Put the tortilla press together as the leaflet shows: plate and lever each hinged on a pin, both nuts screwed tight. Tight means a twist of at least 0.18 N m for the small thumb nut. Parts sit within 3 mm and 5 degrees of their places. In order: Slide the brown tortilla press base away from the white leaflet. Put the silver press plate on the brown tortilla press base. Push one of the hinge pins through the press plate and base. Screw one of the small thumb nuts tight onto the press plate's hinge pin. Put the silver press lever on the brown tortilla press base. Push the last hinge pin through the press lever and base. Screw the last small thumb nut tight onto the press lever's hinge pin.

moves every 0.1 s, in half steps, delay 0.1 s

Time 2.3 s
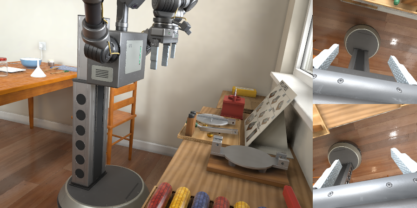C515 R506530484500600500467500406110e444455492 L523533605499600500467500406110e543453665

hold
R500496500 L500496500
R500484500e500484500 L500484500e500484500
R500466500e500466500 L500466500e500466500
R499450502e499452502 L500450500e499452502
R499442502e500448504 L499444502e497448503
R500444500e500448504 L499444502e497450503
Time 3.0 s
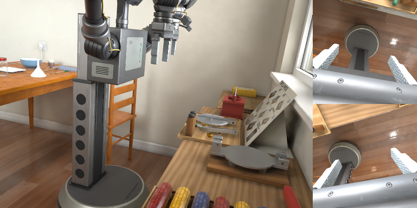C515 R507524484500600500467500406110e444450492 L523528604499600500467500406110e543448665

R500448500e501450503 L500448500e497450501
R500454500e500454500 L500452500e500454500
R500454500e500454500 L500456500e500454500
R500454500e500454500 L500454500e500454500
R499456502e501456498 L500458500e501456498
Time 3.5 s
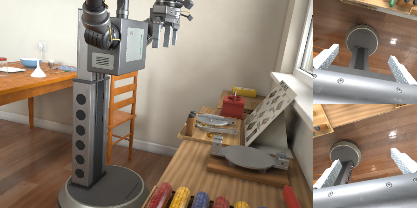C515 R507511484500600500467500406110e444436493 L523514605499600500467500406110e542434666

R499466502e500462494 L500466500e506460496
R500482500e501476492 L499482502e508474496
hold
L500500500
hold
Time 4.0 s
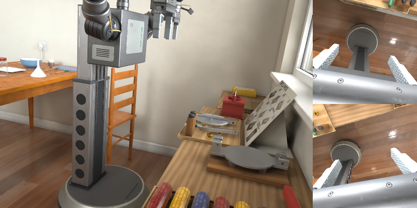C515 R506505484500600500467500406110e444431491 L523509605499600500467500406110e544428665

hold
hold
R498498499
R496500494501504498500
R488502487501508498500
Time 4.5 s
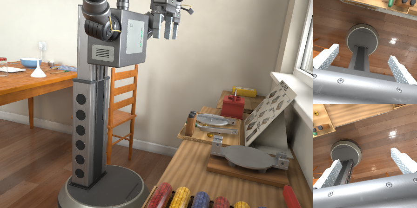C515 R506505484500600500467500406110e443431491 L523509605499600500467500406110e543428665

R480502480501512496500e472506494
R474504473502514494500e460508492
R467508469503518491500e449514488
R460512464503524491500e442522483
R455518460506528489500e435528480
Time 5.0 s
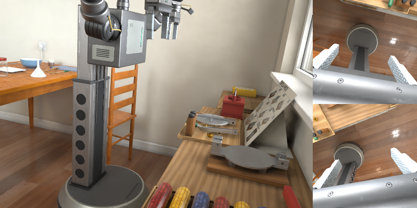C515 R501506478505600502456504410110e433434489 L523509605499600500467500406110e543428665

R453524459507528488500e432534477
R450534462509530488500e426544475
R450544467511532487500e426554475
R453554472516534487500e427564473
R461562479518532487500e432572471
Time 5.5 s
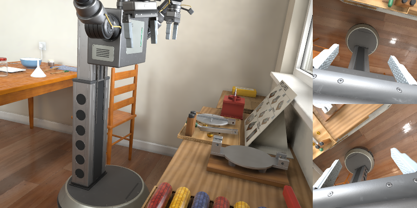C515 R489514469516598507436516425110e415445483 L523509605499600500467500406110e543428665

R468572488522530487500e437582468
R482580497524528487500e446590467
R494588511526526488500
R506592524527524491500
R520592533527518491500e483608466
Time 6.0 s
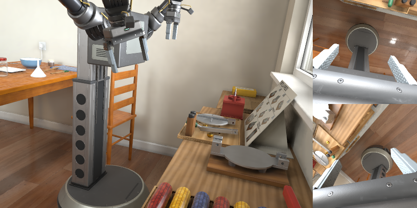C515 R484533468530593520423536447110e403468475 L522509605499600500467500406110e543428665

R533594542526512493500e501612464
R545592551524504494500e522612463
R553590558521496495500e540608466
R560586563518488496500e557596468
R563582566513482499500e573586470
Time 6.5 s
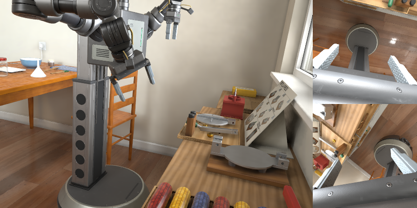C515 R492553478536586535422549460110e406489468 L522508605499600500467500406110e543428665

R564574569506476500500e584574474
R563566570501472503500e596564476
R562556568497468503500e605540481
R561546561490468505500e609520489
R553536552485468505500e612500490
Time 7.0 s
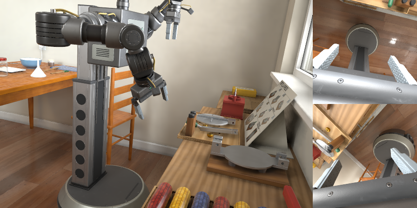C515 R509572495526584547433551446110e432507461 L522509605500600500467500406110e543428665

R546530543483468506500e610488496
R542522530479468505500e604478502
R536516518475470505500e597468508
R532508505473472505500e588460509
R529502496473474505500e580454515
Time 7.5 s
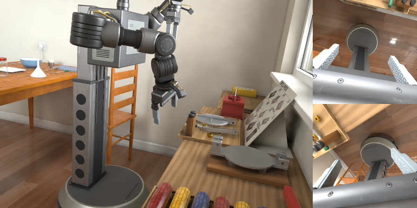C515 R519578503511592539446538425110e453503461 L523509605500600500467500406110e543428665

R525498486471476504500e570450518
R520492480471480504500e564446522
R518488475473482503500e554446522
R517486472475486504500e547450522
R513484471478488502500e535456520
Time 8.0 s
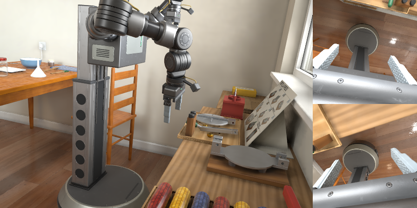C515 R525577499502599516462515409110e471489466 L523509605499600500467500406110e543429665

R510484474480490503500e530462517
R508486479482492502500e524468515
R506488483487494501500e515476510
R504492489e510482508 L500500500
R500498494496498500500e505492504
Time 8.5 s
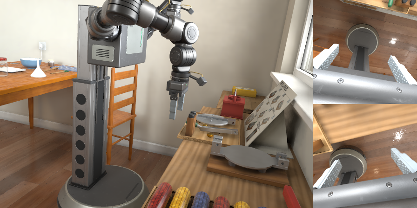C515 R527573493500600502469501405110e476482470 L523509605499600500467500406110e543428665

R501498498e500498500
hold
hold
R502500501500500500488
R518506498
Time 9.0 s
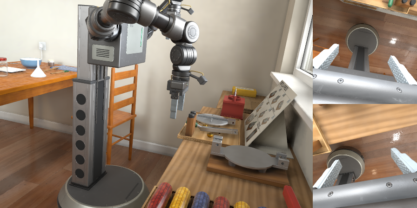C515 R527573493500600500469500405110e476481470 L523509605499600500467500406110e543428665

R537512492
R569524487
R592532481
R609538476e589520548
R610540475
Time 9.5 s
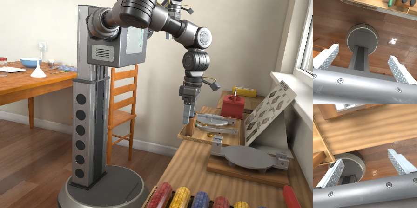C515 R544579489499600501469500405098e490485476 L523509605500600500467500406110e543428665

R607538476
R603536476499502497500
R584528480
R559520484
R531510492
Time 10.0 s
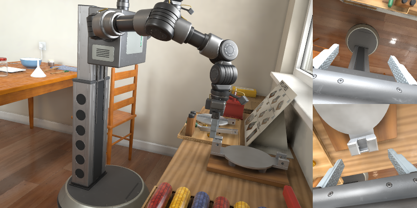C515 R565587484499600501469500405098e509493490 L523509605499600500467500406110e543428665

R512502496
hold
hold
hold
R502516501
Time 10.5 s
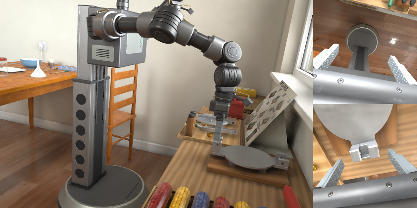C515 R567587484500600500469500405098e510494491 L523509605499600500467500406110e543428665

R502534501
R502558501
R502570501500498500500
R500568500
R501548498
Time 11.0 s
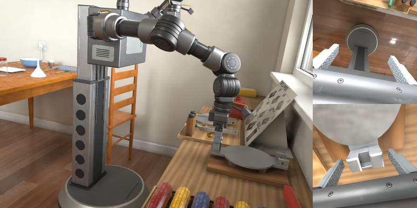C515 R567599484500600500469500405098e512501493 L523509605499600500467500406110e543428665

R501524498500500500500
hold
hold
R499500502500500500460
R500500500500500500460
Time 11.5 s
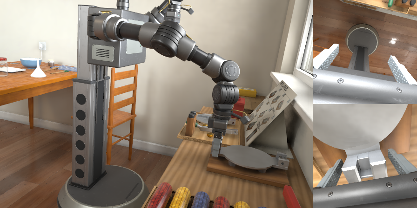C515 R567603484499600501469500405098e513506494 L523509605499600500467500406110e543428665

R500500500500500500460
R500498500500500500460
R499498502500500500460
R499498502500500500490
R499498502500500500490
R499498502500500500490
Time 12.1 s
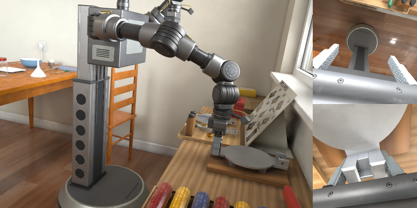C515 R567603483499600500469500405068e513506494 L523509604499600500467500406110e543428665

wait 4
R489500500
R478500501
R461500502
R446500501
R436498500
R430498498
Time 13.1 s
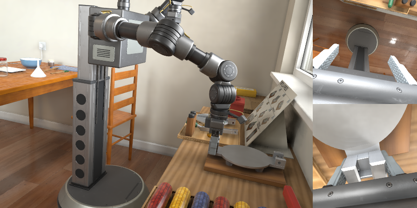C515 R563603484500600500470500405068e507504487 L523509605499600500467500406110e543428665

R430498498
R431498496
R434498495
R436498493
R439496497
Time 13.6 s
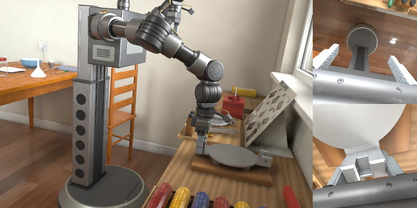C515 R550603484500600500472500404068e496502478 L523509605499600500467500406110e543428665

R441496497
R449496498
R458496499
R469498497
hold
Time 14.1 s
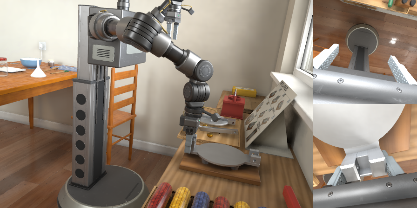C515 R541603484501600500471500404067e489502474 L523509604499600500467500406110e543428665

hold
hold
R490498498
R498498499500500500500
hold
hold
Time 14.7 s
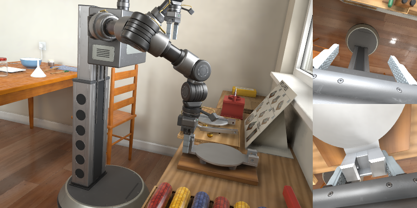C515 R540603484500600500471500404068e488502473 L523509605499600500467500406110e543428665

hold
R500500500
hold
hold
hold
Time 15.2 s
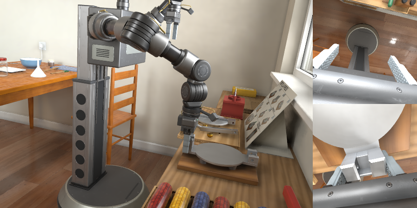C515 R540603484500600500471500404068e489502474 L522509605499600500467500406110e543428665

R500500500500500500530
hold
hold
hold
hold
hold
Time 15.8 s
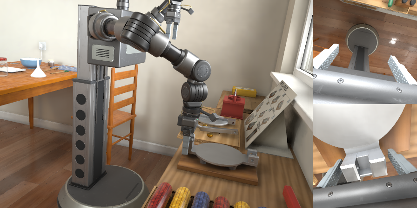C515 R540603484500600500471500404098e489502474 L523509605499600500467500406110e543428665

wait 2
R496476499499504502500 L511516498500482500460
R492448497 L525536495500462500460
R494416498 L547562494500436500460
R499404502502498501460 L560576493500420500460
R506414507504482500460 L570586494500408500460
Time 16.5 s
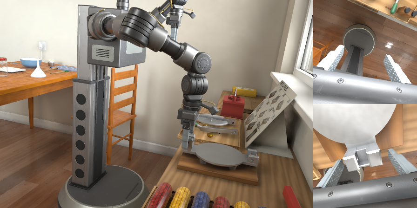C515 R539595483500600500470500405098e486497472 L527515604499600500488500401082e547432663

R512442515508460496460e492464499 L574586495500406500473
R516480525509434493500e499478502 L576588496500404500500
R520502533510416489460e505492504 L575588494500406500500
R522514538512406485465e504504501 L572588490499406497500
R523516536511404483500e504506501 L571586488499404497500
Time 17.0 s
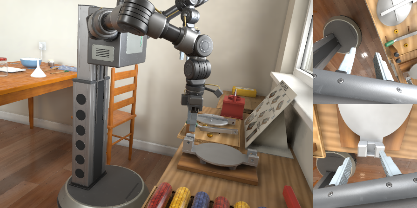C515 R542584488503600507516507402051e485490472 L546538602498600500567501426040e563452659

R523516536510404480500e504502501 L571586488501404498500
R520516537508404477500 L574588491500404500500
R522516538507406475500 L576590492500404500500
R522516538506406472500 L576588492499404497500
R523516536503406469500 L574588489499404497500e522574487
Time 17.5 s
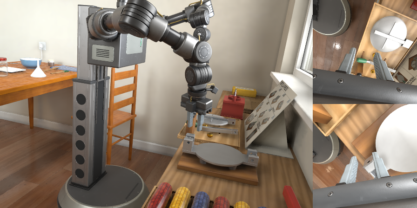C515 R548588497510597520582503443033e486492473 L563559599499600500600501496040e571471656

R523514536502408467500e501520498 L573586487501404498500
R522514538502408465500 L573586488501404498500
R523514536501408462500 L572586490501404498500
R524514534500410460500 L573586493499406497500
R525514537497412456500 L571586492499408497500
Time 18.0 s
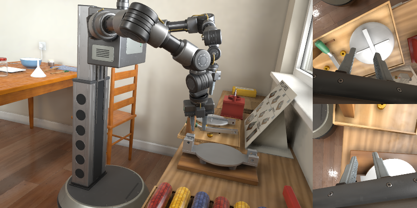C515 R554592506517593532596477516033e488496473 L580580596499600501573500569040e574489652

R524514539496412454500e504524500 L560572493499422497500
R523514536496414454500 L543554494499442497500
R522514534495416451500 L523528496499468497500
R521512535493416449500
R522512538492418446500e505530504
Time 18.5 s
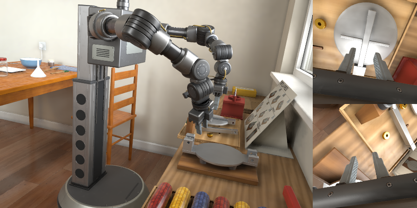C515 R560595515524586544547450573033e490501474 L591593595500600500531500595040e574500649

R523512536491420443500e507528505 L500498500
R523514536490422441500
R524514534488424440500e508530507
R524514534487426438500e512530509
R523514536486426435500e513528511
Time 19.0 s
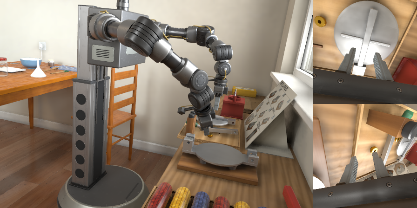C515 R565598523530578555468454583033e492508476 L591593595500600500531500595040e574500649

R523512536486428433500e517528513
R521510535486432435500e511534510
R517510530487444444500
R513508522491460456500
R508504514495478475500
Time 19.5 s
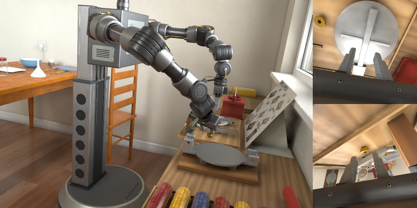C515 R570601531534569564417489555033e495513478 L591593595500600500531500595040e574500649

hold
hold
hold
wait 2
R502506505 L502512501
R508514514 L503528499
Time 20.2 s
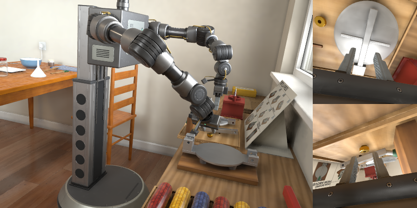C515 R571601533535566566412500547033e496514479 L591593595500600500531500595040e574501649

R514526526 L505552498
R516534532 L508564496
R513532528 L507560498
R508522518 L504542500
R504510508 L500522500
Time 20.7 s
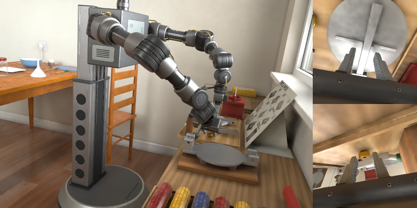C515 R574608538535566566412500547033e500520484 L593605594500600500531500595040e572509645

hold
hold
R500500500500500500466 L499500502500500500460
hold
hold
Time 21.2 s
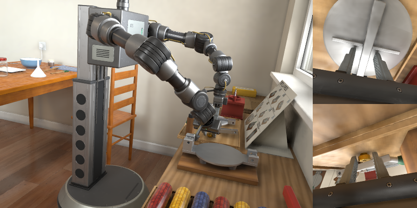C515 R574609539535566566412500547028e500520484 L593607594501600500531500595035e572510645

R499498502
hold
hold
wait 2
R501484498 L500490500
R501466498499502502500 L500478500
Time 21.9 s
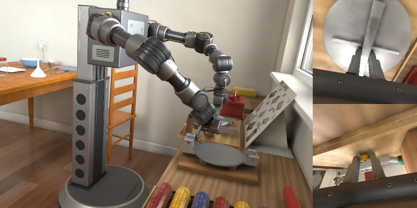C515 R574608539535566566412500547024e500520484 L593607595501600500531500595018e572510646

R498450499504512512500 L499454497
R492444499511524523500 L495434496
R486450497520542539500 L485416494
R483462494527556555500 L475412493500502500500
R482470491530566562500 L462410486500504500500e497426501
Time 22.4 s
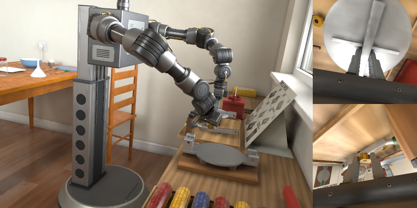C515 R573597538536568565429474566024e496514479 L590593594501600500531500595018e574501648

R482472491532568563500e475494482 L455410483499506502500e492416497
R481474493532568563500 L447408481501506503500e489416494
R481472493532568563500 L447408481500506500500e485416490
R482474496530570562500 L455424483500506500500e483432487
R483472494531568561500 L470444489e488452493
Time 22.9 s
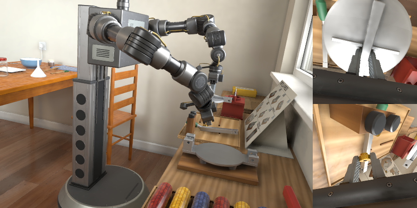C515 R569591536536570562498434575024e489513475 L580573590501600500536500593018e571482647

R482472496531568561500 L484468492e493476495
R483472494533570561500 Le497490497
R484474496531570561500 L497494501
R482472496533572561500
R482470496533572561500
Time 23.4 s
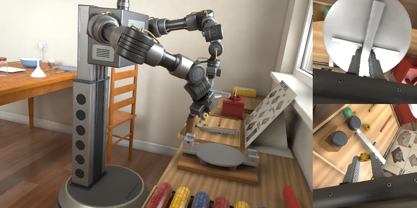C515 R565584535536572560567436537024e484513472 L578570589500600500536500593018e570479646

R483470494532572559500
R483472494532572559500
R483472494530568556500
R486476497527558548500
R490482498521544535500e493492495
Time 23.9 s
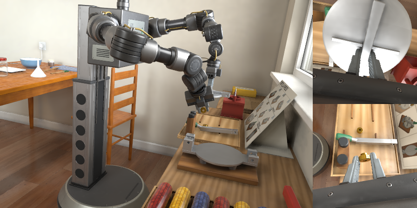C515 R561579533536573558593470480024e480513470 L578570589500600500536500593018e570479646

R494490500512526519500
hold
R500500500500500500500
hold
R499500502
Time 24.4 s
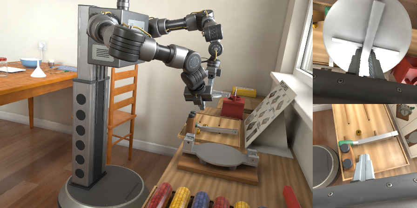C515 R560577533536573558592483465000e478512469 L577570589500600500536500593018e570479646

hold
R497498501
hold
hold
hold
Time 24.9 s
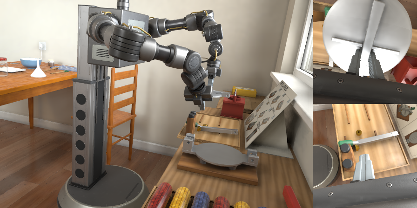C515 R560577533536573558592483465000e479512469 L578570589500600500536500593018e570479646

R500502504495486492534 L502502507
R504508512487470482500 L503510514
R508514520481450470500 L509526529
R511520528476434461500 L512536536
R513522528474426454500 L511534534
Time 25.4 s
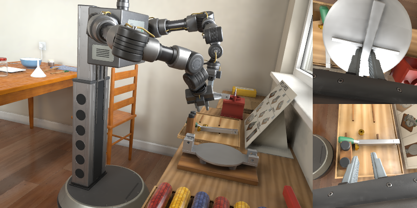C515 R562579536532574559593464495034e483511471 L579575593501600500536500593018e572483650

R513522528475422452500 L504522523
R512522526478422451500e546490526 L502506511502502501500
R512522526479422452500e549490529
R512522526482422451500e546488530
R514522526483422449500e544492531
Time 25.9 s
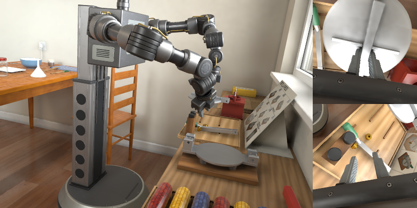C515 R565585542521575563555438556034e495510478 L580578596500600501537499593018e573485652

R513522528485424448500e544492531
R512522530487422448500e542490537
R510520529489422449500e547488539
R511520528492422448500 L497494501
R513520528493424449500
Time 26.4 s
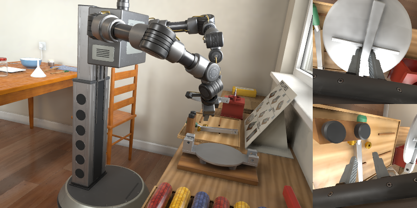C515 R568590549511574566482436575034e505507487 L580578596500600501537499593018e573485652

R513522528494424447500
R512522530497422445500
R510524529499422446500
R510522529501422445500
R511522528503424446500
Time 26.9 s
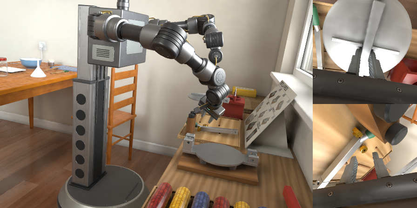C515 R572596556500573568418461542034e516507498 L580578596500600501537499593018e573485652

R511520528506424444500
R510520525507428447500e528522545
R509518522506440455500e522524538
R507514515505456468500
R504506508503474482500
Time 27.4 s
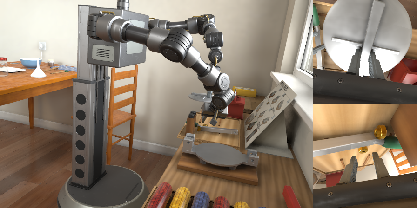C515 R574600562492572569400495493034e521511507 L580578596500600501537499593018e573485652

hold
R499498502
hold
hold
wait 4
R498506506
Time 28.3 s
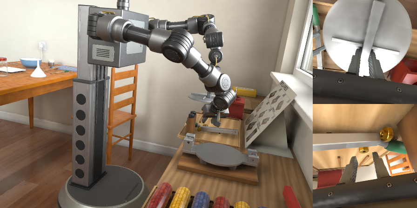C515 R574601562490572569401501486034e523511509 L580578596500600501537499593018e573485652

R497516514
R495528526
R495536532
R495532530
R496522522500502500500
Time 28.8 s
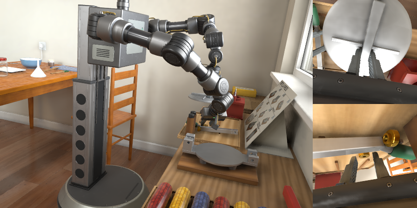C515 R573607568490572569401500486034e524516513 L580578596500600501537499593018e573485652

R500510511500502500500
R498504506
hold
R497498501500500500466
hold
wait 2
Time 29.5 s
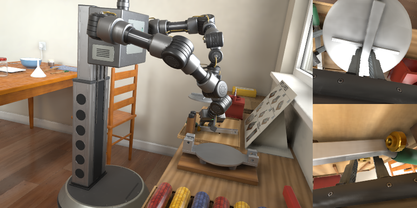C515 R573609569491572569401500486034e524518514 L580578596500600501537499593018e573485652

hold
hold
hold
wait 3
R500484500 L496486494
R500466500499502502500 L493478485
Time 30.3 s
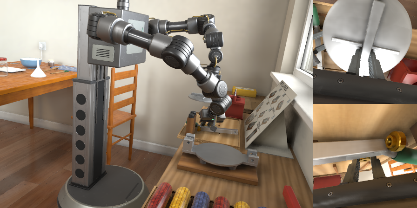C515 R573609569491572569401500486024e524517513 L580578596500600501537499593018e573485652

R500438494499510508500 L490462471
R494420487497524518500 L486454463498498499500
R491404478496546533500 L487456465
R487398472496562545500 L488468474
R486406469498572552500 L496480488
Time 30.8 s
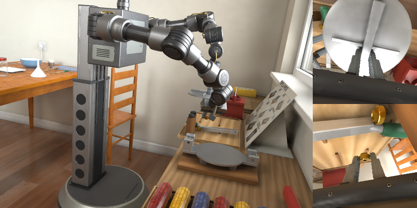C515 R573592566494572569401485508024e519504502 L578571589500600500537500593018e571480647

R487422467497576554500
R487448467499576555500
R487468465501576556500
R485486465505576555500
R485494465507576556500
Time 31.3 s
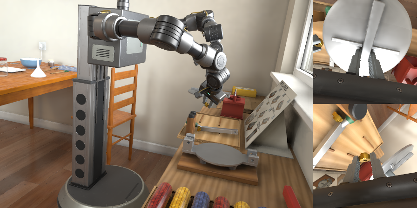C515 R570578558505573569440447560024e508502489 L578570588500600500536500593018e570480646

R485496467508576554500
R485498467510576555500
R486498469512576554500
R487498467514576554500
R487496467515574552500
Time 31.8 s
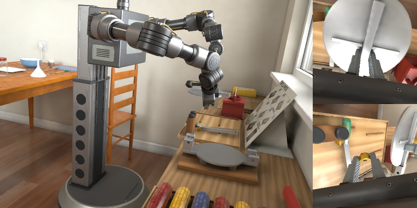C515 R567578550515572568506431572024e499507481 L578570588500600500537500593018e570480646

R487498467517576553500e457516471
R487498467519574552500e457514473
R487498465521576553500
R485496465524574551500
R487498465526574550500
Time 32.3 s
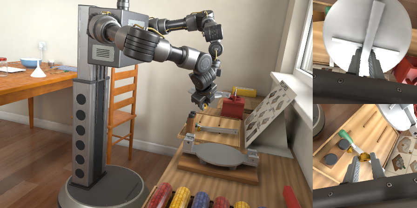C515 R564577541527571565577443530024e486513473 L578570588500600500537500593018e570480646

R487498465528574551500
R487498467529572549500
R489496472525560541500
R491496479519544530500
R495498490512524515500
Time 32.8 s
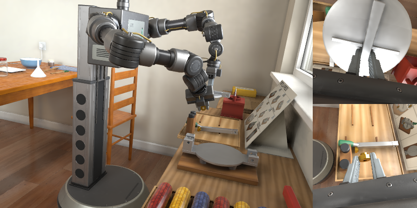C515 R561577534536569563593475475024e478517470 L577570588500600500537500593018e570480646

R498498495504510506500
hold
hold
hold
hold
hold
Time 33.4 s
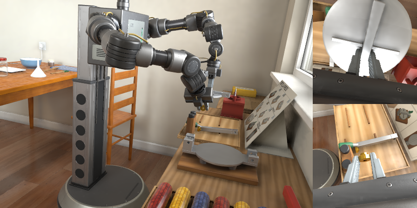C515 R561577532537569562592483464024e476517469 L577570588500600500537500593018e570480646

R497498503
hold
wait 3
B500500496
B500500488
B500500479
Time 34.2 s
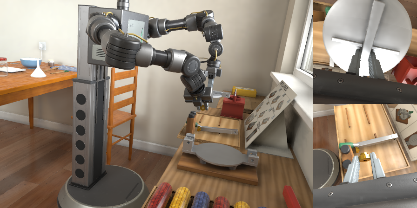C515 R560577533537569562592483464024e475517469 L577570588500600500537500593018e570480646

R497498497 L497494497 B500500470
B500500462
B500500455
B500500448
R497498501 L497494501 B500500440
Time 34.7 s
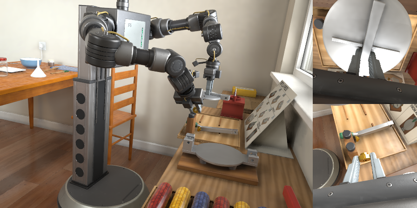C515 R547577518545569557586483452024e452517466 L572570570500600500549500587018e572480626

L496494499 B500500434
R496498499 B500500429
L496494499502502501500 B500500425
B500500420
R497498501 B500500417
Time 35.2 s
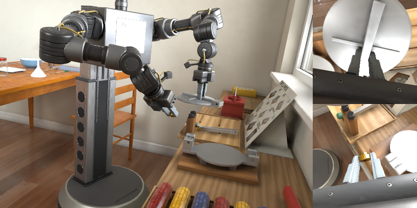C515 R521577498557569545574483434024e420517468 L557570544500600500567500574018e570480600

B500500416
B500500414
B500500413
R499498502500502500500 B500500413
B500500416
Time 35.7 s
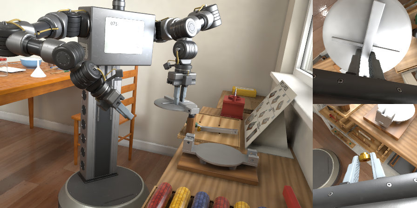C515 R480577481568569526550483415024e374517483 L528570513500600500587500550018e557480563

B500500418
B500500421
B500500425
B500500430
B500500435
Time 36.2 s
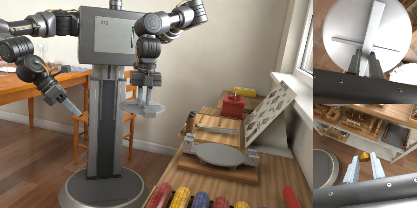C515 R433577477572569503520483404024e331517516 L489570493500600500598500520018e531480529

B500500442
B500500448
R504498501 L503494503 B500500456
R504500501500498500500 B500500463
B500500472
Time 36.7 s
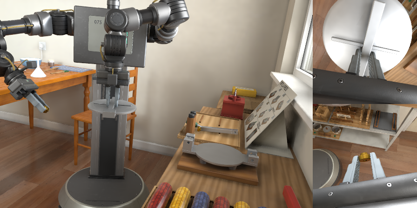C515 R406577482572569489501483401024e314517538 L463570487500600500600500501018e513480515

L502494501499498502500 B500500480
R504498501 L504494501 B500500489
B501500496
B507500500
B516500501
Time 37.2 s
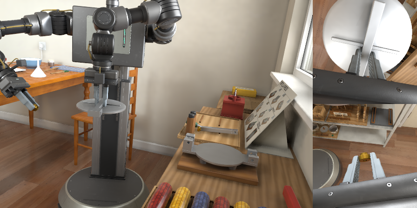C515 R399577484571569486497483402024e311518543 L457570487500600500600500497018e509480513

B527500501
B536500501
B544500500
B552500500
B558500500
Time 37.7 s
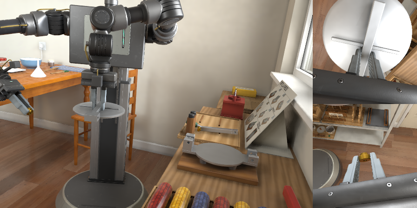C515 R399577470571569486497483402024e311518528 L457570472500600500600500497018e510480498

R501500498 B563500500
B567500500
B571500500
B572500500
B573500500
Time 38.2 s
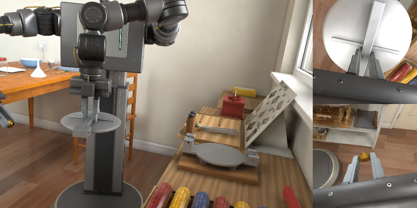C515 R399577432571569486497483402024e311517487 L457570435500600500600500497018e510480457

B571500500
B569500500
B566500500
B562500500
B556500500
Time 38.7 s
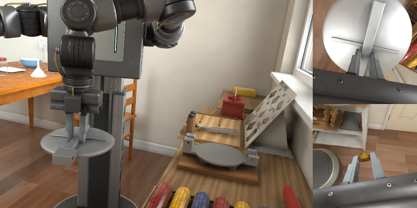C515 R400577396571569486497483402024e311517452 L457570399500600500600500497018e510480422

B549500500
B541500500
B532500500
B523500500
B513500500
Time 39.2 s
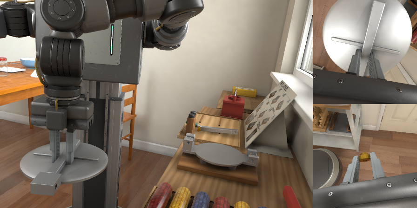C515 R400577374571569486497483401024e311517432 L457570376500600500600500497018e510480402

B505500501
B501500506
B499500513
B499500522
L504496500 B500500530
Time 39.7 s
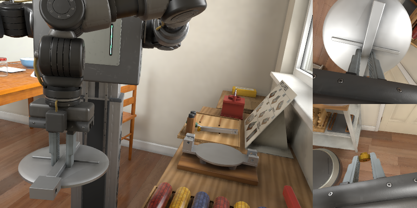C515 R403577371572569487499483401024e314518426 L460570375500600500600500499018e513480403

B500500538
R504498501 L504494501 B500500545
B500500551
B500500558
R502500501 B500500564
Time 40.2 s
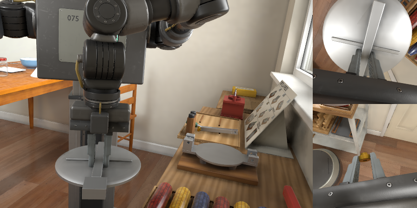C515 R425577366573569499515483403024e330518405 L482570379500600500599500515018e531480416

B500500570
L504494501 B500500574
R501498503 L503494503 B500500577
B500500582
B500500584
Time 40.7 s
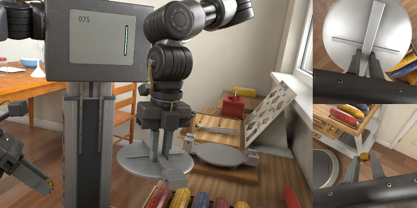C515 R460577365571569516537483409024e355518383 L512570391500600500593500537018e549480436

B500500587
R501498503 B500500586
B500500587
B500500587
B500500587
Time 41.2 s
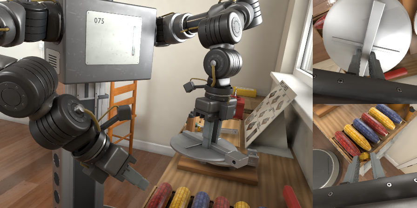C515 R508577378561569539565483426024e408518359 L548570420500600500575500566018e569480479

B500500584
B500500582
B500500577
B500500572
B500500569
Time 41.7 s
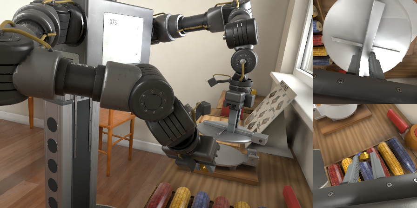C515 R544577402548569555584483448024e453518354 L570570454500600499553501585018e573480516

R498498499 B500500562
L498494499 B500500556
B500500549
R496498499 B500500543
L496494499 B500500535
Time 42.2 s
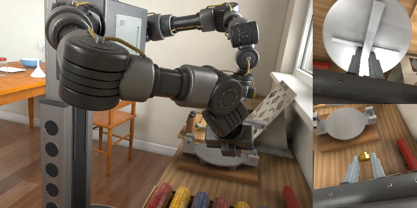C515 R564577425535569563593483467024e484518359 L579570481500600499534501594018e570480540

B500500527
B500500519
B500500511
R497498497 L497494497
hold
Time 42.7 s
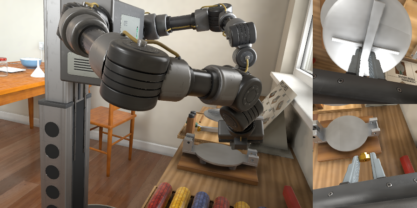C515 R570577434530569566595483474024e493518361 L581570491500600499526501596018e568480548

hold
hold
hold
L495506492
L489520479
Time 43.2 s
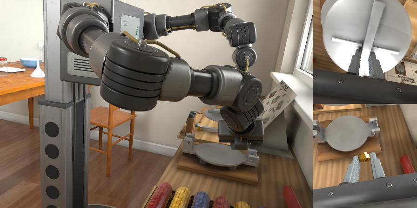C515 R570577433530569566595483474024e493517361 L581570490500600499526500596018e568480547

L480540463500502500500
L475552452
L469562446500502500500
L470562444
L476558455500502500500
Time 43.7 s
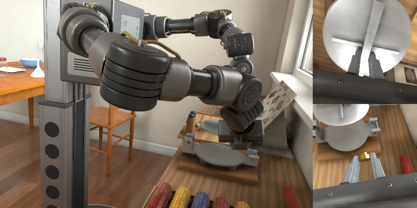C515 R570577433530569566595483474024e493517361 L576581481500600500527500596018e566488538

L483556466
L491546484
L496538494
L498530499500500500500
L497528501
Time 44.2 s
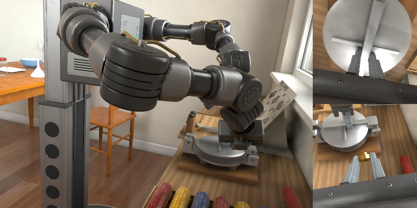C515 R570577433530569566595483474024e493517361 L573595474500600500528500596018e563500529

L500520500
L503512499
hold
L505500498
hold
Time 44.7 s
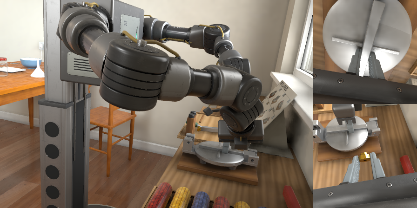C515 R570577433530569566595483474024e493517361 L573600474500600500528500596018e563502528

hold
hold
L500496500500500500500
hold
hold
hold
L500494500
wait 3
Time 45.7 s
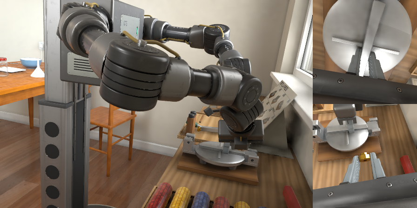C515 R570577433530569566595483474024e493517361 L573599474500600500528500596018e563502528

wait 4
L500500500500500500520
hold
hold
hold
L497500501
hold
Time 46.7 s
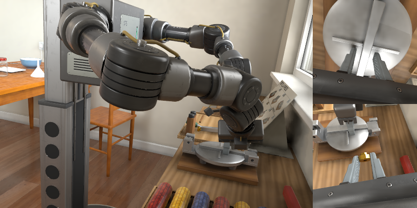C515 R570577433530569566595483474024e493517361 L573599473500600500528500596038e563502527

hold
hold
L502486501
L502470505498502499500
L496450522492512499500
L487444546484524503500
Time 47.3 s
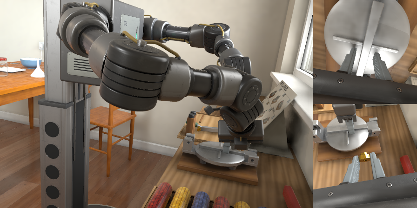C515 R570577433530569566595483474024e493517361 L574596474500600499529501596038e564499531

L481450580471542502500
L474464605461556502500
L467472622453564500500
L466474626451564495500
L467474624448562489500
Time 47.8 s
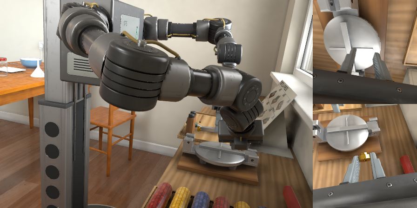C515 R570577434530569566595483474024e493517361 L568586495495596473563524573038e572495576

L471474626448562485500e446524732
L472472628447560481500e419524724
L471470630445558475500
L469470629445554471500
L468478631444550467500
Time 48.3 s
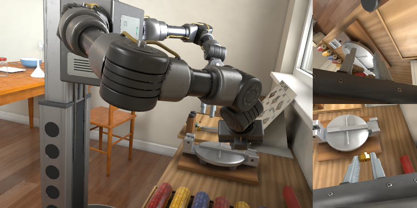C515 R570577433530569566595483474024e493518361 L561579526487578439593532521038e553501628

L469496625445546465500
L470516615447540463500
L476528593458530470500
L484530571469520476500
L492518540481512487500
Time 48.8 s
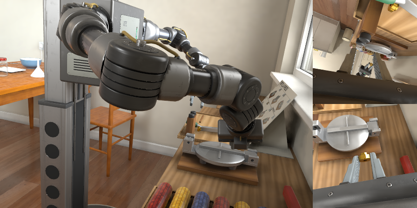C515 R570576434530569566595483474024e493518361 L555579551482555418598507483038e530507649

hold
L499502502
hold
hold
hold
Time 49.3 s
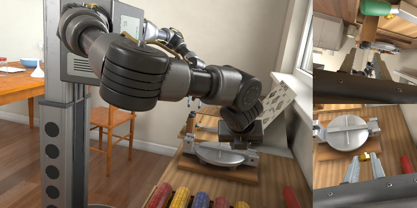C515 R570577433530569566595483474024e493518361 L554582556481549415597500478038e527508651

L499504491e511494493
L497510480e517500489
L496518464
L496524458
L495520462
L495514473
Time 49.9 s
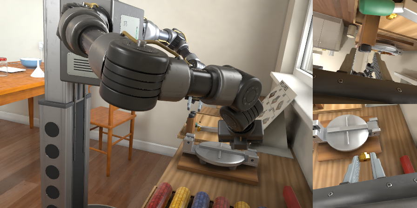C515 R570577433530569566595483474024e493518361 L553585549480549415597500477038e533511647

L496508488503498499500
hold
hold
L500500500500500500462
hold
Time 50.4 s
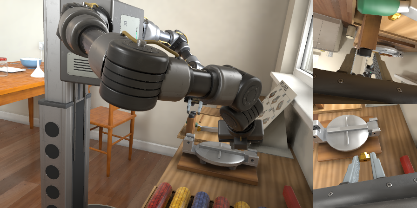C515 R570577433530569566595483474024e493518361 L553587547481550415598500478038e534511646

hold
hold
hold
hold
hold
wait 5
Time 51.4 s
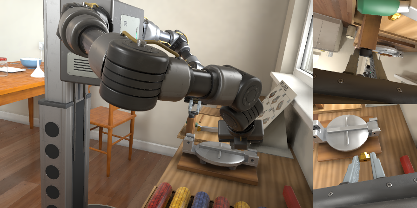C515 R570577433530569566595483474024e493518361 L553587547481550415598500478024e534511646

R507508505501500498500 L501482498
R515516512500500496500 L501460498
R527528520498500493500 L501432498
R534534523496500492500 L500414500
R539538527497500490500 L497400501
R537540527497502490500 L498400499499498502500
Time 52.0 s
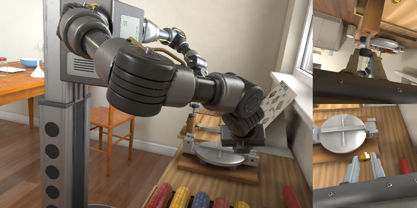C515 R575582437533568565594479475024e498522365 L553574547481550416598500478024e529506650

R538540529498502489500 L510418491505488515500
R538540529498502489500 L525444479514478531500e517474489
R541542528498502489500 L540472466521464548500e541476470
R543540527499502491500 L549490459524454556500
R539540527499500491500 L552504457525448560500
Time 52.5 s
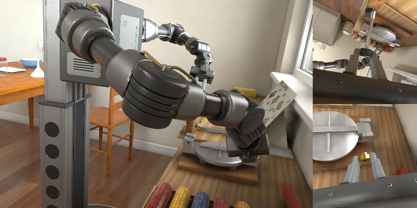C515 R584591444539566564592471474024e503528371 L556559543483554417598518492024e530501649

R533534525498500493500 L551512459525446558500
R521530525 L551522461525444558500
R511524521499502497500 L551528459524442556500
R505516515 L552534457522440557500
L552534457520440554500e555498444
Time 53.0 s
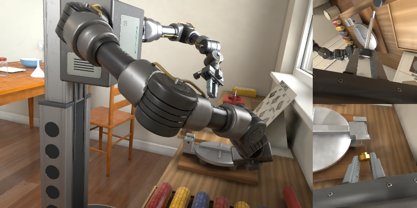C515 R591599450542565563591466475024e508534378 L569563533490564424571558540024e544499638

L549536459521438553500
L549536460521436553500
L546536462517434551500
L550532463516432549500
L551534461515432546500
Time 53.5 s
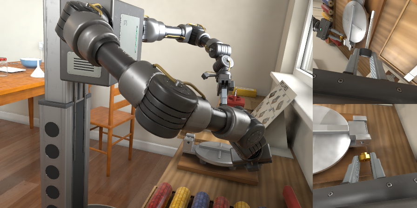C515 R591600450543565563590466474024e509535379 L581571523497573432511568573024e556500624

L549534459515432546500
L549536459513430545500e539510429
L551538459512428543500
L551546461511428540500
L547558460510426538500
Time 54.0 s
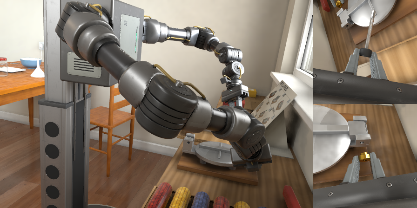C515 R591600450543565563590466474024e509535379 L594580513504581441445551567024e565504608

L547572460510426538500
L545578459507430533500
L529564462504452523500
L509546465502474511500
L499522478
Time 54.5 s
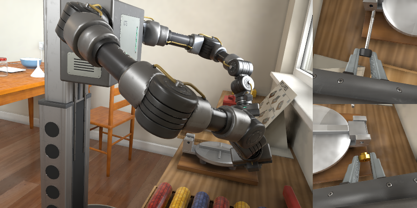C515 R591600450543565563590466474024e509535378 L605597503510587451406524525024e570516588

hold
hold
hold
hold
hold
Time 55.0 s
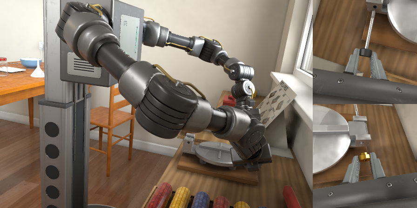C515 R591600450543565563590466474024e509535379 L604599501510587452406524523024e570517587

hold
L500500496500502500500
L499500491499502497500
L499500487
L497500486
L497502486
L498502489
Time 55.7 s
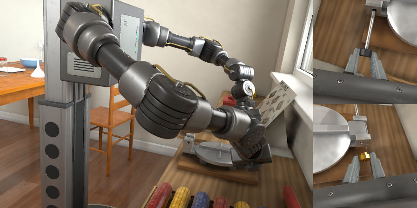C515 R591600450543565563590466474024e509535379 L604599499511587451406525524024e570518585

L498502489
L500502489
L498502489500500500500
L498502489
L499502487
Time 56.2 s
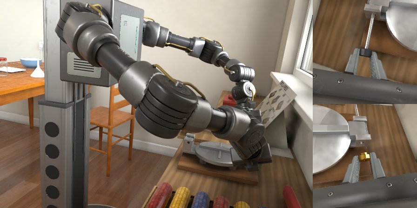C515 R591600450543565563590466474024e509535379 L604600496510587451406525524024e570518583

L499502487
L499502487500500500500
L499502487497500501500
L499502487497502501500
L499502487
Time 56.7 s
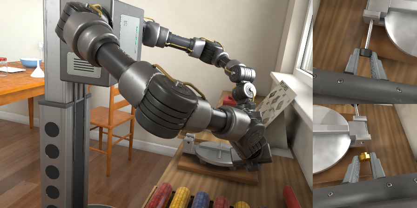C515 R591600450543565563590466474024e509535379 L603600493509586450406524525024e570519580

L499500487498502499500e502498490
L497500486e502496490
L499500487497502501500
L499500487497502501500
L499502487
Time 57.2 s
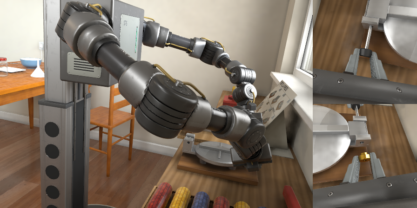C515 R591600450543565563590466474024e509535379 L602601490508585448407524526024e571519578

L497500486
L497500486
L496498488498500499500
L496500488
L496500488
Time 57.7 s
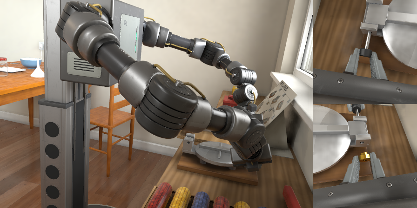C515 R591600450543565563590466474024e509535379 L602601486508585447407525527024e571520576

L496500488
L496498488500502500500
L496500488
L497500486
L496500488497502501500
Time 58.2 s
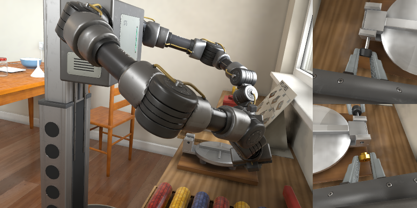C515 R591600450543565563590466474024e509535379 L601601483507585447407525527024e571520573

L496500488
L496500488
L496500488
L496500488
L496500488
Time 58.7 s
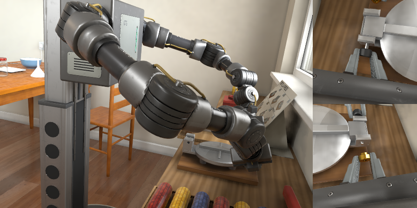C515 R591600450543565563590466474024e509535379 L600601480506584446407525528024e571521571

L498500489
L498500493
hold
hold
R499500502
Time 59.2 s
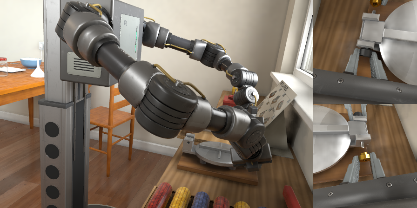C515 R591600450543565563590466474024e509535379 L599601478506584446407525528024e571521569

R500500506
R500500511500498500500
R502500511
R504500512
R504500512
R504500512
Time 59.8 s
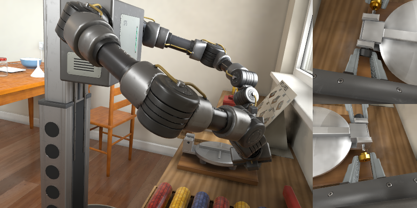C515 R591600452542565563591466475024e510535380 L599601478506584446407525528024e571521569

R504500512
R504498512
R503498510
R502498507
R502500507
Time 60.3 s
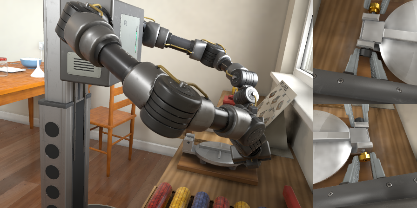C515 R592600455542565563591466475024e511536382 L599601478506584446407525528024e571521569

R502500507
R502500507
R502500507
R501500509
R500500500 L500500500
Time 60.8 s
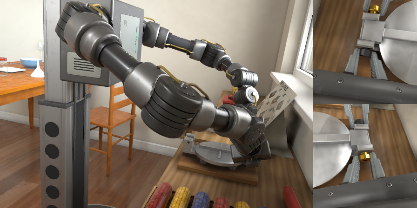C515 R593600457542565563590466475024e512536382 L600601479506584446407525528024e571521570

hold
hold
hold
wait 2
R500500500505500517500
R498502499510500531500
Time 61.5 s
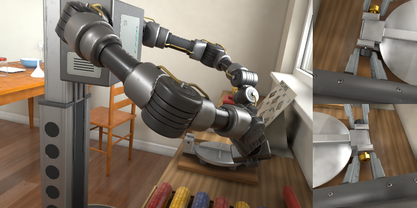C515 R593600457542565563591466475024e512536382 L600601479506584446407525528024e571521570

R499502502510500542500
R499502502510500542500
R499502502509500544500
R499502502511500540500
R499502502507500528500
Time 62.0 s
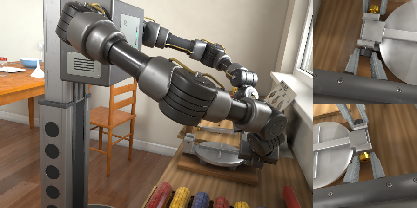C515 R592600457517569571596504473024e522531393 L600601479507584446407525527024e571521570

hold
hold
hold
R500500500500500500515
R500500500500500500504
hold
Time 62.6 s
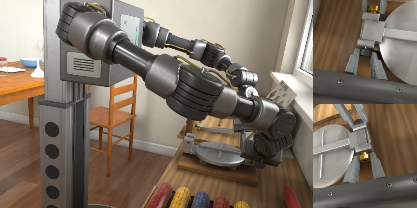C515 R592600457513568572596510473025e524530395 L600601479506584446407525528024e571521570

hold
hold
hold
R500500500485500501500
R499500497463500501500
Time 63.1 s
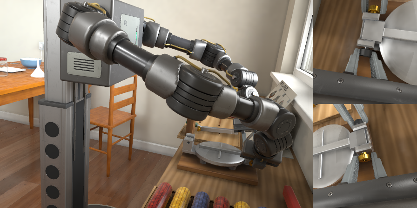C515 R592600457513569571596510473028e524530395 L600601479506584446407525528024e571521570

R498496499442500502500
R497496497430500504500
R500494496426500505500
R498496493423500506500e561430606
R500496496430498506500
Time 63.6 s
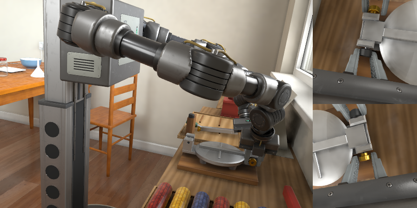C515 R592600456511593536596500471028e532519403 L600601479506584446407525528024e571521570

R500494496445500505500
R500496496464500504500
hold
R499500497
hold
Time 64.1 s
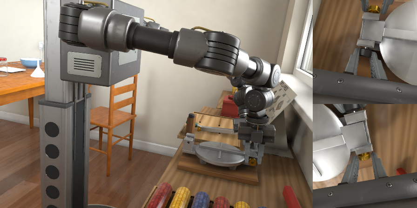C515 R592599455508600498596492473028e540510423 L600601479506584446407525528024e571521570

hold
R497530503
R496556505
R506554502
R515524499500500500500
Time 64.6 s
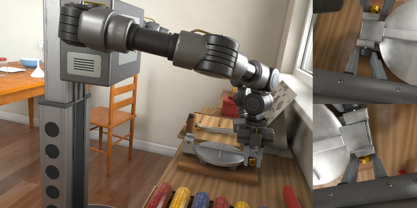C515 R592603455508600497596492473029e540513424 L599601479506584446407525528024e571521570

R513476499
R504440500
R493444502
R487476501
R487524501
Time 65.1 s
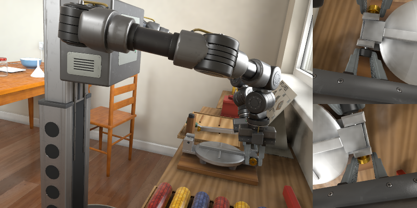C515 R593599455508600497596492473028e541511424 L600601479507584446407525527024e571521570

R496554500
R508552496500500500500
R515526495
R515474495
R508440496
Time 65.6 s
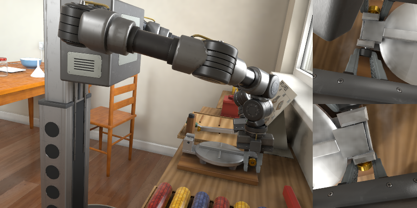C515 R593607455508600497596492472028e540516426 L600601479506584446407525528024e571521570

R496444500
R487476501
R487522501
R490552503
R504550500
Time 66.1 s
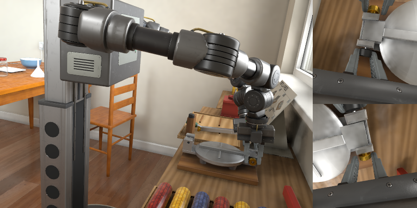C515 R591600455509600497596491473029e540512423 L599601479506584446407525528024e571521570

R514526497
R513478499
R506440500e503456492
R495444502
R486474503
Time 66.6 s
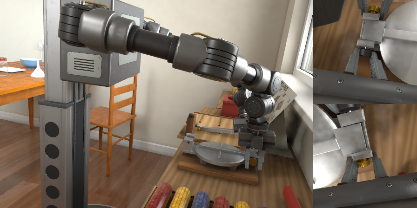C515 R593600455508600497596492473030e540511424 L600601479506584446407525527024e571521570

R486524503
R492554504
R507554498
R514526497
R514478497
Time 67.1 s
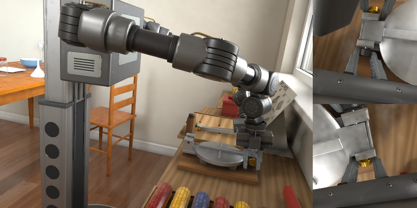C515 R592606455508600497596491472028e540516426 L600601479506584446407525528024e571521570

R508442501
R494446504
R485476505
R486524503
R493556502
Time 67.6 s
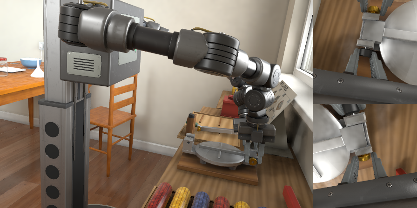C515 R591599456509600497596491473029e540512423 L599601479506584446407525528024e571521569

R505554498
R513528494
R512476496
R505440498
R493442502
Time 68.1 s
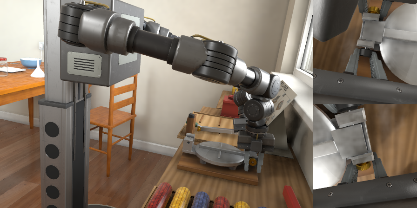C515 R593606455508600497596492473029e540515426 L600601479506584446407525528024e571521570

R486476503
R486524503
R492556504
R504554500
R512528496
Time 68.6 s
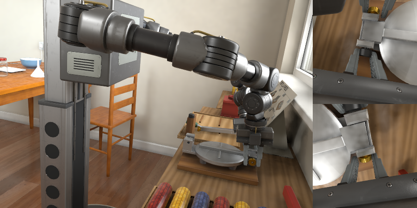C515 R592603455509600497596490472030e540514423 L599601479506584446407525528024e571521569

R512482496e505482510
R505448498e505460493
R493450502
R484474503
R486494503
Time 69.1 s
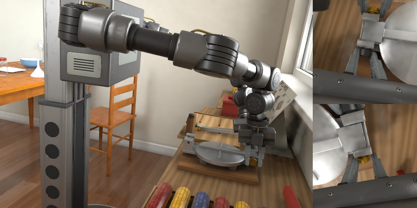C515 R592600455508600497596491473028e540512424 L599601478506584446407525528024e571521570

hold
R495502502
hold
hold
R495530502
R497554503
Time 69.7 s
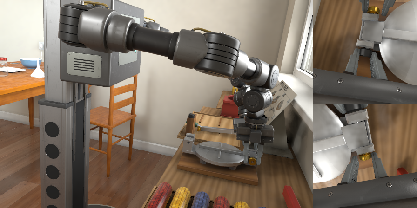C515 R591600455509600497596490472029e540512422 L599601479506584446407525529024e571521570

R504554500
R511526498
R511480498
R505444498
R491448501
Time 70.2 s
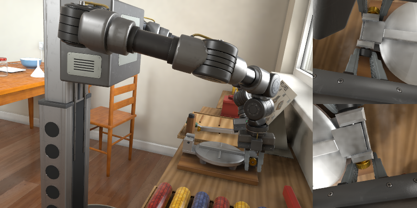C515 R593604455508600497596491473029e540515425 L599601478506584446407525528024e571521570

R484478503
R484522503
R493550502
R504552500
R513528499
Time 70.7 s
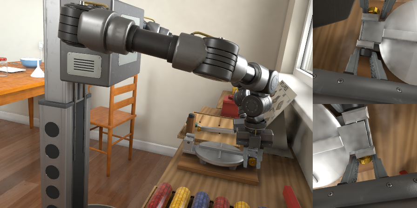C515 R592606455509600497596491472029e540516424 L599601478506584446407525529024e571521569

R513482500
R506446500
R494448504
R485476505
R486522503
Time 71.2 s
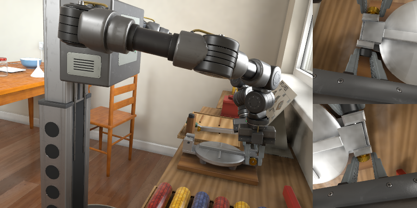C515 R592600455508600497596491473028e540512424 L599601478506584446407525528024e571521570

R496550500
R506550496
R515526495
R513480499
R506446500e504460495
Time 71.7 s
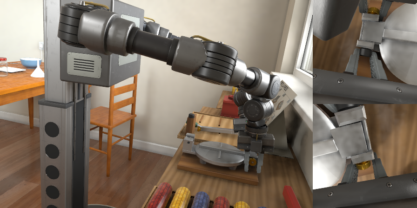C515 R593606455508600497596492473029e540516426 L599601478506584446407525527024e571521570

R494448504
R486476503
R486520503
R493548502
R505548498
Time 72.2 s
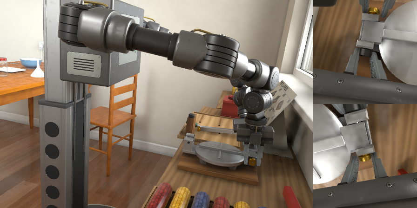C515 R591602455509600497596491472030e540512423 L599601478506584446407525528024e571521569

R514526497
R513482499
R508450501
R495452502
R486478503
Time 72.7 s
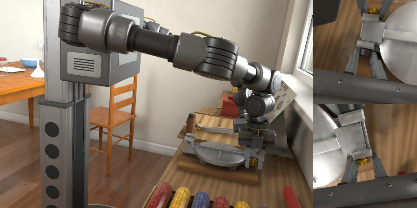C515 R593602455508600497596492473029e540514425 L600601478506584446407525527024e571521570

R485518505
R492546505
R503548503
R509532499
R510488497
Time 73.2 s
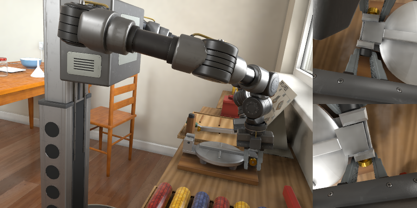C515 R593606455509600497596490472029e540515424 L600601478506584446407525528024e571521570

R505450498
R491448501
R482476502
R482520502
R490552503
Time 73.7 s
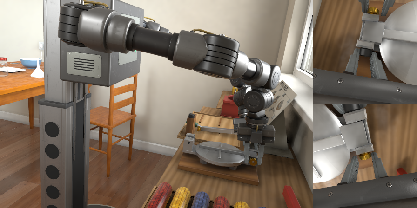C515 R592600455510600497596490472030e540513422 L600601478506584446407525527024e571521570

R500554500
R507532498
R509490499
R504452500
R492450504e500462483
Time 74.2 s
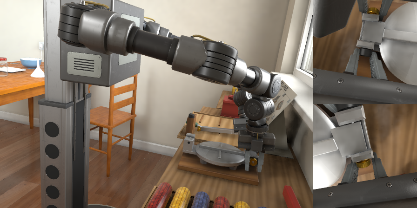C515 R593603455508600497596492473029e540515425 L600601479506584446407525527024e571521570

R482474504
R482520504
R489548502
R497552501
R507536498
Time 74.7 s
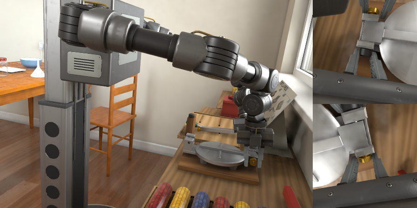C515 R592605455510599497595490472030e540515423 L600601479507584446407525527024e571521570

R507492498496498492500
R505456498492500476500
R501454496486500450500
R496480500479500430500e485494441
R494494504481500429500e489506466
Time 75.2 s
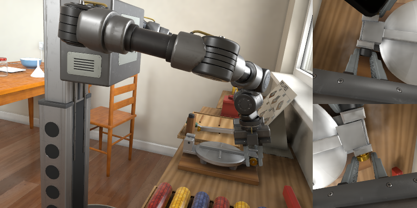C515 R593600454530595491591469474029e539513418 L600601479506584446407525527024e571521570

R493500506489500455500
R499500504
hold
hold
R499502502501498503471
R501502503502498505500
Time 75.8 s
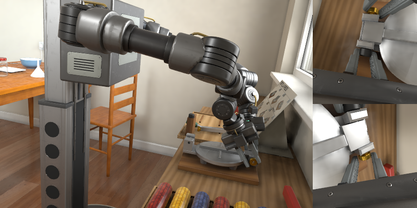C515 R593600455554583484579444477029e537514414 L600601479506584446407525527024e571521570

R499504502505498521500
R497506501511498540500
R495506502515498552500
R495504502515500551500
R495500502509500533500
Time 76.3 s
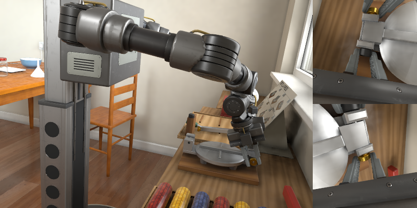C515 R593601455535593490590463475025e538512415 L600601479507584446407525527024e571521570

hold
hold
hold
R500498500500500500500
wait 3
R500498500500500500514 L497500501500500500514
R500498500500500500507 L497500501500500500511
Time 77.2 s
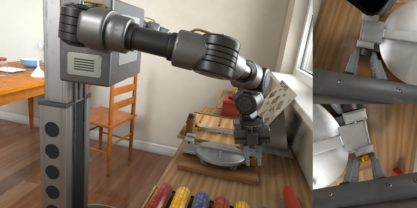C515 R593601455522597493594477474024e539512418 L600601479506584446407525527024e571521570

hold
hold
R498500499
hold
hold
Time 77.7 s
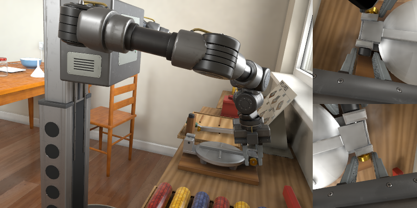C515 R593601455522597493594477474031e539512418 L599601479506584446407525527035e571521570

hold
R497488503501500503500
R492474505501498503500
R486458503499488504500
R481452499494474504500
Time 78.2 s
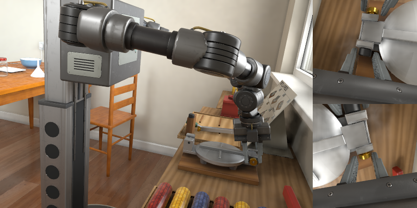C515 R591597456521598494595478476031e539509417 L600601479506584446407525527035e571521570

R478460496491450507500
R473476492488426510500 L500500500
R474488488486412510500
R474490488486408510500
R474490488486406510500e496462488
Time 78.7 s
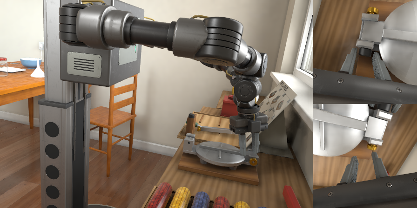C515 R586591454518598495595484527031e538503414 L600601479506584446407525527035e571521570

R474490490488406510500e496464492
R476488491488406508500
R473488492490406509500
R473488492490406509500
R474488490491406507500
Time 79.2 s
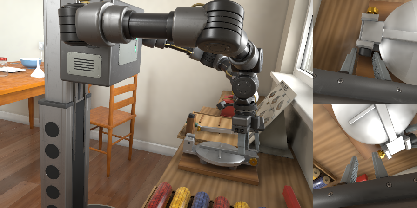C515 R580588452513599497548496588031e537495411 L600601479506584446407525527035e571521570

R474490490493406506500
R472490490493404506500
R473492492495406507500e493470491
R474490490495406507500e492466493
R474488490498406506500e490464492
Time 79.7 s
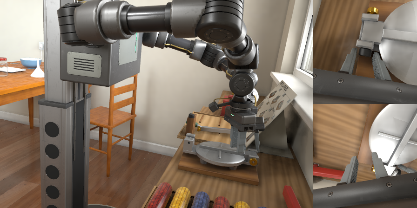C515 R574586450508600500472502596031e535488408 L600601479506584446407525527035e571521570

R473488492499404504500e489468490
R476486491499404504500e490474488 L500498500
R476488491500404504500e491476490 L499492504502500501500
R476488491501404503500e489472490 L494474515503496503500
R474488490503406503500 L490454526507486509505
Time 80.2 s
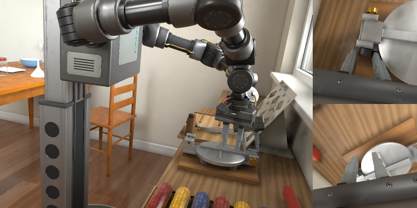C515 R568583448503600504411501546031e533481405 L599600479506584447407524527035e571521570

R472488490504406501500e487490478 L478446526516462521500
R472488490504406501500e486492475 L466448517527440531500
R472490490506404500500 L458454510534422536500
R476488489506408500500 L454454509537416533500
R479490492506424500500 L453454510536412528500e499448416
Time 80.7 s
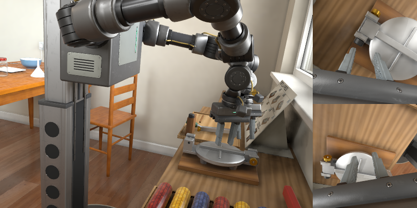C515 R560580445497600508407501463031e529476400 L592588484507595468402501481040e572510565

R485492494504444500500e495492496 L455454511535412521500e495422411
R492496497504468501500e497494497 L464462510530424516500e490416417
L472470507524442509500e488426436
R500500500500498500500 L484482503515468506500e490458458
R499500502 L492494504e495482483
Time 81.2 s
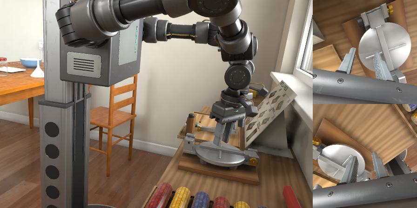C515 R558579444495599510420502439031e528474400 L584580486506600492425500434040e571497550

L499498502502496501500
hold
hold
hold
hold
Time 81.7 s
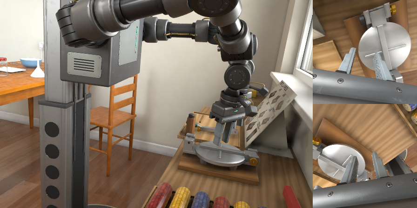C515 R558579445495599510420502440031e528474400 L584579486506600494428500431040e570494548

L499500502 B500500501
B500500508
B500500521
R501500503 B500500537
L500500504 B500500551
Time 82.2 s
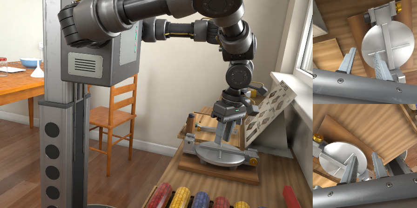C515 R562579450494599509424502435031e534474404 L584579494506600495431501427040e568494554

L502500507 B500500562
R500498504 B500500570
B500500575
B500500575
B500500573
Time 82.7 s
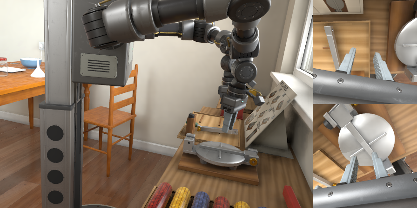C515 R572579478492599508440502420031e553474424 L585579526507600496449500414040e557494578

B500500565
B500500555
B500500544
B500500529
R500500496 L500500496 B500500513
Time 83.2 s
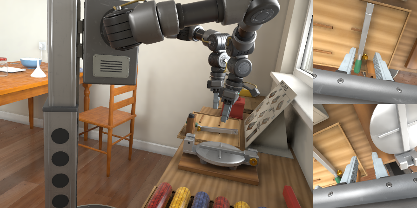C515 R576579506491599506458501409031e571474452 L579579555508600497468500405040e538494602

L500500494
hold
hold
R500500500
hold
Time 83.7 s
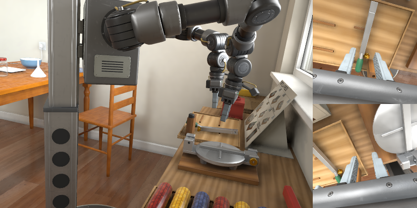C515 R576579506491599506458502409031e571474452 L578579554508600498469500405040e538494602

hold
hold
L501514498e501500498
L501530498e502504494
L501552498e504518489
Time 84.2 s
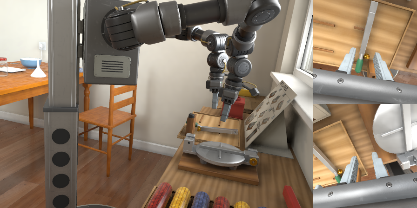C515 R576579506491599506458502409031e571474452 L579582554508600498469500405040e538495601

L503566497e505536487
Re500502500 L504578495e504550482
L507582494501500498500
L506582496
L505578498
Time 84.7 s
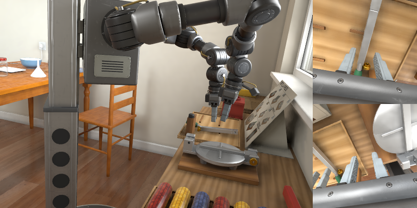C515 R576579506491599506458502409031e571474452 L580600553508600498468501405040e539506597

L504562500
L504542500
L502522501
L500508500
hold
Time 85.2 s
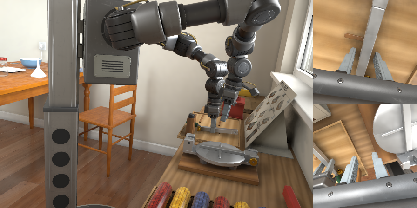C515 R576579506491599506458502409031e571474452 L581610553508600498469501405040e539513595

L498500499500500500460
hold
hold
hold
hold
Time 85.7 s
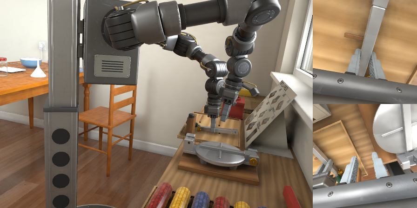C515 R576579506491599506458502409031e571474452 L580610553508600498469501405020e539513595

hold
hold
hold
hold
hold
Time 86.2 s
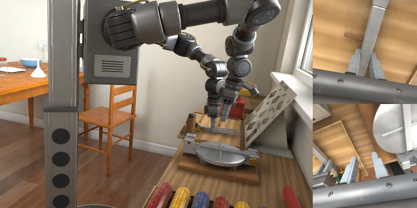C515 R576579506491599506458502409031e571474452 L580610553508600498469501405019e539513595

hold
L500488500
L500476500
L500458500500502500500
L499446504500504500500
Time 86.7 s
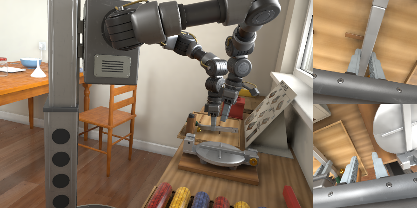C515 R576579506491599506458502409031e571474452 L581606553508600498468501405019e539510596

L497444509502516501500
L495454519504532501500
L491468529506550502500
L489476536506562502500
L489478541506566502500
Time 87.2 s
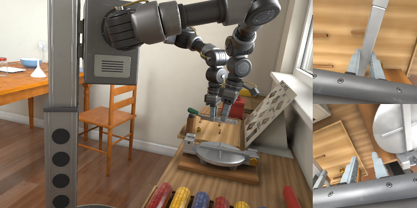C515 R576579506491599506458502409031e571474452 L579596558507600499441503419019e538502601

L489480541506568502500
L487480542506568502500
L487480542506568502500e489460530
R499500502 L487480542504568501500e488458526
R496504511500498500505 L489480541506570502500
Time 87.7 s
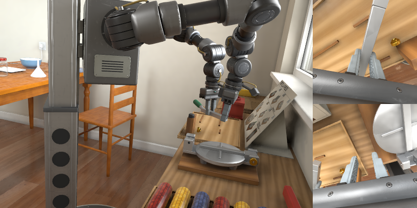C515 R576579506491599506458502409031e571474452 L577592568505600499407505464019e536493609

R486516550500494500500 L489480541506570502500
R475532595500490500500 L489480541504570501500
R466542626498488499500 L488480543504570501500
R461546633498488499497 L488482545504570501500
R460544630500488500500 L488482543504570501500
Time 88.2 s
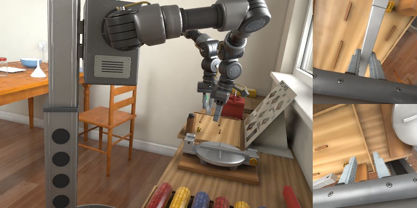C515 R572585524490599504464501407036e571479466 L574588577504600500401504516019e533487613

R463542623500488500500 L487482540503570503500
R470536604500490500500 L486482538503570503500e483482530
R477528579500492500500 L485482539504570501500
R488516545 L487482542502568501500e482490532
L489480541501570503500e480486531
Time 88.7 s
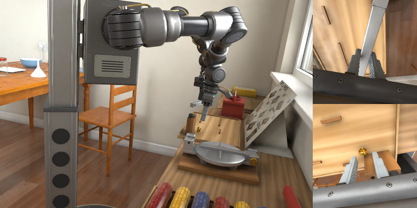C515 R565594549489599503472500404033e564490494 L571584587502600500427502568019e529482619

R500500500 L487480540501570503500e480488531
L488480538501568503500e480494531
L489484534502556501500e484498526
L492488527502540501500e487494517
L497492514500522500500
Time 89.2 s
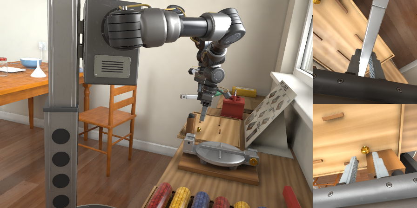C515 R564594550490599503472500404033e564491496 L568580596501600500472500596019e525480627

L499496504500510500500
hold
hold
hold
R496510500
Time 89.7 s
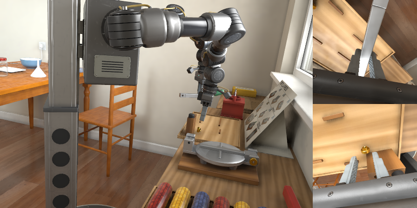C515 R564594550490599503472500404033e564491495 L568580597501600500479500598019e524479628

R494522500
R491540501
R490548503
R490550505
R490544503
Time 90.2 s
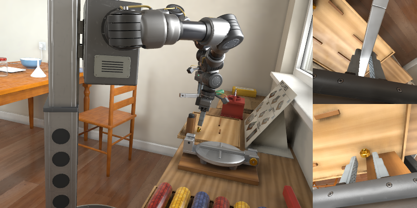C515 R563603550489599503472500404033e563497498 L568580597501600500479500598019e524479628

R493534502
R496524500
R496514499
hold
hold
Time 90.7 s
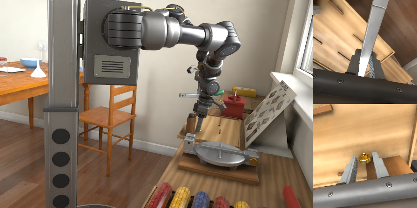C515 R561609550490599503472500404033e563502499 L568580597501600500479500598019e524479628

R500498500500500500467
hold
hold
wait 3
R503490499
R504476500
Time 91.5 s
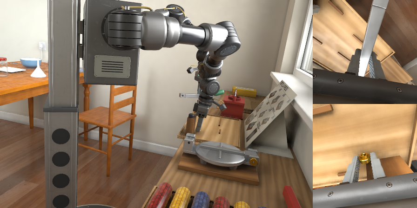C515 R562609550489599503472500404025e563502499 L568580597501600500479500598019e524479628

R510452497
R512432496
R517412494500502500500
R518402492500506500500
R516412485496524499500
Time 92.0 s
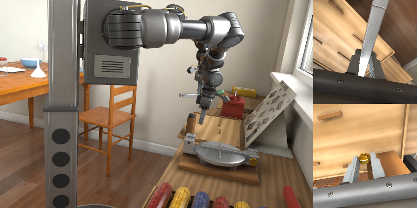C515 R564597550490599503472500404025e564492496 L568580597501600500479500598019e524479628

R510436474494544498500
R504464465492568497500
R502482460491584497500
R501492458491592497500e516502463
R501494456491596495500e516504463
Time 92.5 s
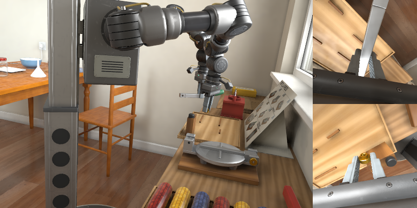C515 R566582543493600502430497429025e567484486 L568580597501600500479500598019e524479628

R500492455494596493500e515502459
R498492454494596493500 L498498493
R500492455496596494500 L499492463
R500492455496596494500 L497482427
R500494453498596493500 L496478402503500499500
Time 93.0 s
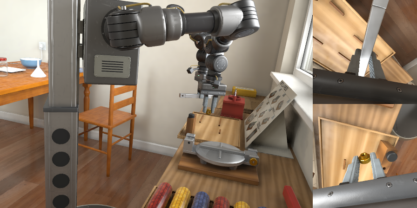C515 R567581532500600500400500500025e570485476 L568579593501600500478500598019e526478625

R498492454498598493500e508496467 L493478397
R498494454500598494500e502480471 L491478397
R499492457501596492500 L491478397
R498492459501596492500e503486469 L491478397
R500490460503596492500e502480473 L495476398
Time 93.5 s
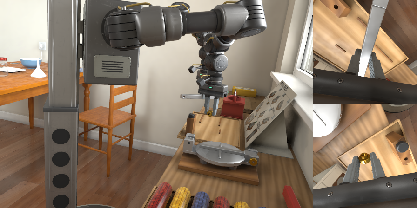C515 R567579521505600498431505572025e572483468 L566574568501600501478499598019e532476609

R501492456503596491500e502482473 L496482413
R500492455505596491500e504492467 L496490437501500498500
R499492457505596491500e504500465 L496494464
R501492458507596492500e498484470
R501492458508596490500e496478475 L500498500
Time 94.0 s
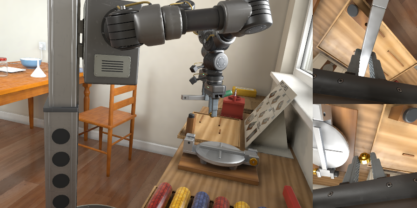C515 R567577511510599496504503600025e572480460 L565571552502600502478499598019e535475599

R499490457509596488500e496478475
R499490457510596489500e498486470
R500492455510596489500
R500492455512596490500
R501492458513592488500e496478477
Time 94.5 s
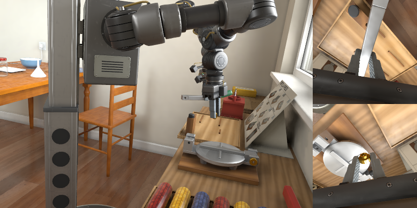C515 R567575500516599494575492566025e572477453 L566571552502600502478499598019e535475599

R499494463512576490500e493472485
R499494474509556493500e493476489
R497496486505532498500
hold
L500498500
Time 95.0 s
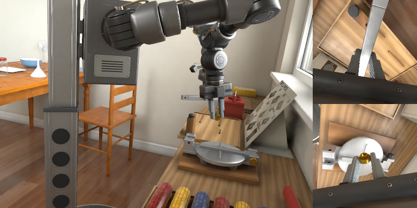C515 R567574493519598494596483523025e571473450 L565571552502600502478499598019e535475599

hold
hold
B500500497
B500500486
B500500470
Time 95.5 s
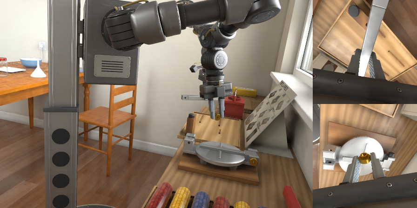C515 R566574492519598493596483521025e570473449 L566571551502600501480499598019e536475598

R500500496500502500500 L500498496 B500500455
L500498494 B500500443
B500500433
R499500497 L499498497 B500500427
B500500424
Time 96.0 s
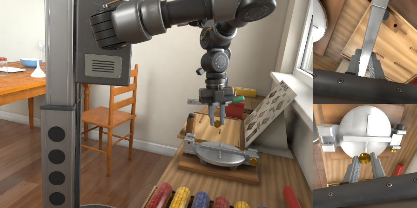C515 R560574467516598489599483499025e554473424 L572572525502600501501499600019e552475577

B500500426
R498498499 B500500431
L500498500 B500500438
B500500449
L499498502 B500500463
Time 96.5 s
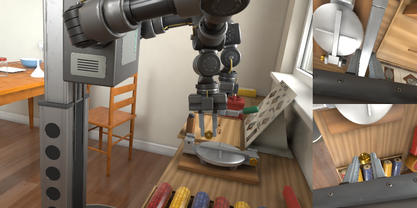C515 R547574443514598486596483478025e534473404 L572571496502600501522499597019e563475554

R500498504 L500498504 B500500479
hold
R502498505 L502498505
L500498504
hold
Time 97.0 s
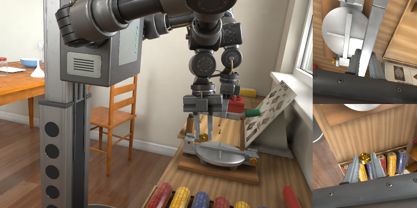C515 R544574438513598485595483473025e527473398 L571571490502600501528499596019e566475545

hold
hold
hold
hold
L495510490
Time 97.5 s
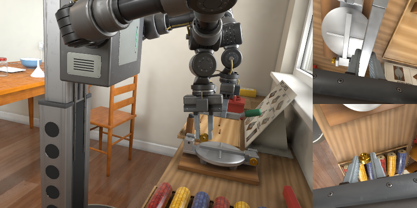C515 R544574438513598485595483473025e527473398 L571571490502600501528499596019e566475546

L493524474
L486544452499500502500
L484558439
L483566436497498503500
L485564448
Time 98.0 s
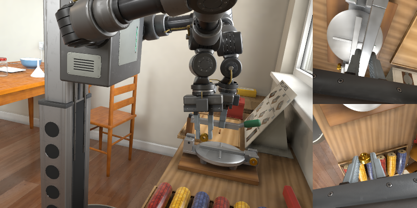C515 R544574438513598485595483473025e527473398 L568582480501600500527500596019e565484535

L490556469
L495548490
L499540502500500500500
L499532502
L497524501
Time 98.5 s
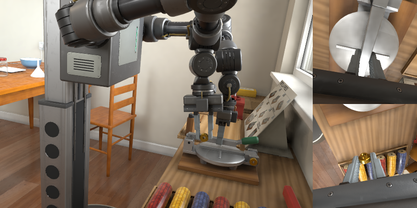C515 R544574438513598485595483473025e527473398 L567594476500600499526501596019e564494530

L498516499
L496508500
L493502502
hold
L497500501
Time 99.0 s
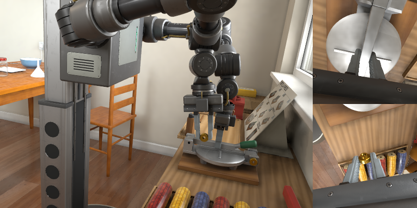C515 R544574438513598485595483473025e527473398 L566596476500600499527501596019e564495530

hold
hold
L497502501500500500518
hold
hold
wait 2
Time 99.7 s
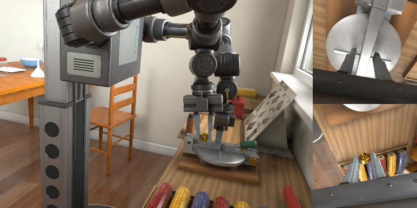C515 R544574438513598485595483473025e527473398 L566597476500600499527501596037e564496530

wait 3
L500480500
L499462504499502502500
L497444520490514503500
L490442543480528501500e528448591
L486450578466550500500
L478466605453566500500
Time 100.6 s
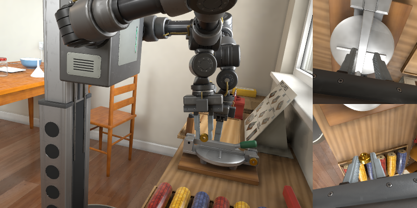C515 R544574438513598485595483473025e527473398 L565586481499600491538508592037e569486546

L474476623444576494500
L471476626440576489500
L468474627439574482500
L471472626439572475500e429548755
L471472626437566468500e397550739
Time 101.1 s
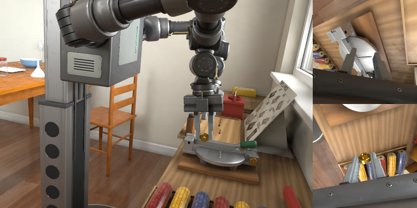C515 R544574438513598485595483473025e527473398 L559580507491589455580533549037e570490593

L472476628435562463500e371552717
L473492624436556459500
L476514617439550458500
L480530593452536463500
L485534569465524472500e434542550
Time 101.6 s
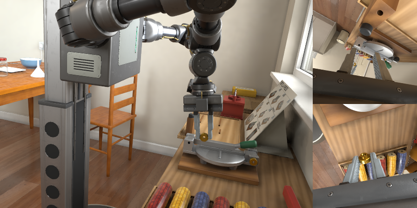C515 R544574438513598485595483473025e527473398 L552577538482558420598511486037e538505644

L493524536480512484500e466528524
hold
L499502502
hold
hold
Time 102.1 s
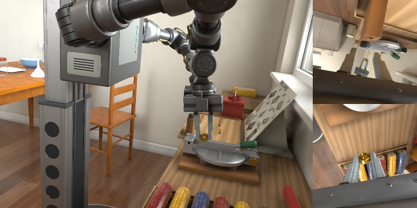C515 R544574438513598485595483473025e527473398 L551581545481550415598499478037e533508647

L497504490
L494510481
L490520464
L488524457501502503500
L489522460
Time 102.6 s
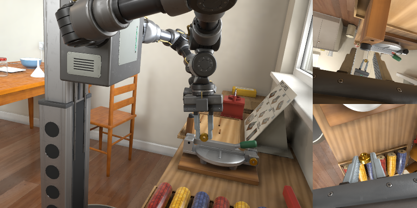C515 R544574438513598485595483473025e527473398 L549585539481550415597500478037e537511643

L493516474500500500500
L494508487
hold
hold
L500500500500500500462
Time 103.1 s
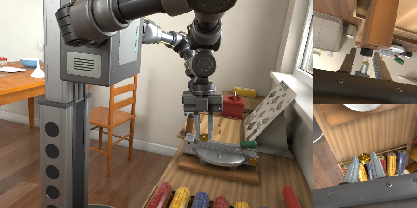C515 R544574438513598485595483473025e527473398 L548587536481550415597500478037e540513641

hold
hold
hold
hold
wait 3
R497506509501500498500 L499482502
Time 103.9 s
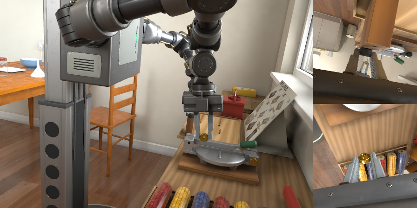C515 R544574438513598485595483473025e527473398 L549587536481550415597500478024e540513641

R493514519500500496500 L499460502
R488522532498500493500 L500430500
R485528541497498490500 L498410499
R482532549497498490500 L497400501
R484534549500500489500 L497406501501500503500e480456518
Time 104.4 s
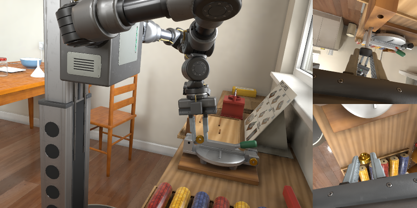C515 R541580446519597484594477474025e533478408 L548570536481550415598500478024e535506646

R484534549500500489500 L498432495507492515500
R483536547500498489500 L499460491512482530500
R482536549497498490500e528522598 L501492485519470546500
R486534548497500490500e522510608 L503514486525462554500
R488534549499500491500e517512598 L501528485529456560500
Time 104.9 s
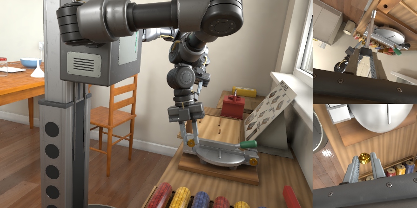C515 R538588457527595483592469475025e540484429 L548562534481555418596528497024e536501645

R491532541498500493500 L500530487529452560500
R496530533 L501530485529450560500
R502524522 L502530484529448560500e534494472
R503514514 L501530485528448557500
R502506507 L501530485528446557500
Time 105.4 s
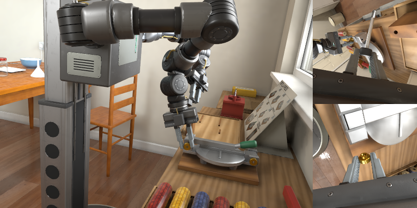C515 R537595465530594482591466475025e542489441 L549570530484565426564564542024e544500638

L501528485527446555500
L501528485527444553500
L502528484527442553500
L502530484526440550500e535496462
L504530484527440548500
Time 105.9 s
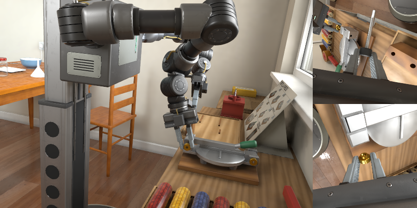C515 R537595465530594482591466475025e542490441 L549577527486574434504567574024e552501630

L503528486525438548500
L501528485526436546500
L499528485524436545500
L499528485525436543500
L500528487525434541500e531498452
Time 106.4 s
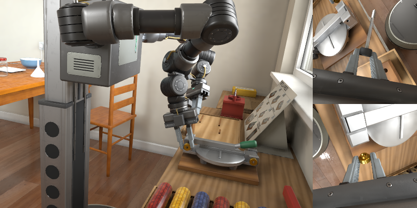C515 R537595465530594482591466475025e542490441 L550584523488582444443541571024e559502620

L500528487524432539500e529498451
L500528487524430539500e528498448
L499528485521432535500
L500526483520438531500
L498526478514456520500
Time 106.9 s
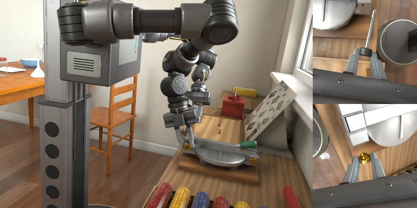C515 R537595465530594482591466475025e542490441 L550591520490588454406507533024e565502608

L495522473508474512500
L495516479
hold
hold
hold
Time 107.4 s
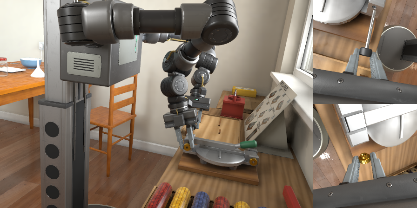C515 R537595465530594482591466475025e542490441 L550595516491590456402501522024e568505601

L500498500499500502500
L501498496497500501500
L502500494497500501500
L499500491
L498500489
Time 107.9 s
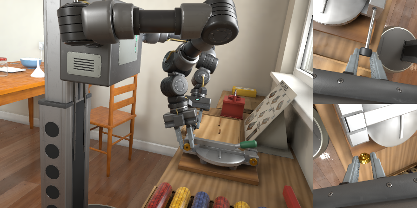C515 R537595465530594482591466475025e542490441 L550595515490589455402500522024e567505602

L499500487
L499502487
L499502487
L499502487
L498502489
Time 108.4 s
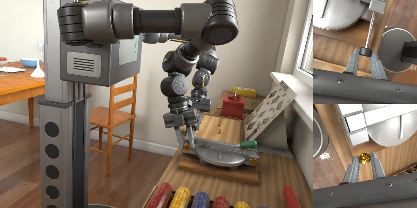C515 R537595465530594482591466475025e542490441 L549595512490589455402500522024e569506598

L497500486
L497500486500498500500
L497500486
L499500487497500501500
L500500487e502502490
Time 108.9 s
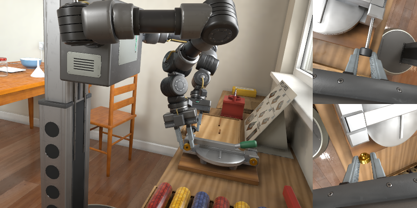C515 R537595465530594482591466475025e542490441 L549595509490589455402500522024e569506595

L500502487496502500500e502498490
L499502487e502500488
L499500485497502501500e502504490
L497500484497502501500
L499500487
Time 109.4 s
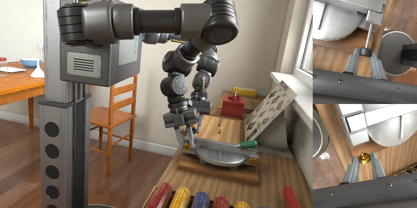C515 R537595465530594482591466475025e542490441 L548595506488588454403499524024e570507593

L499500487496500499500
L498500489
L497500486498500499500
L497500486
L497500486
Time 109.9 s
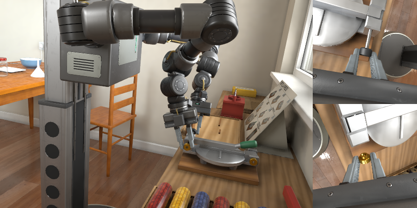C515 R537595465530594482591466475025e542490441 L548596503488587452403500525024e571508590

L496500488
L496500488
L496500488499500502500
L496500488
L496500488
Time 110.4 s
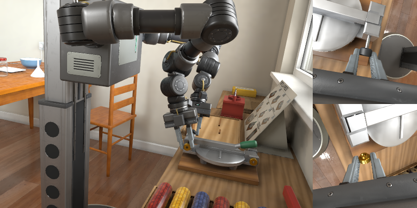C515 R537595465530594482591466475025e542490441 L547596500487587452403499525024e571509588

L496500488498502499500
L498500489
L498500489498502499500
L496500488497502501500
L496500488
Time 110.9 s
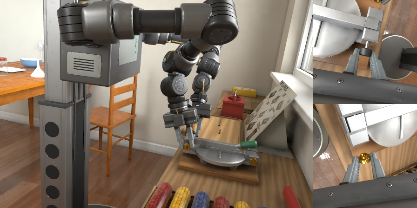C515 R537595465530594482591466475025e542490441 L546596497487586451403500526024e571509586

L496500488
L496498488
L495498490
hold
hold
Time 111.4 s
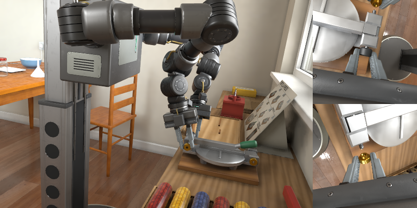C515 R537595465530594482591466475025e542490441 L545596494486586451404500526024e572510583

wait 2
R501500503
R504500508501498498500
R506500513
R506500513
R504500512
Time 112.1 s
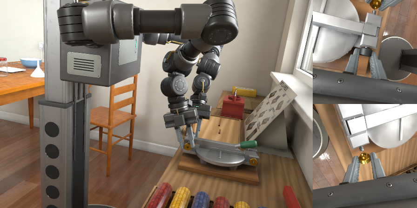C515 R538595467531594483591466475025e542490442 L545596494486586451404500527024e572510583

R502500511
R501500513
R502500511
R502500511
R499500497 L499500497
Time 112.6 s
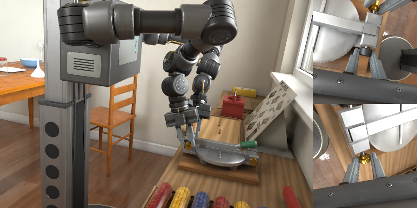C515 R539595469531593482591466476025e542490444 L545596495486586451404500527024e572510583

hold
hold
hold
hold
hold
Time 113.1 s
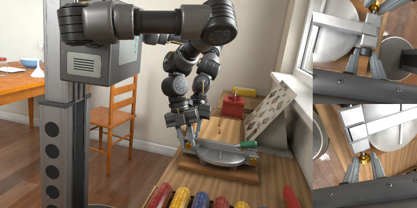C515 R538595468531594483591466475025e542490443 L545596494486586451404500527024e572510583

R500500500505500517500
R500500500507500533500
R500498500512500543500
R497498501514500543500
R497498503514500542500
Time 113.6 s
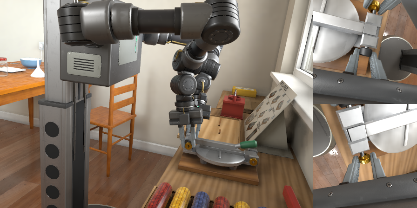C515 R538595468511599487596486474025e541490429 L545596494486586451404500527024e572510583

R499498504513500541500 L499498502
R499498502512500543500
R499498502511500540500
R499500502507500526500
R500500500
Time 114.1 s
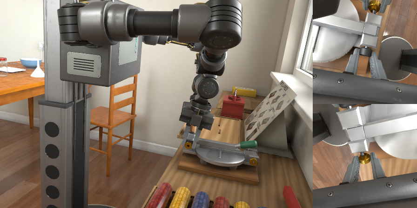C515 R538595469479598497595519475025e540493422 L545596495486586451404500526024e572510583

hold
R500498500500500500500
hold
hold
R498500493496502492500e499488502
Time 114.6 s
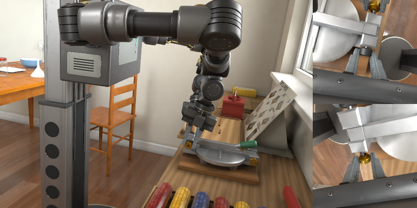C515 R538595469475597498594524475025e540493421 L545596495486586451404500526024e572510583

R498500489494502483500
R498500489490502469500
R498500493488500457500
R500500494486500452500
R500500494486500450500
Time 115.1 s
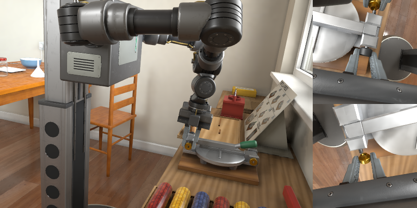C515 R538595467492599493596506473025e540490423 L545596495486586451404500527024e572510583

R500500496486500450500
R499500497487500455500
R500498500492500469500
hold
R501500498499500497500
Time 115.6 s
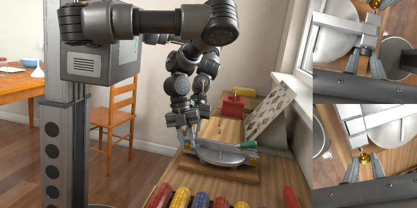C515 R538595466530594482591467474025e542491440 L545596495486586451404500526024e572510583

hold
hold
hold
hold
R499498504
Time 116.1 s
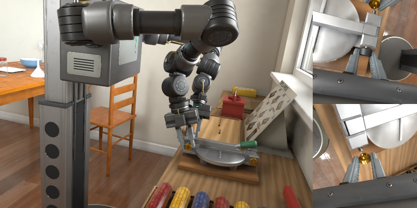C515 R538595466530594482591466475025e542491440 L545596495486586451404500526024e572510583

R498498506501498498500
R498498510
R500498511
R502500511
R502500511
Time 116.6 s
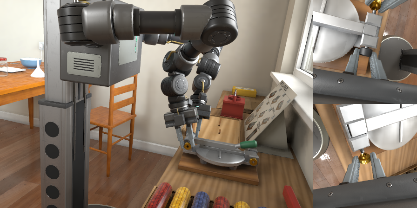C515 R538595468531594483591466475025e542491442 L545596495486586451404500526024e572510583

R502500511e500494513
R502498511
R503498510
R501500509
R502500507
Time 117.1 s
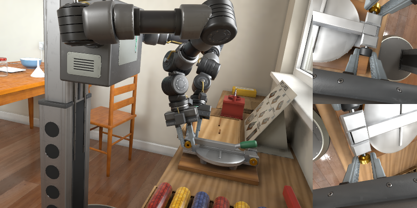C515 R539595470531594483591466475025e542490445 L545596495486586451404500526024e572510583

R502500507
R502498507
R502498507
R502498507
R500500500 L500500500
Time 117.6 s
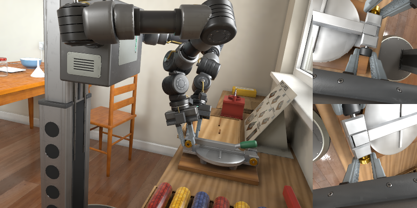C515 R539595472530594482591466475025e542490446 L545596495486586451404500526024e572510584

hold
hold
hold
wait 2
R498500499505500517500
R500500500508500531500
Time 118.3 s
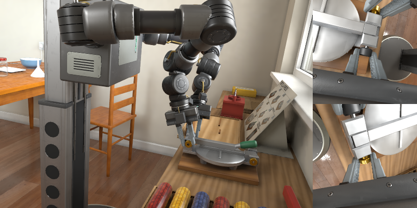C515 R539595472530594483591466475025e542490446 L545596495486586451404500526024e572510584

R500500500513500541500
R499502502512500543500
R499502502512500543500
R499500504511500540500
R501500503507500526500
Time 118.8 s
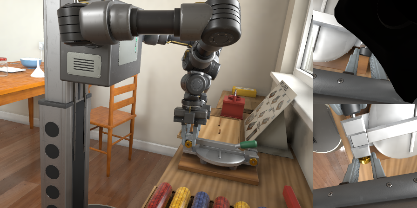C515 R539595472497600492596501474025e541491427 L545596495487586451403500526024e572510584

R501500503
R501500503502500501500
hold
hold
R499500502500500500515
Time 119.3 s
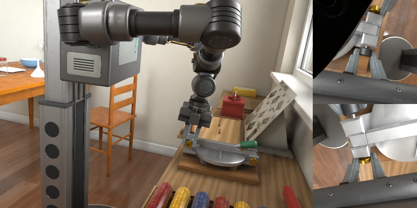C515 R539595472488599494596510474025e541492425 L546596495486586451404500526024e572510584

R499500502500500500504
R501498498503502492500
R498492493510502480500
R498490489511502476500e490488464
R496492492508500484500e493486478
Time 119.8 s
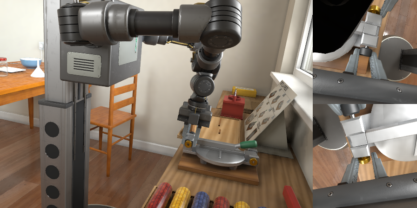C515 R539594471495600498596504473029e540491421 L545596495486586451404500527024e572510584

Re498492495
hold
hold
hold
hold
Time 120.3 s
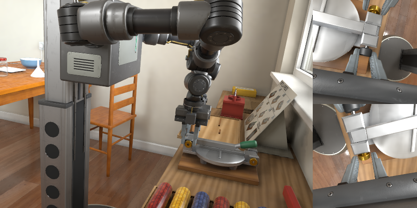C515 R538593471500600500596500474029e539490420 L546596495486586451404500527024e572510584

R499500497
R501500498
hold
hold
hold
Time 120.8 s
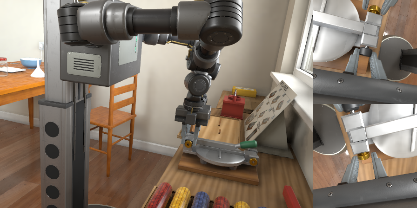C515 R539594470500600500596500474029e539490420 L545596495486586451404500527024e572510584

R492550499
R485592499
R495586496
R512530496
R518456496498502499500
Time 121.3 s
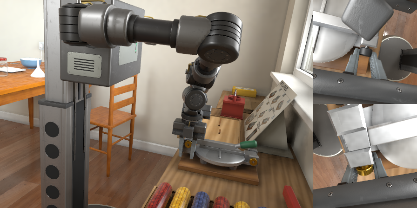C515 R539606470499600500596501474029e540501420 L546596495486586451404499527024e572510584

R511410498e495424496
R499420502e495428496
R489466502500500500500
R484538503
R487584501
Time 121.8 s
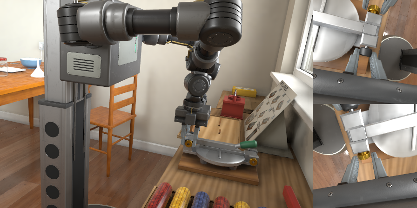C515 R538594470500600499596500473029e539491420 L545596495486586451404500527024e572510583

R500578500
R512532496
R516462497
R511416500e495426492
R499424504e496432500
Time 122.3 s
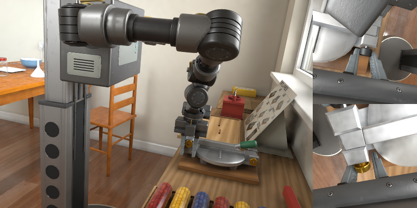C515 R539599470499600499596500473030e540495420 L545596495486586451403500526024e572510584

R488468504
R483538505
R489582502
R500576500
R510532495
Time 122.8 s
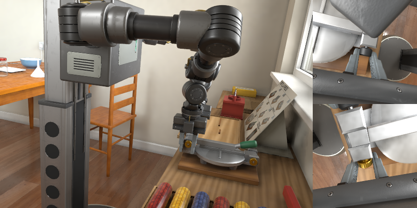C515 R538605470500600499596500473029e540500421 L545596495485586451404499527024e572510584

R516460497
R513412499e494420487
R499420502
R488466504
R483538505
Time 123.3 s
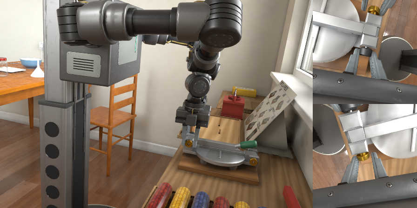C515 R538594470500600499596500473029e539490420 L545596495486586451403500526024e572510583

R490584503
R503576499
R512530496
R517464495
R514422497e494430487
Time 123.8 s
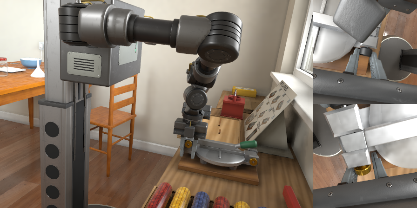C515 R539603470499600499596501473030e540499420 L545596494486586450404500526024e572510584

R502428501
R490470503
R485536505
R490580505
R502572501
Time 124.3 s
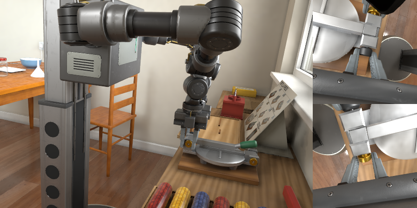C515 R538599470500600499596500473029e540493420 L545596494486586451404500527024e572510584

R514528497
R518462496
R512418496e494424487
R502426501
R490468503
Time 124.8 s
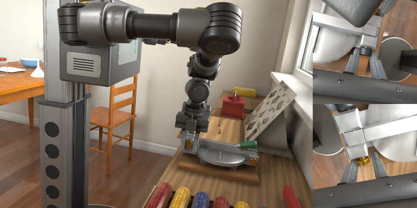C515 R539595470499600499596500473030e539492420 L545596494486586450403500526024e572510584

R485536507
R487580506
R499572502
R512528496
R516460497
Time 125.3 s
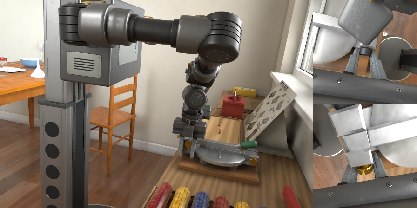C515 R538605470500600499596500473029e540501421 L545596494486586451404499527024e572510584

R513416500e495428492
R499424504e495434496
R487468506e499470504
R483540506 L500500504
R488586504
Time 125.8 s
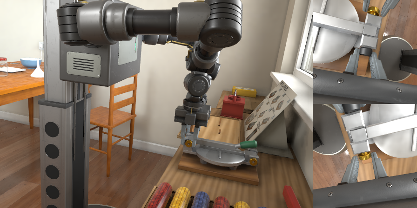C515 R538595470500600499596500473029e539491420 L545596494486586451404500527024e572510583

R500578500
R510532497
R514464497
R510420497e494432487
R497426501e495436496
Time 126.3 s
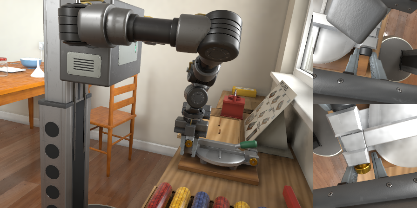C515 R539602470499600499596500473030e540500421 L545596494486586450404500526024e572511584

R486468503
R485534505
R490580503
R500574500
R510534497
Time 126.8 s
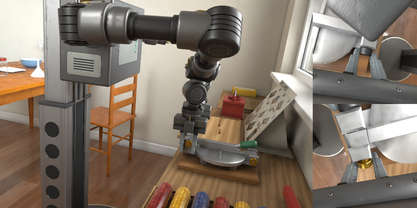C515 R538603470501600499596499473030e540497421 L545596494486586450404500527024e572510583

R514466497498500493500e499464502
R511420498496500482500
R504428500487500459500
R499464504483500442500
R496494505489500455500
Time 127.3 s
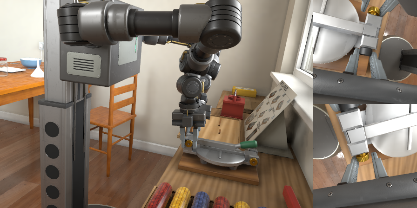C515 R539595469522597492594477474029e541491430 L545596494486586451404500527024e572510583

hold
R500500500500500496500
hold
hold
R501498503498500499471
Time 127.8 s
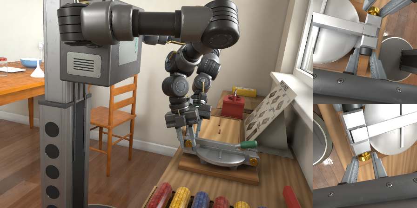C515 R539595470531595491591468474029e542492436 L545596494486586450404500527024e572510584

R501498503499498504500
R497500501503498520500
R497500501510500538500
R496500500515500551500
R496500500515500551500e485504424
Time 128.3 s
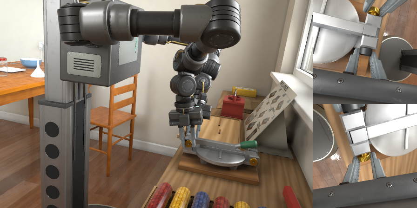C515 R539595470511599495596488474025e541492425 L545596494486586450404500527024e572510584

R497498501511500534500
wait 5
R501498503
hold
hold
R501498503505500521500
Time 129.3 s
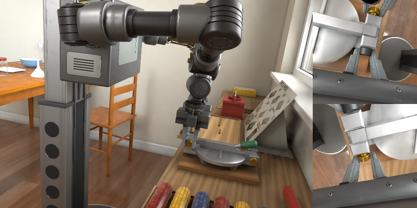C515 R539595470497600500596503474025e539492420 L545596494486586450404500527024e572510584

R499498504511500540500
R499498504515500552500
R499498502514500548500
R501498503510500531500
hold
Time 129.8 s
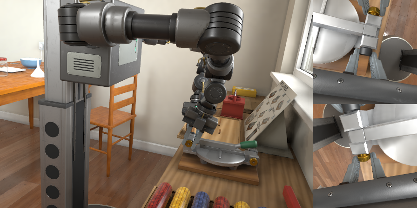C515 R538595470465593508590536476025e539497417 L545596494486586451404500527024e572510584

R502498501501502503500
hold
hold
R502500501503500516500
R502498501507500528500
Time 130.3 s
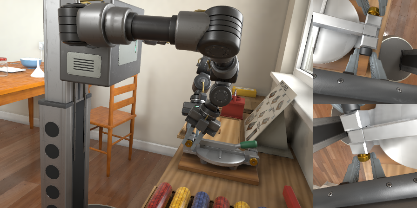C515 R538595470462592510589539476024e539498418 L545596494486586451404500527024e572510584

R502500501507500526500
R502500501
hold
hold
R502500501503502514500
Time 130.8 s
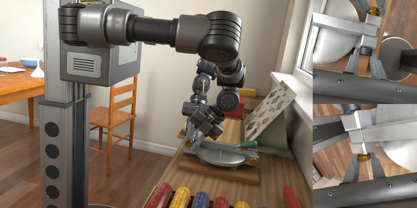C515 R538595471450586513583551478025e540500420 L545596494486586451404500527024e572510584

R502500501506502524500
R502500501505500521500
hold
R502500501499500502500
hold
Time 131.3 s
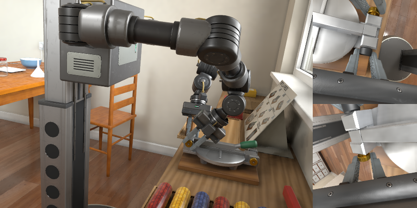C515 R538595471441579515576561480025e541502424 L545596494486586451404500527024e572510583

hold
R502500501500500500515
R502500501500500500504
R503500499494500481500e497480480
R505498498485500448500
R508498496477500417500
R508496496473500405500e494448487
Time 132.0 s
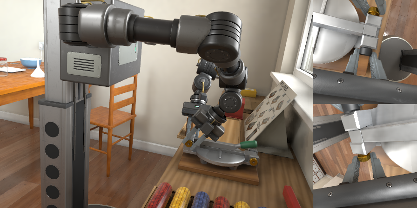C515 R538595470458590510587543477026e539497418 L545596494486586450404500527024e572510584

R502494501480500422500
R496494505491500456500
R493520506
R492564505
R492580505e508564514
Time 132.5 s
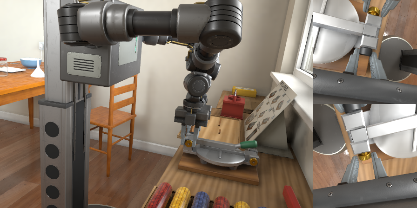C515 R538597470501600499596499474030e540496421 L545596494486586450404500527024e572510584

R492554504
hold
hold
hold
R502504501
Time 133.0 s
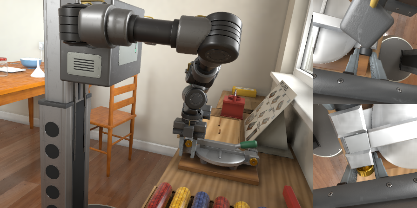C515 R538605471500600499596499473030e540501422 L545596494486586450404500527024e572510584

R511496498
R514458497
R510420495
R498426499
R488464504
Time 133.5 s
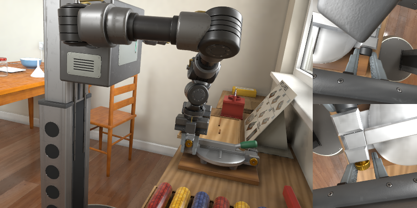C515 R539599470500600499597500474030e540496420 L546596494486586450404500527024e572510584

R485530507
R487578506e507564515
R498574499
R508540496
R512486496499500497500
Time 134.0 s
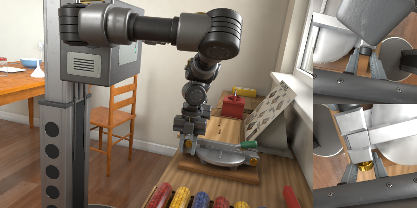C515 R538604470501600499596499474029e540501421 L546596494486586450404500527024e572510584

R511446498496500488500
R509458499489500462500
R508492501483500442500e515490597
R508506503488500453500
R502504505
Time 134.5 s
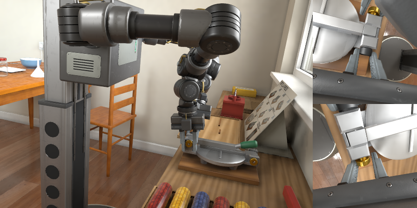C515 R540600470526596491593472475029e542496434 L546596494486586451404500527024e572510583

R500500500498500495500
hold
hold
hold
hold
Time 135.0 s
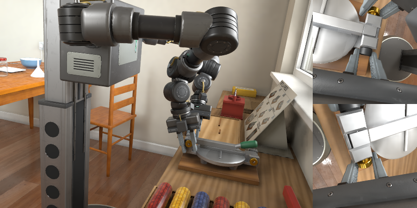C515 R541600470531594490591467475029e542496436 L546596494486586450404500527024e572510584

hold
hold
R499502502
hold
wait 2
R500498500502500501471
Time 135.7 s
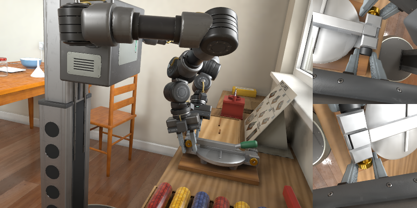C515 R541600470531595490591467475029e542497436 L546596494486586450404500527024e572510584

R502496501
hold
hold
hold
hold
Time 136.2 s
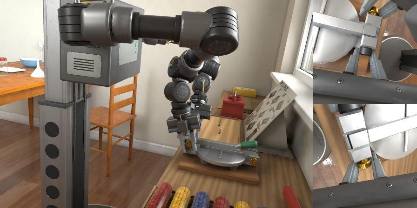C515 R541600470531595491591468475025e542496435 L546596494486586450404500527024e572510584

hold
R497500501504502512500
R493502502507502526500
R491502501510500536500
R491500501510500536500
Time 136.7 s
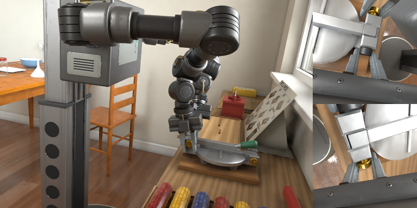C515 R540600470518598494595481474025e541496427 L546596494486586450404500527024e572510584

R493500502507500526500
R496498500506500517500
R497498501504500512500
R497498501504500512500
R497498501503500514500
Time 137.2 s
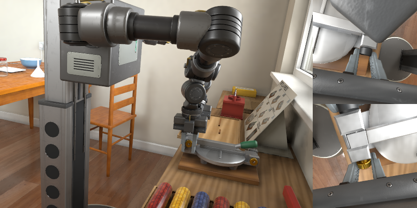C515 R539601471503600499596497473025e540497421 L546596494486586450404500527024e572510584

R497498501503500514500
R497496501503500514500
R500500500499500497500 L499500502500500500500
R502500501
hold
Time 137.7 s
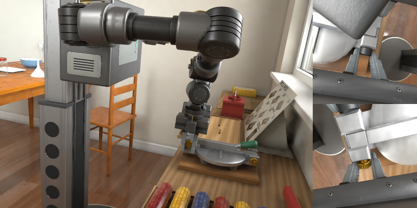C515 R539601471499600500596501474024e540498420 L546596494486586450404500527024e572510583

hold
hold
R497500501504500512500
R495498502507500528500
R492498504511500540500
R492498504512500543500
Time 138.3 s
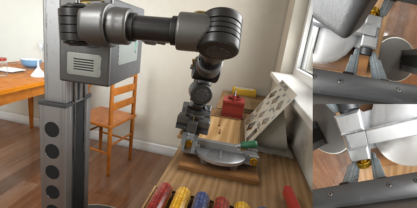C515 R538600471485599503595515474025e539499418 L546596494486586450404500527024e572510584

R492498504512502543500
R492500504513502541500
R492500504511500540500
R492500504511500540500
R493500502508500535500
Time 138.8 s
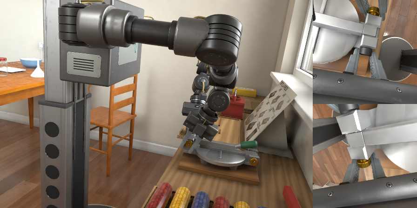C515 R536599471458590511587543476025e539502417 L546596494486586451404500527024e572510583

R495500502509500529500
hold
R497504501502500507500
hold
hold
R500500500500500500500
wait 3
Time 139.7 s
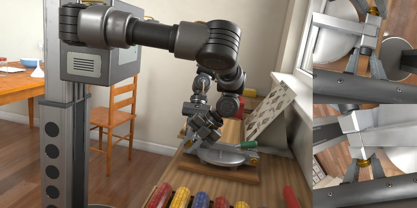C515 R536598472445582515580557478025e540505420 L546596494486586450404500527024e572510583

hold
hold
hold
hold
R500500500500500500514 L499500502500500500515
R500500500500500500510 L499500502500500500511
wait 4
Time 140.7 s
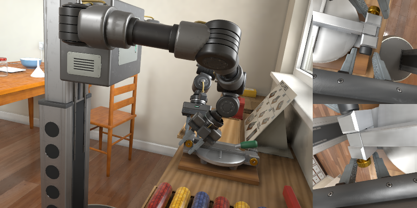C515 R536598471445582515580557478035e540505420 L546596494486586451404500527035e572510584

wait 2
R500496489499500502500 L502486507
R498492476 L505472517
R493474457 L506452534
R484456445 L505438551
R472434436 L504426565
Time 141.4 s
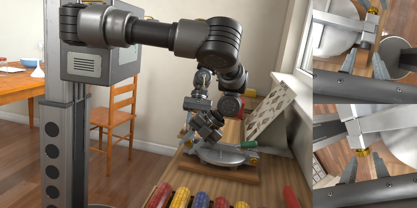C515 R534594464445582515579557478035e538501414 L547588500486586450404500526035e571504591

R463422433 L500424575
R459416432 L501422579e467432588
R460420434 L499424577
R467434445 L498434563
R474450456e468456458 L498450546
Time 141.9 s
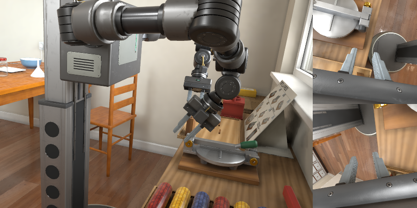C515 R526576449445582515579557478035e529488395 L547570518487586450404500526035e563490611

R486472475 L499472525
R495488490
hold
hold
hold
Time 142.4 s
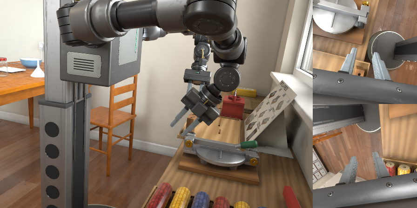C515 R524572446445582515579557478035e527484393 L547567521486586450404500527035e561487615

hold
hold
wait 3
L499500502
hold
hold
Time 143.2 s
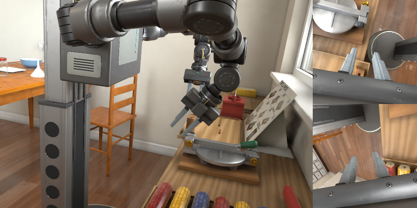C515 R524572446445582515579557478035e527484393 L547567521486586450404500527035e561487615

hold
hold
hold
hold
hold
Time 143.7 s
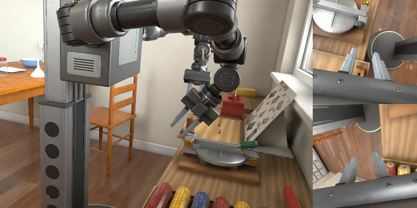C515 R524572446445582515579557478035e527484393 L547567521486586450404500527035e561487615

done
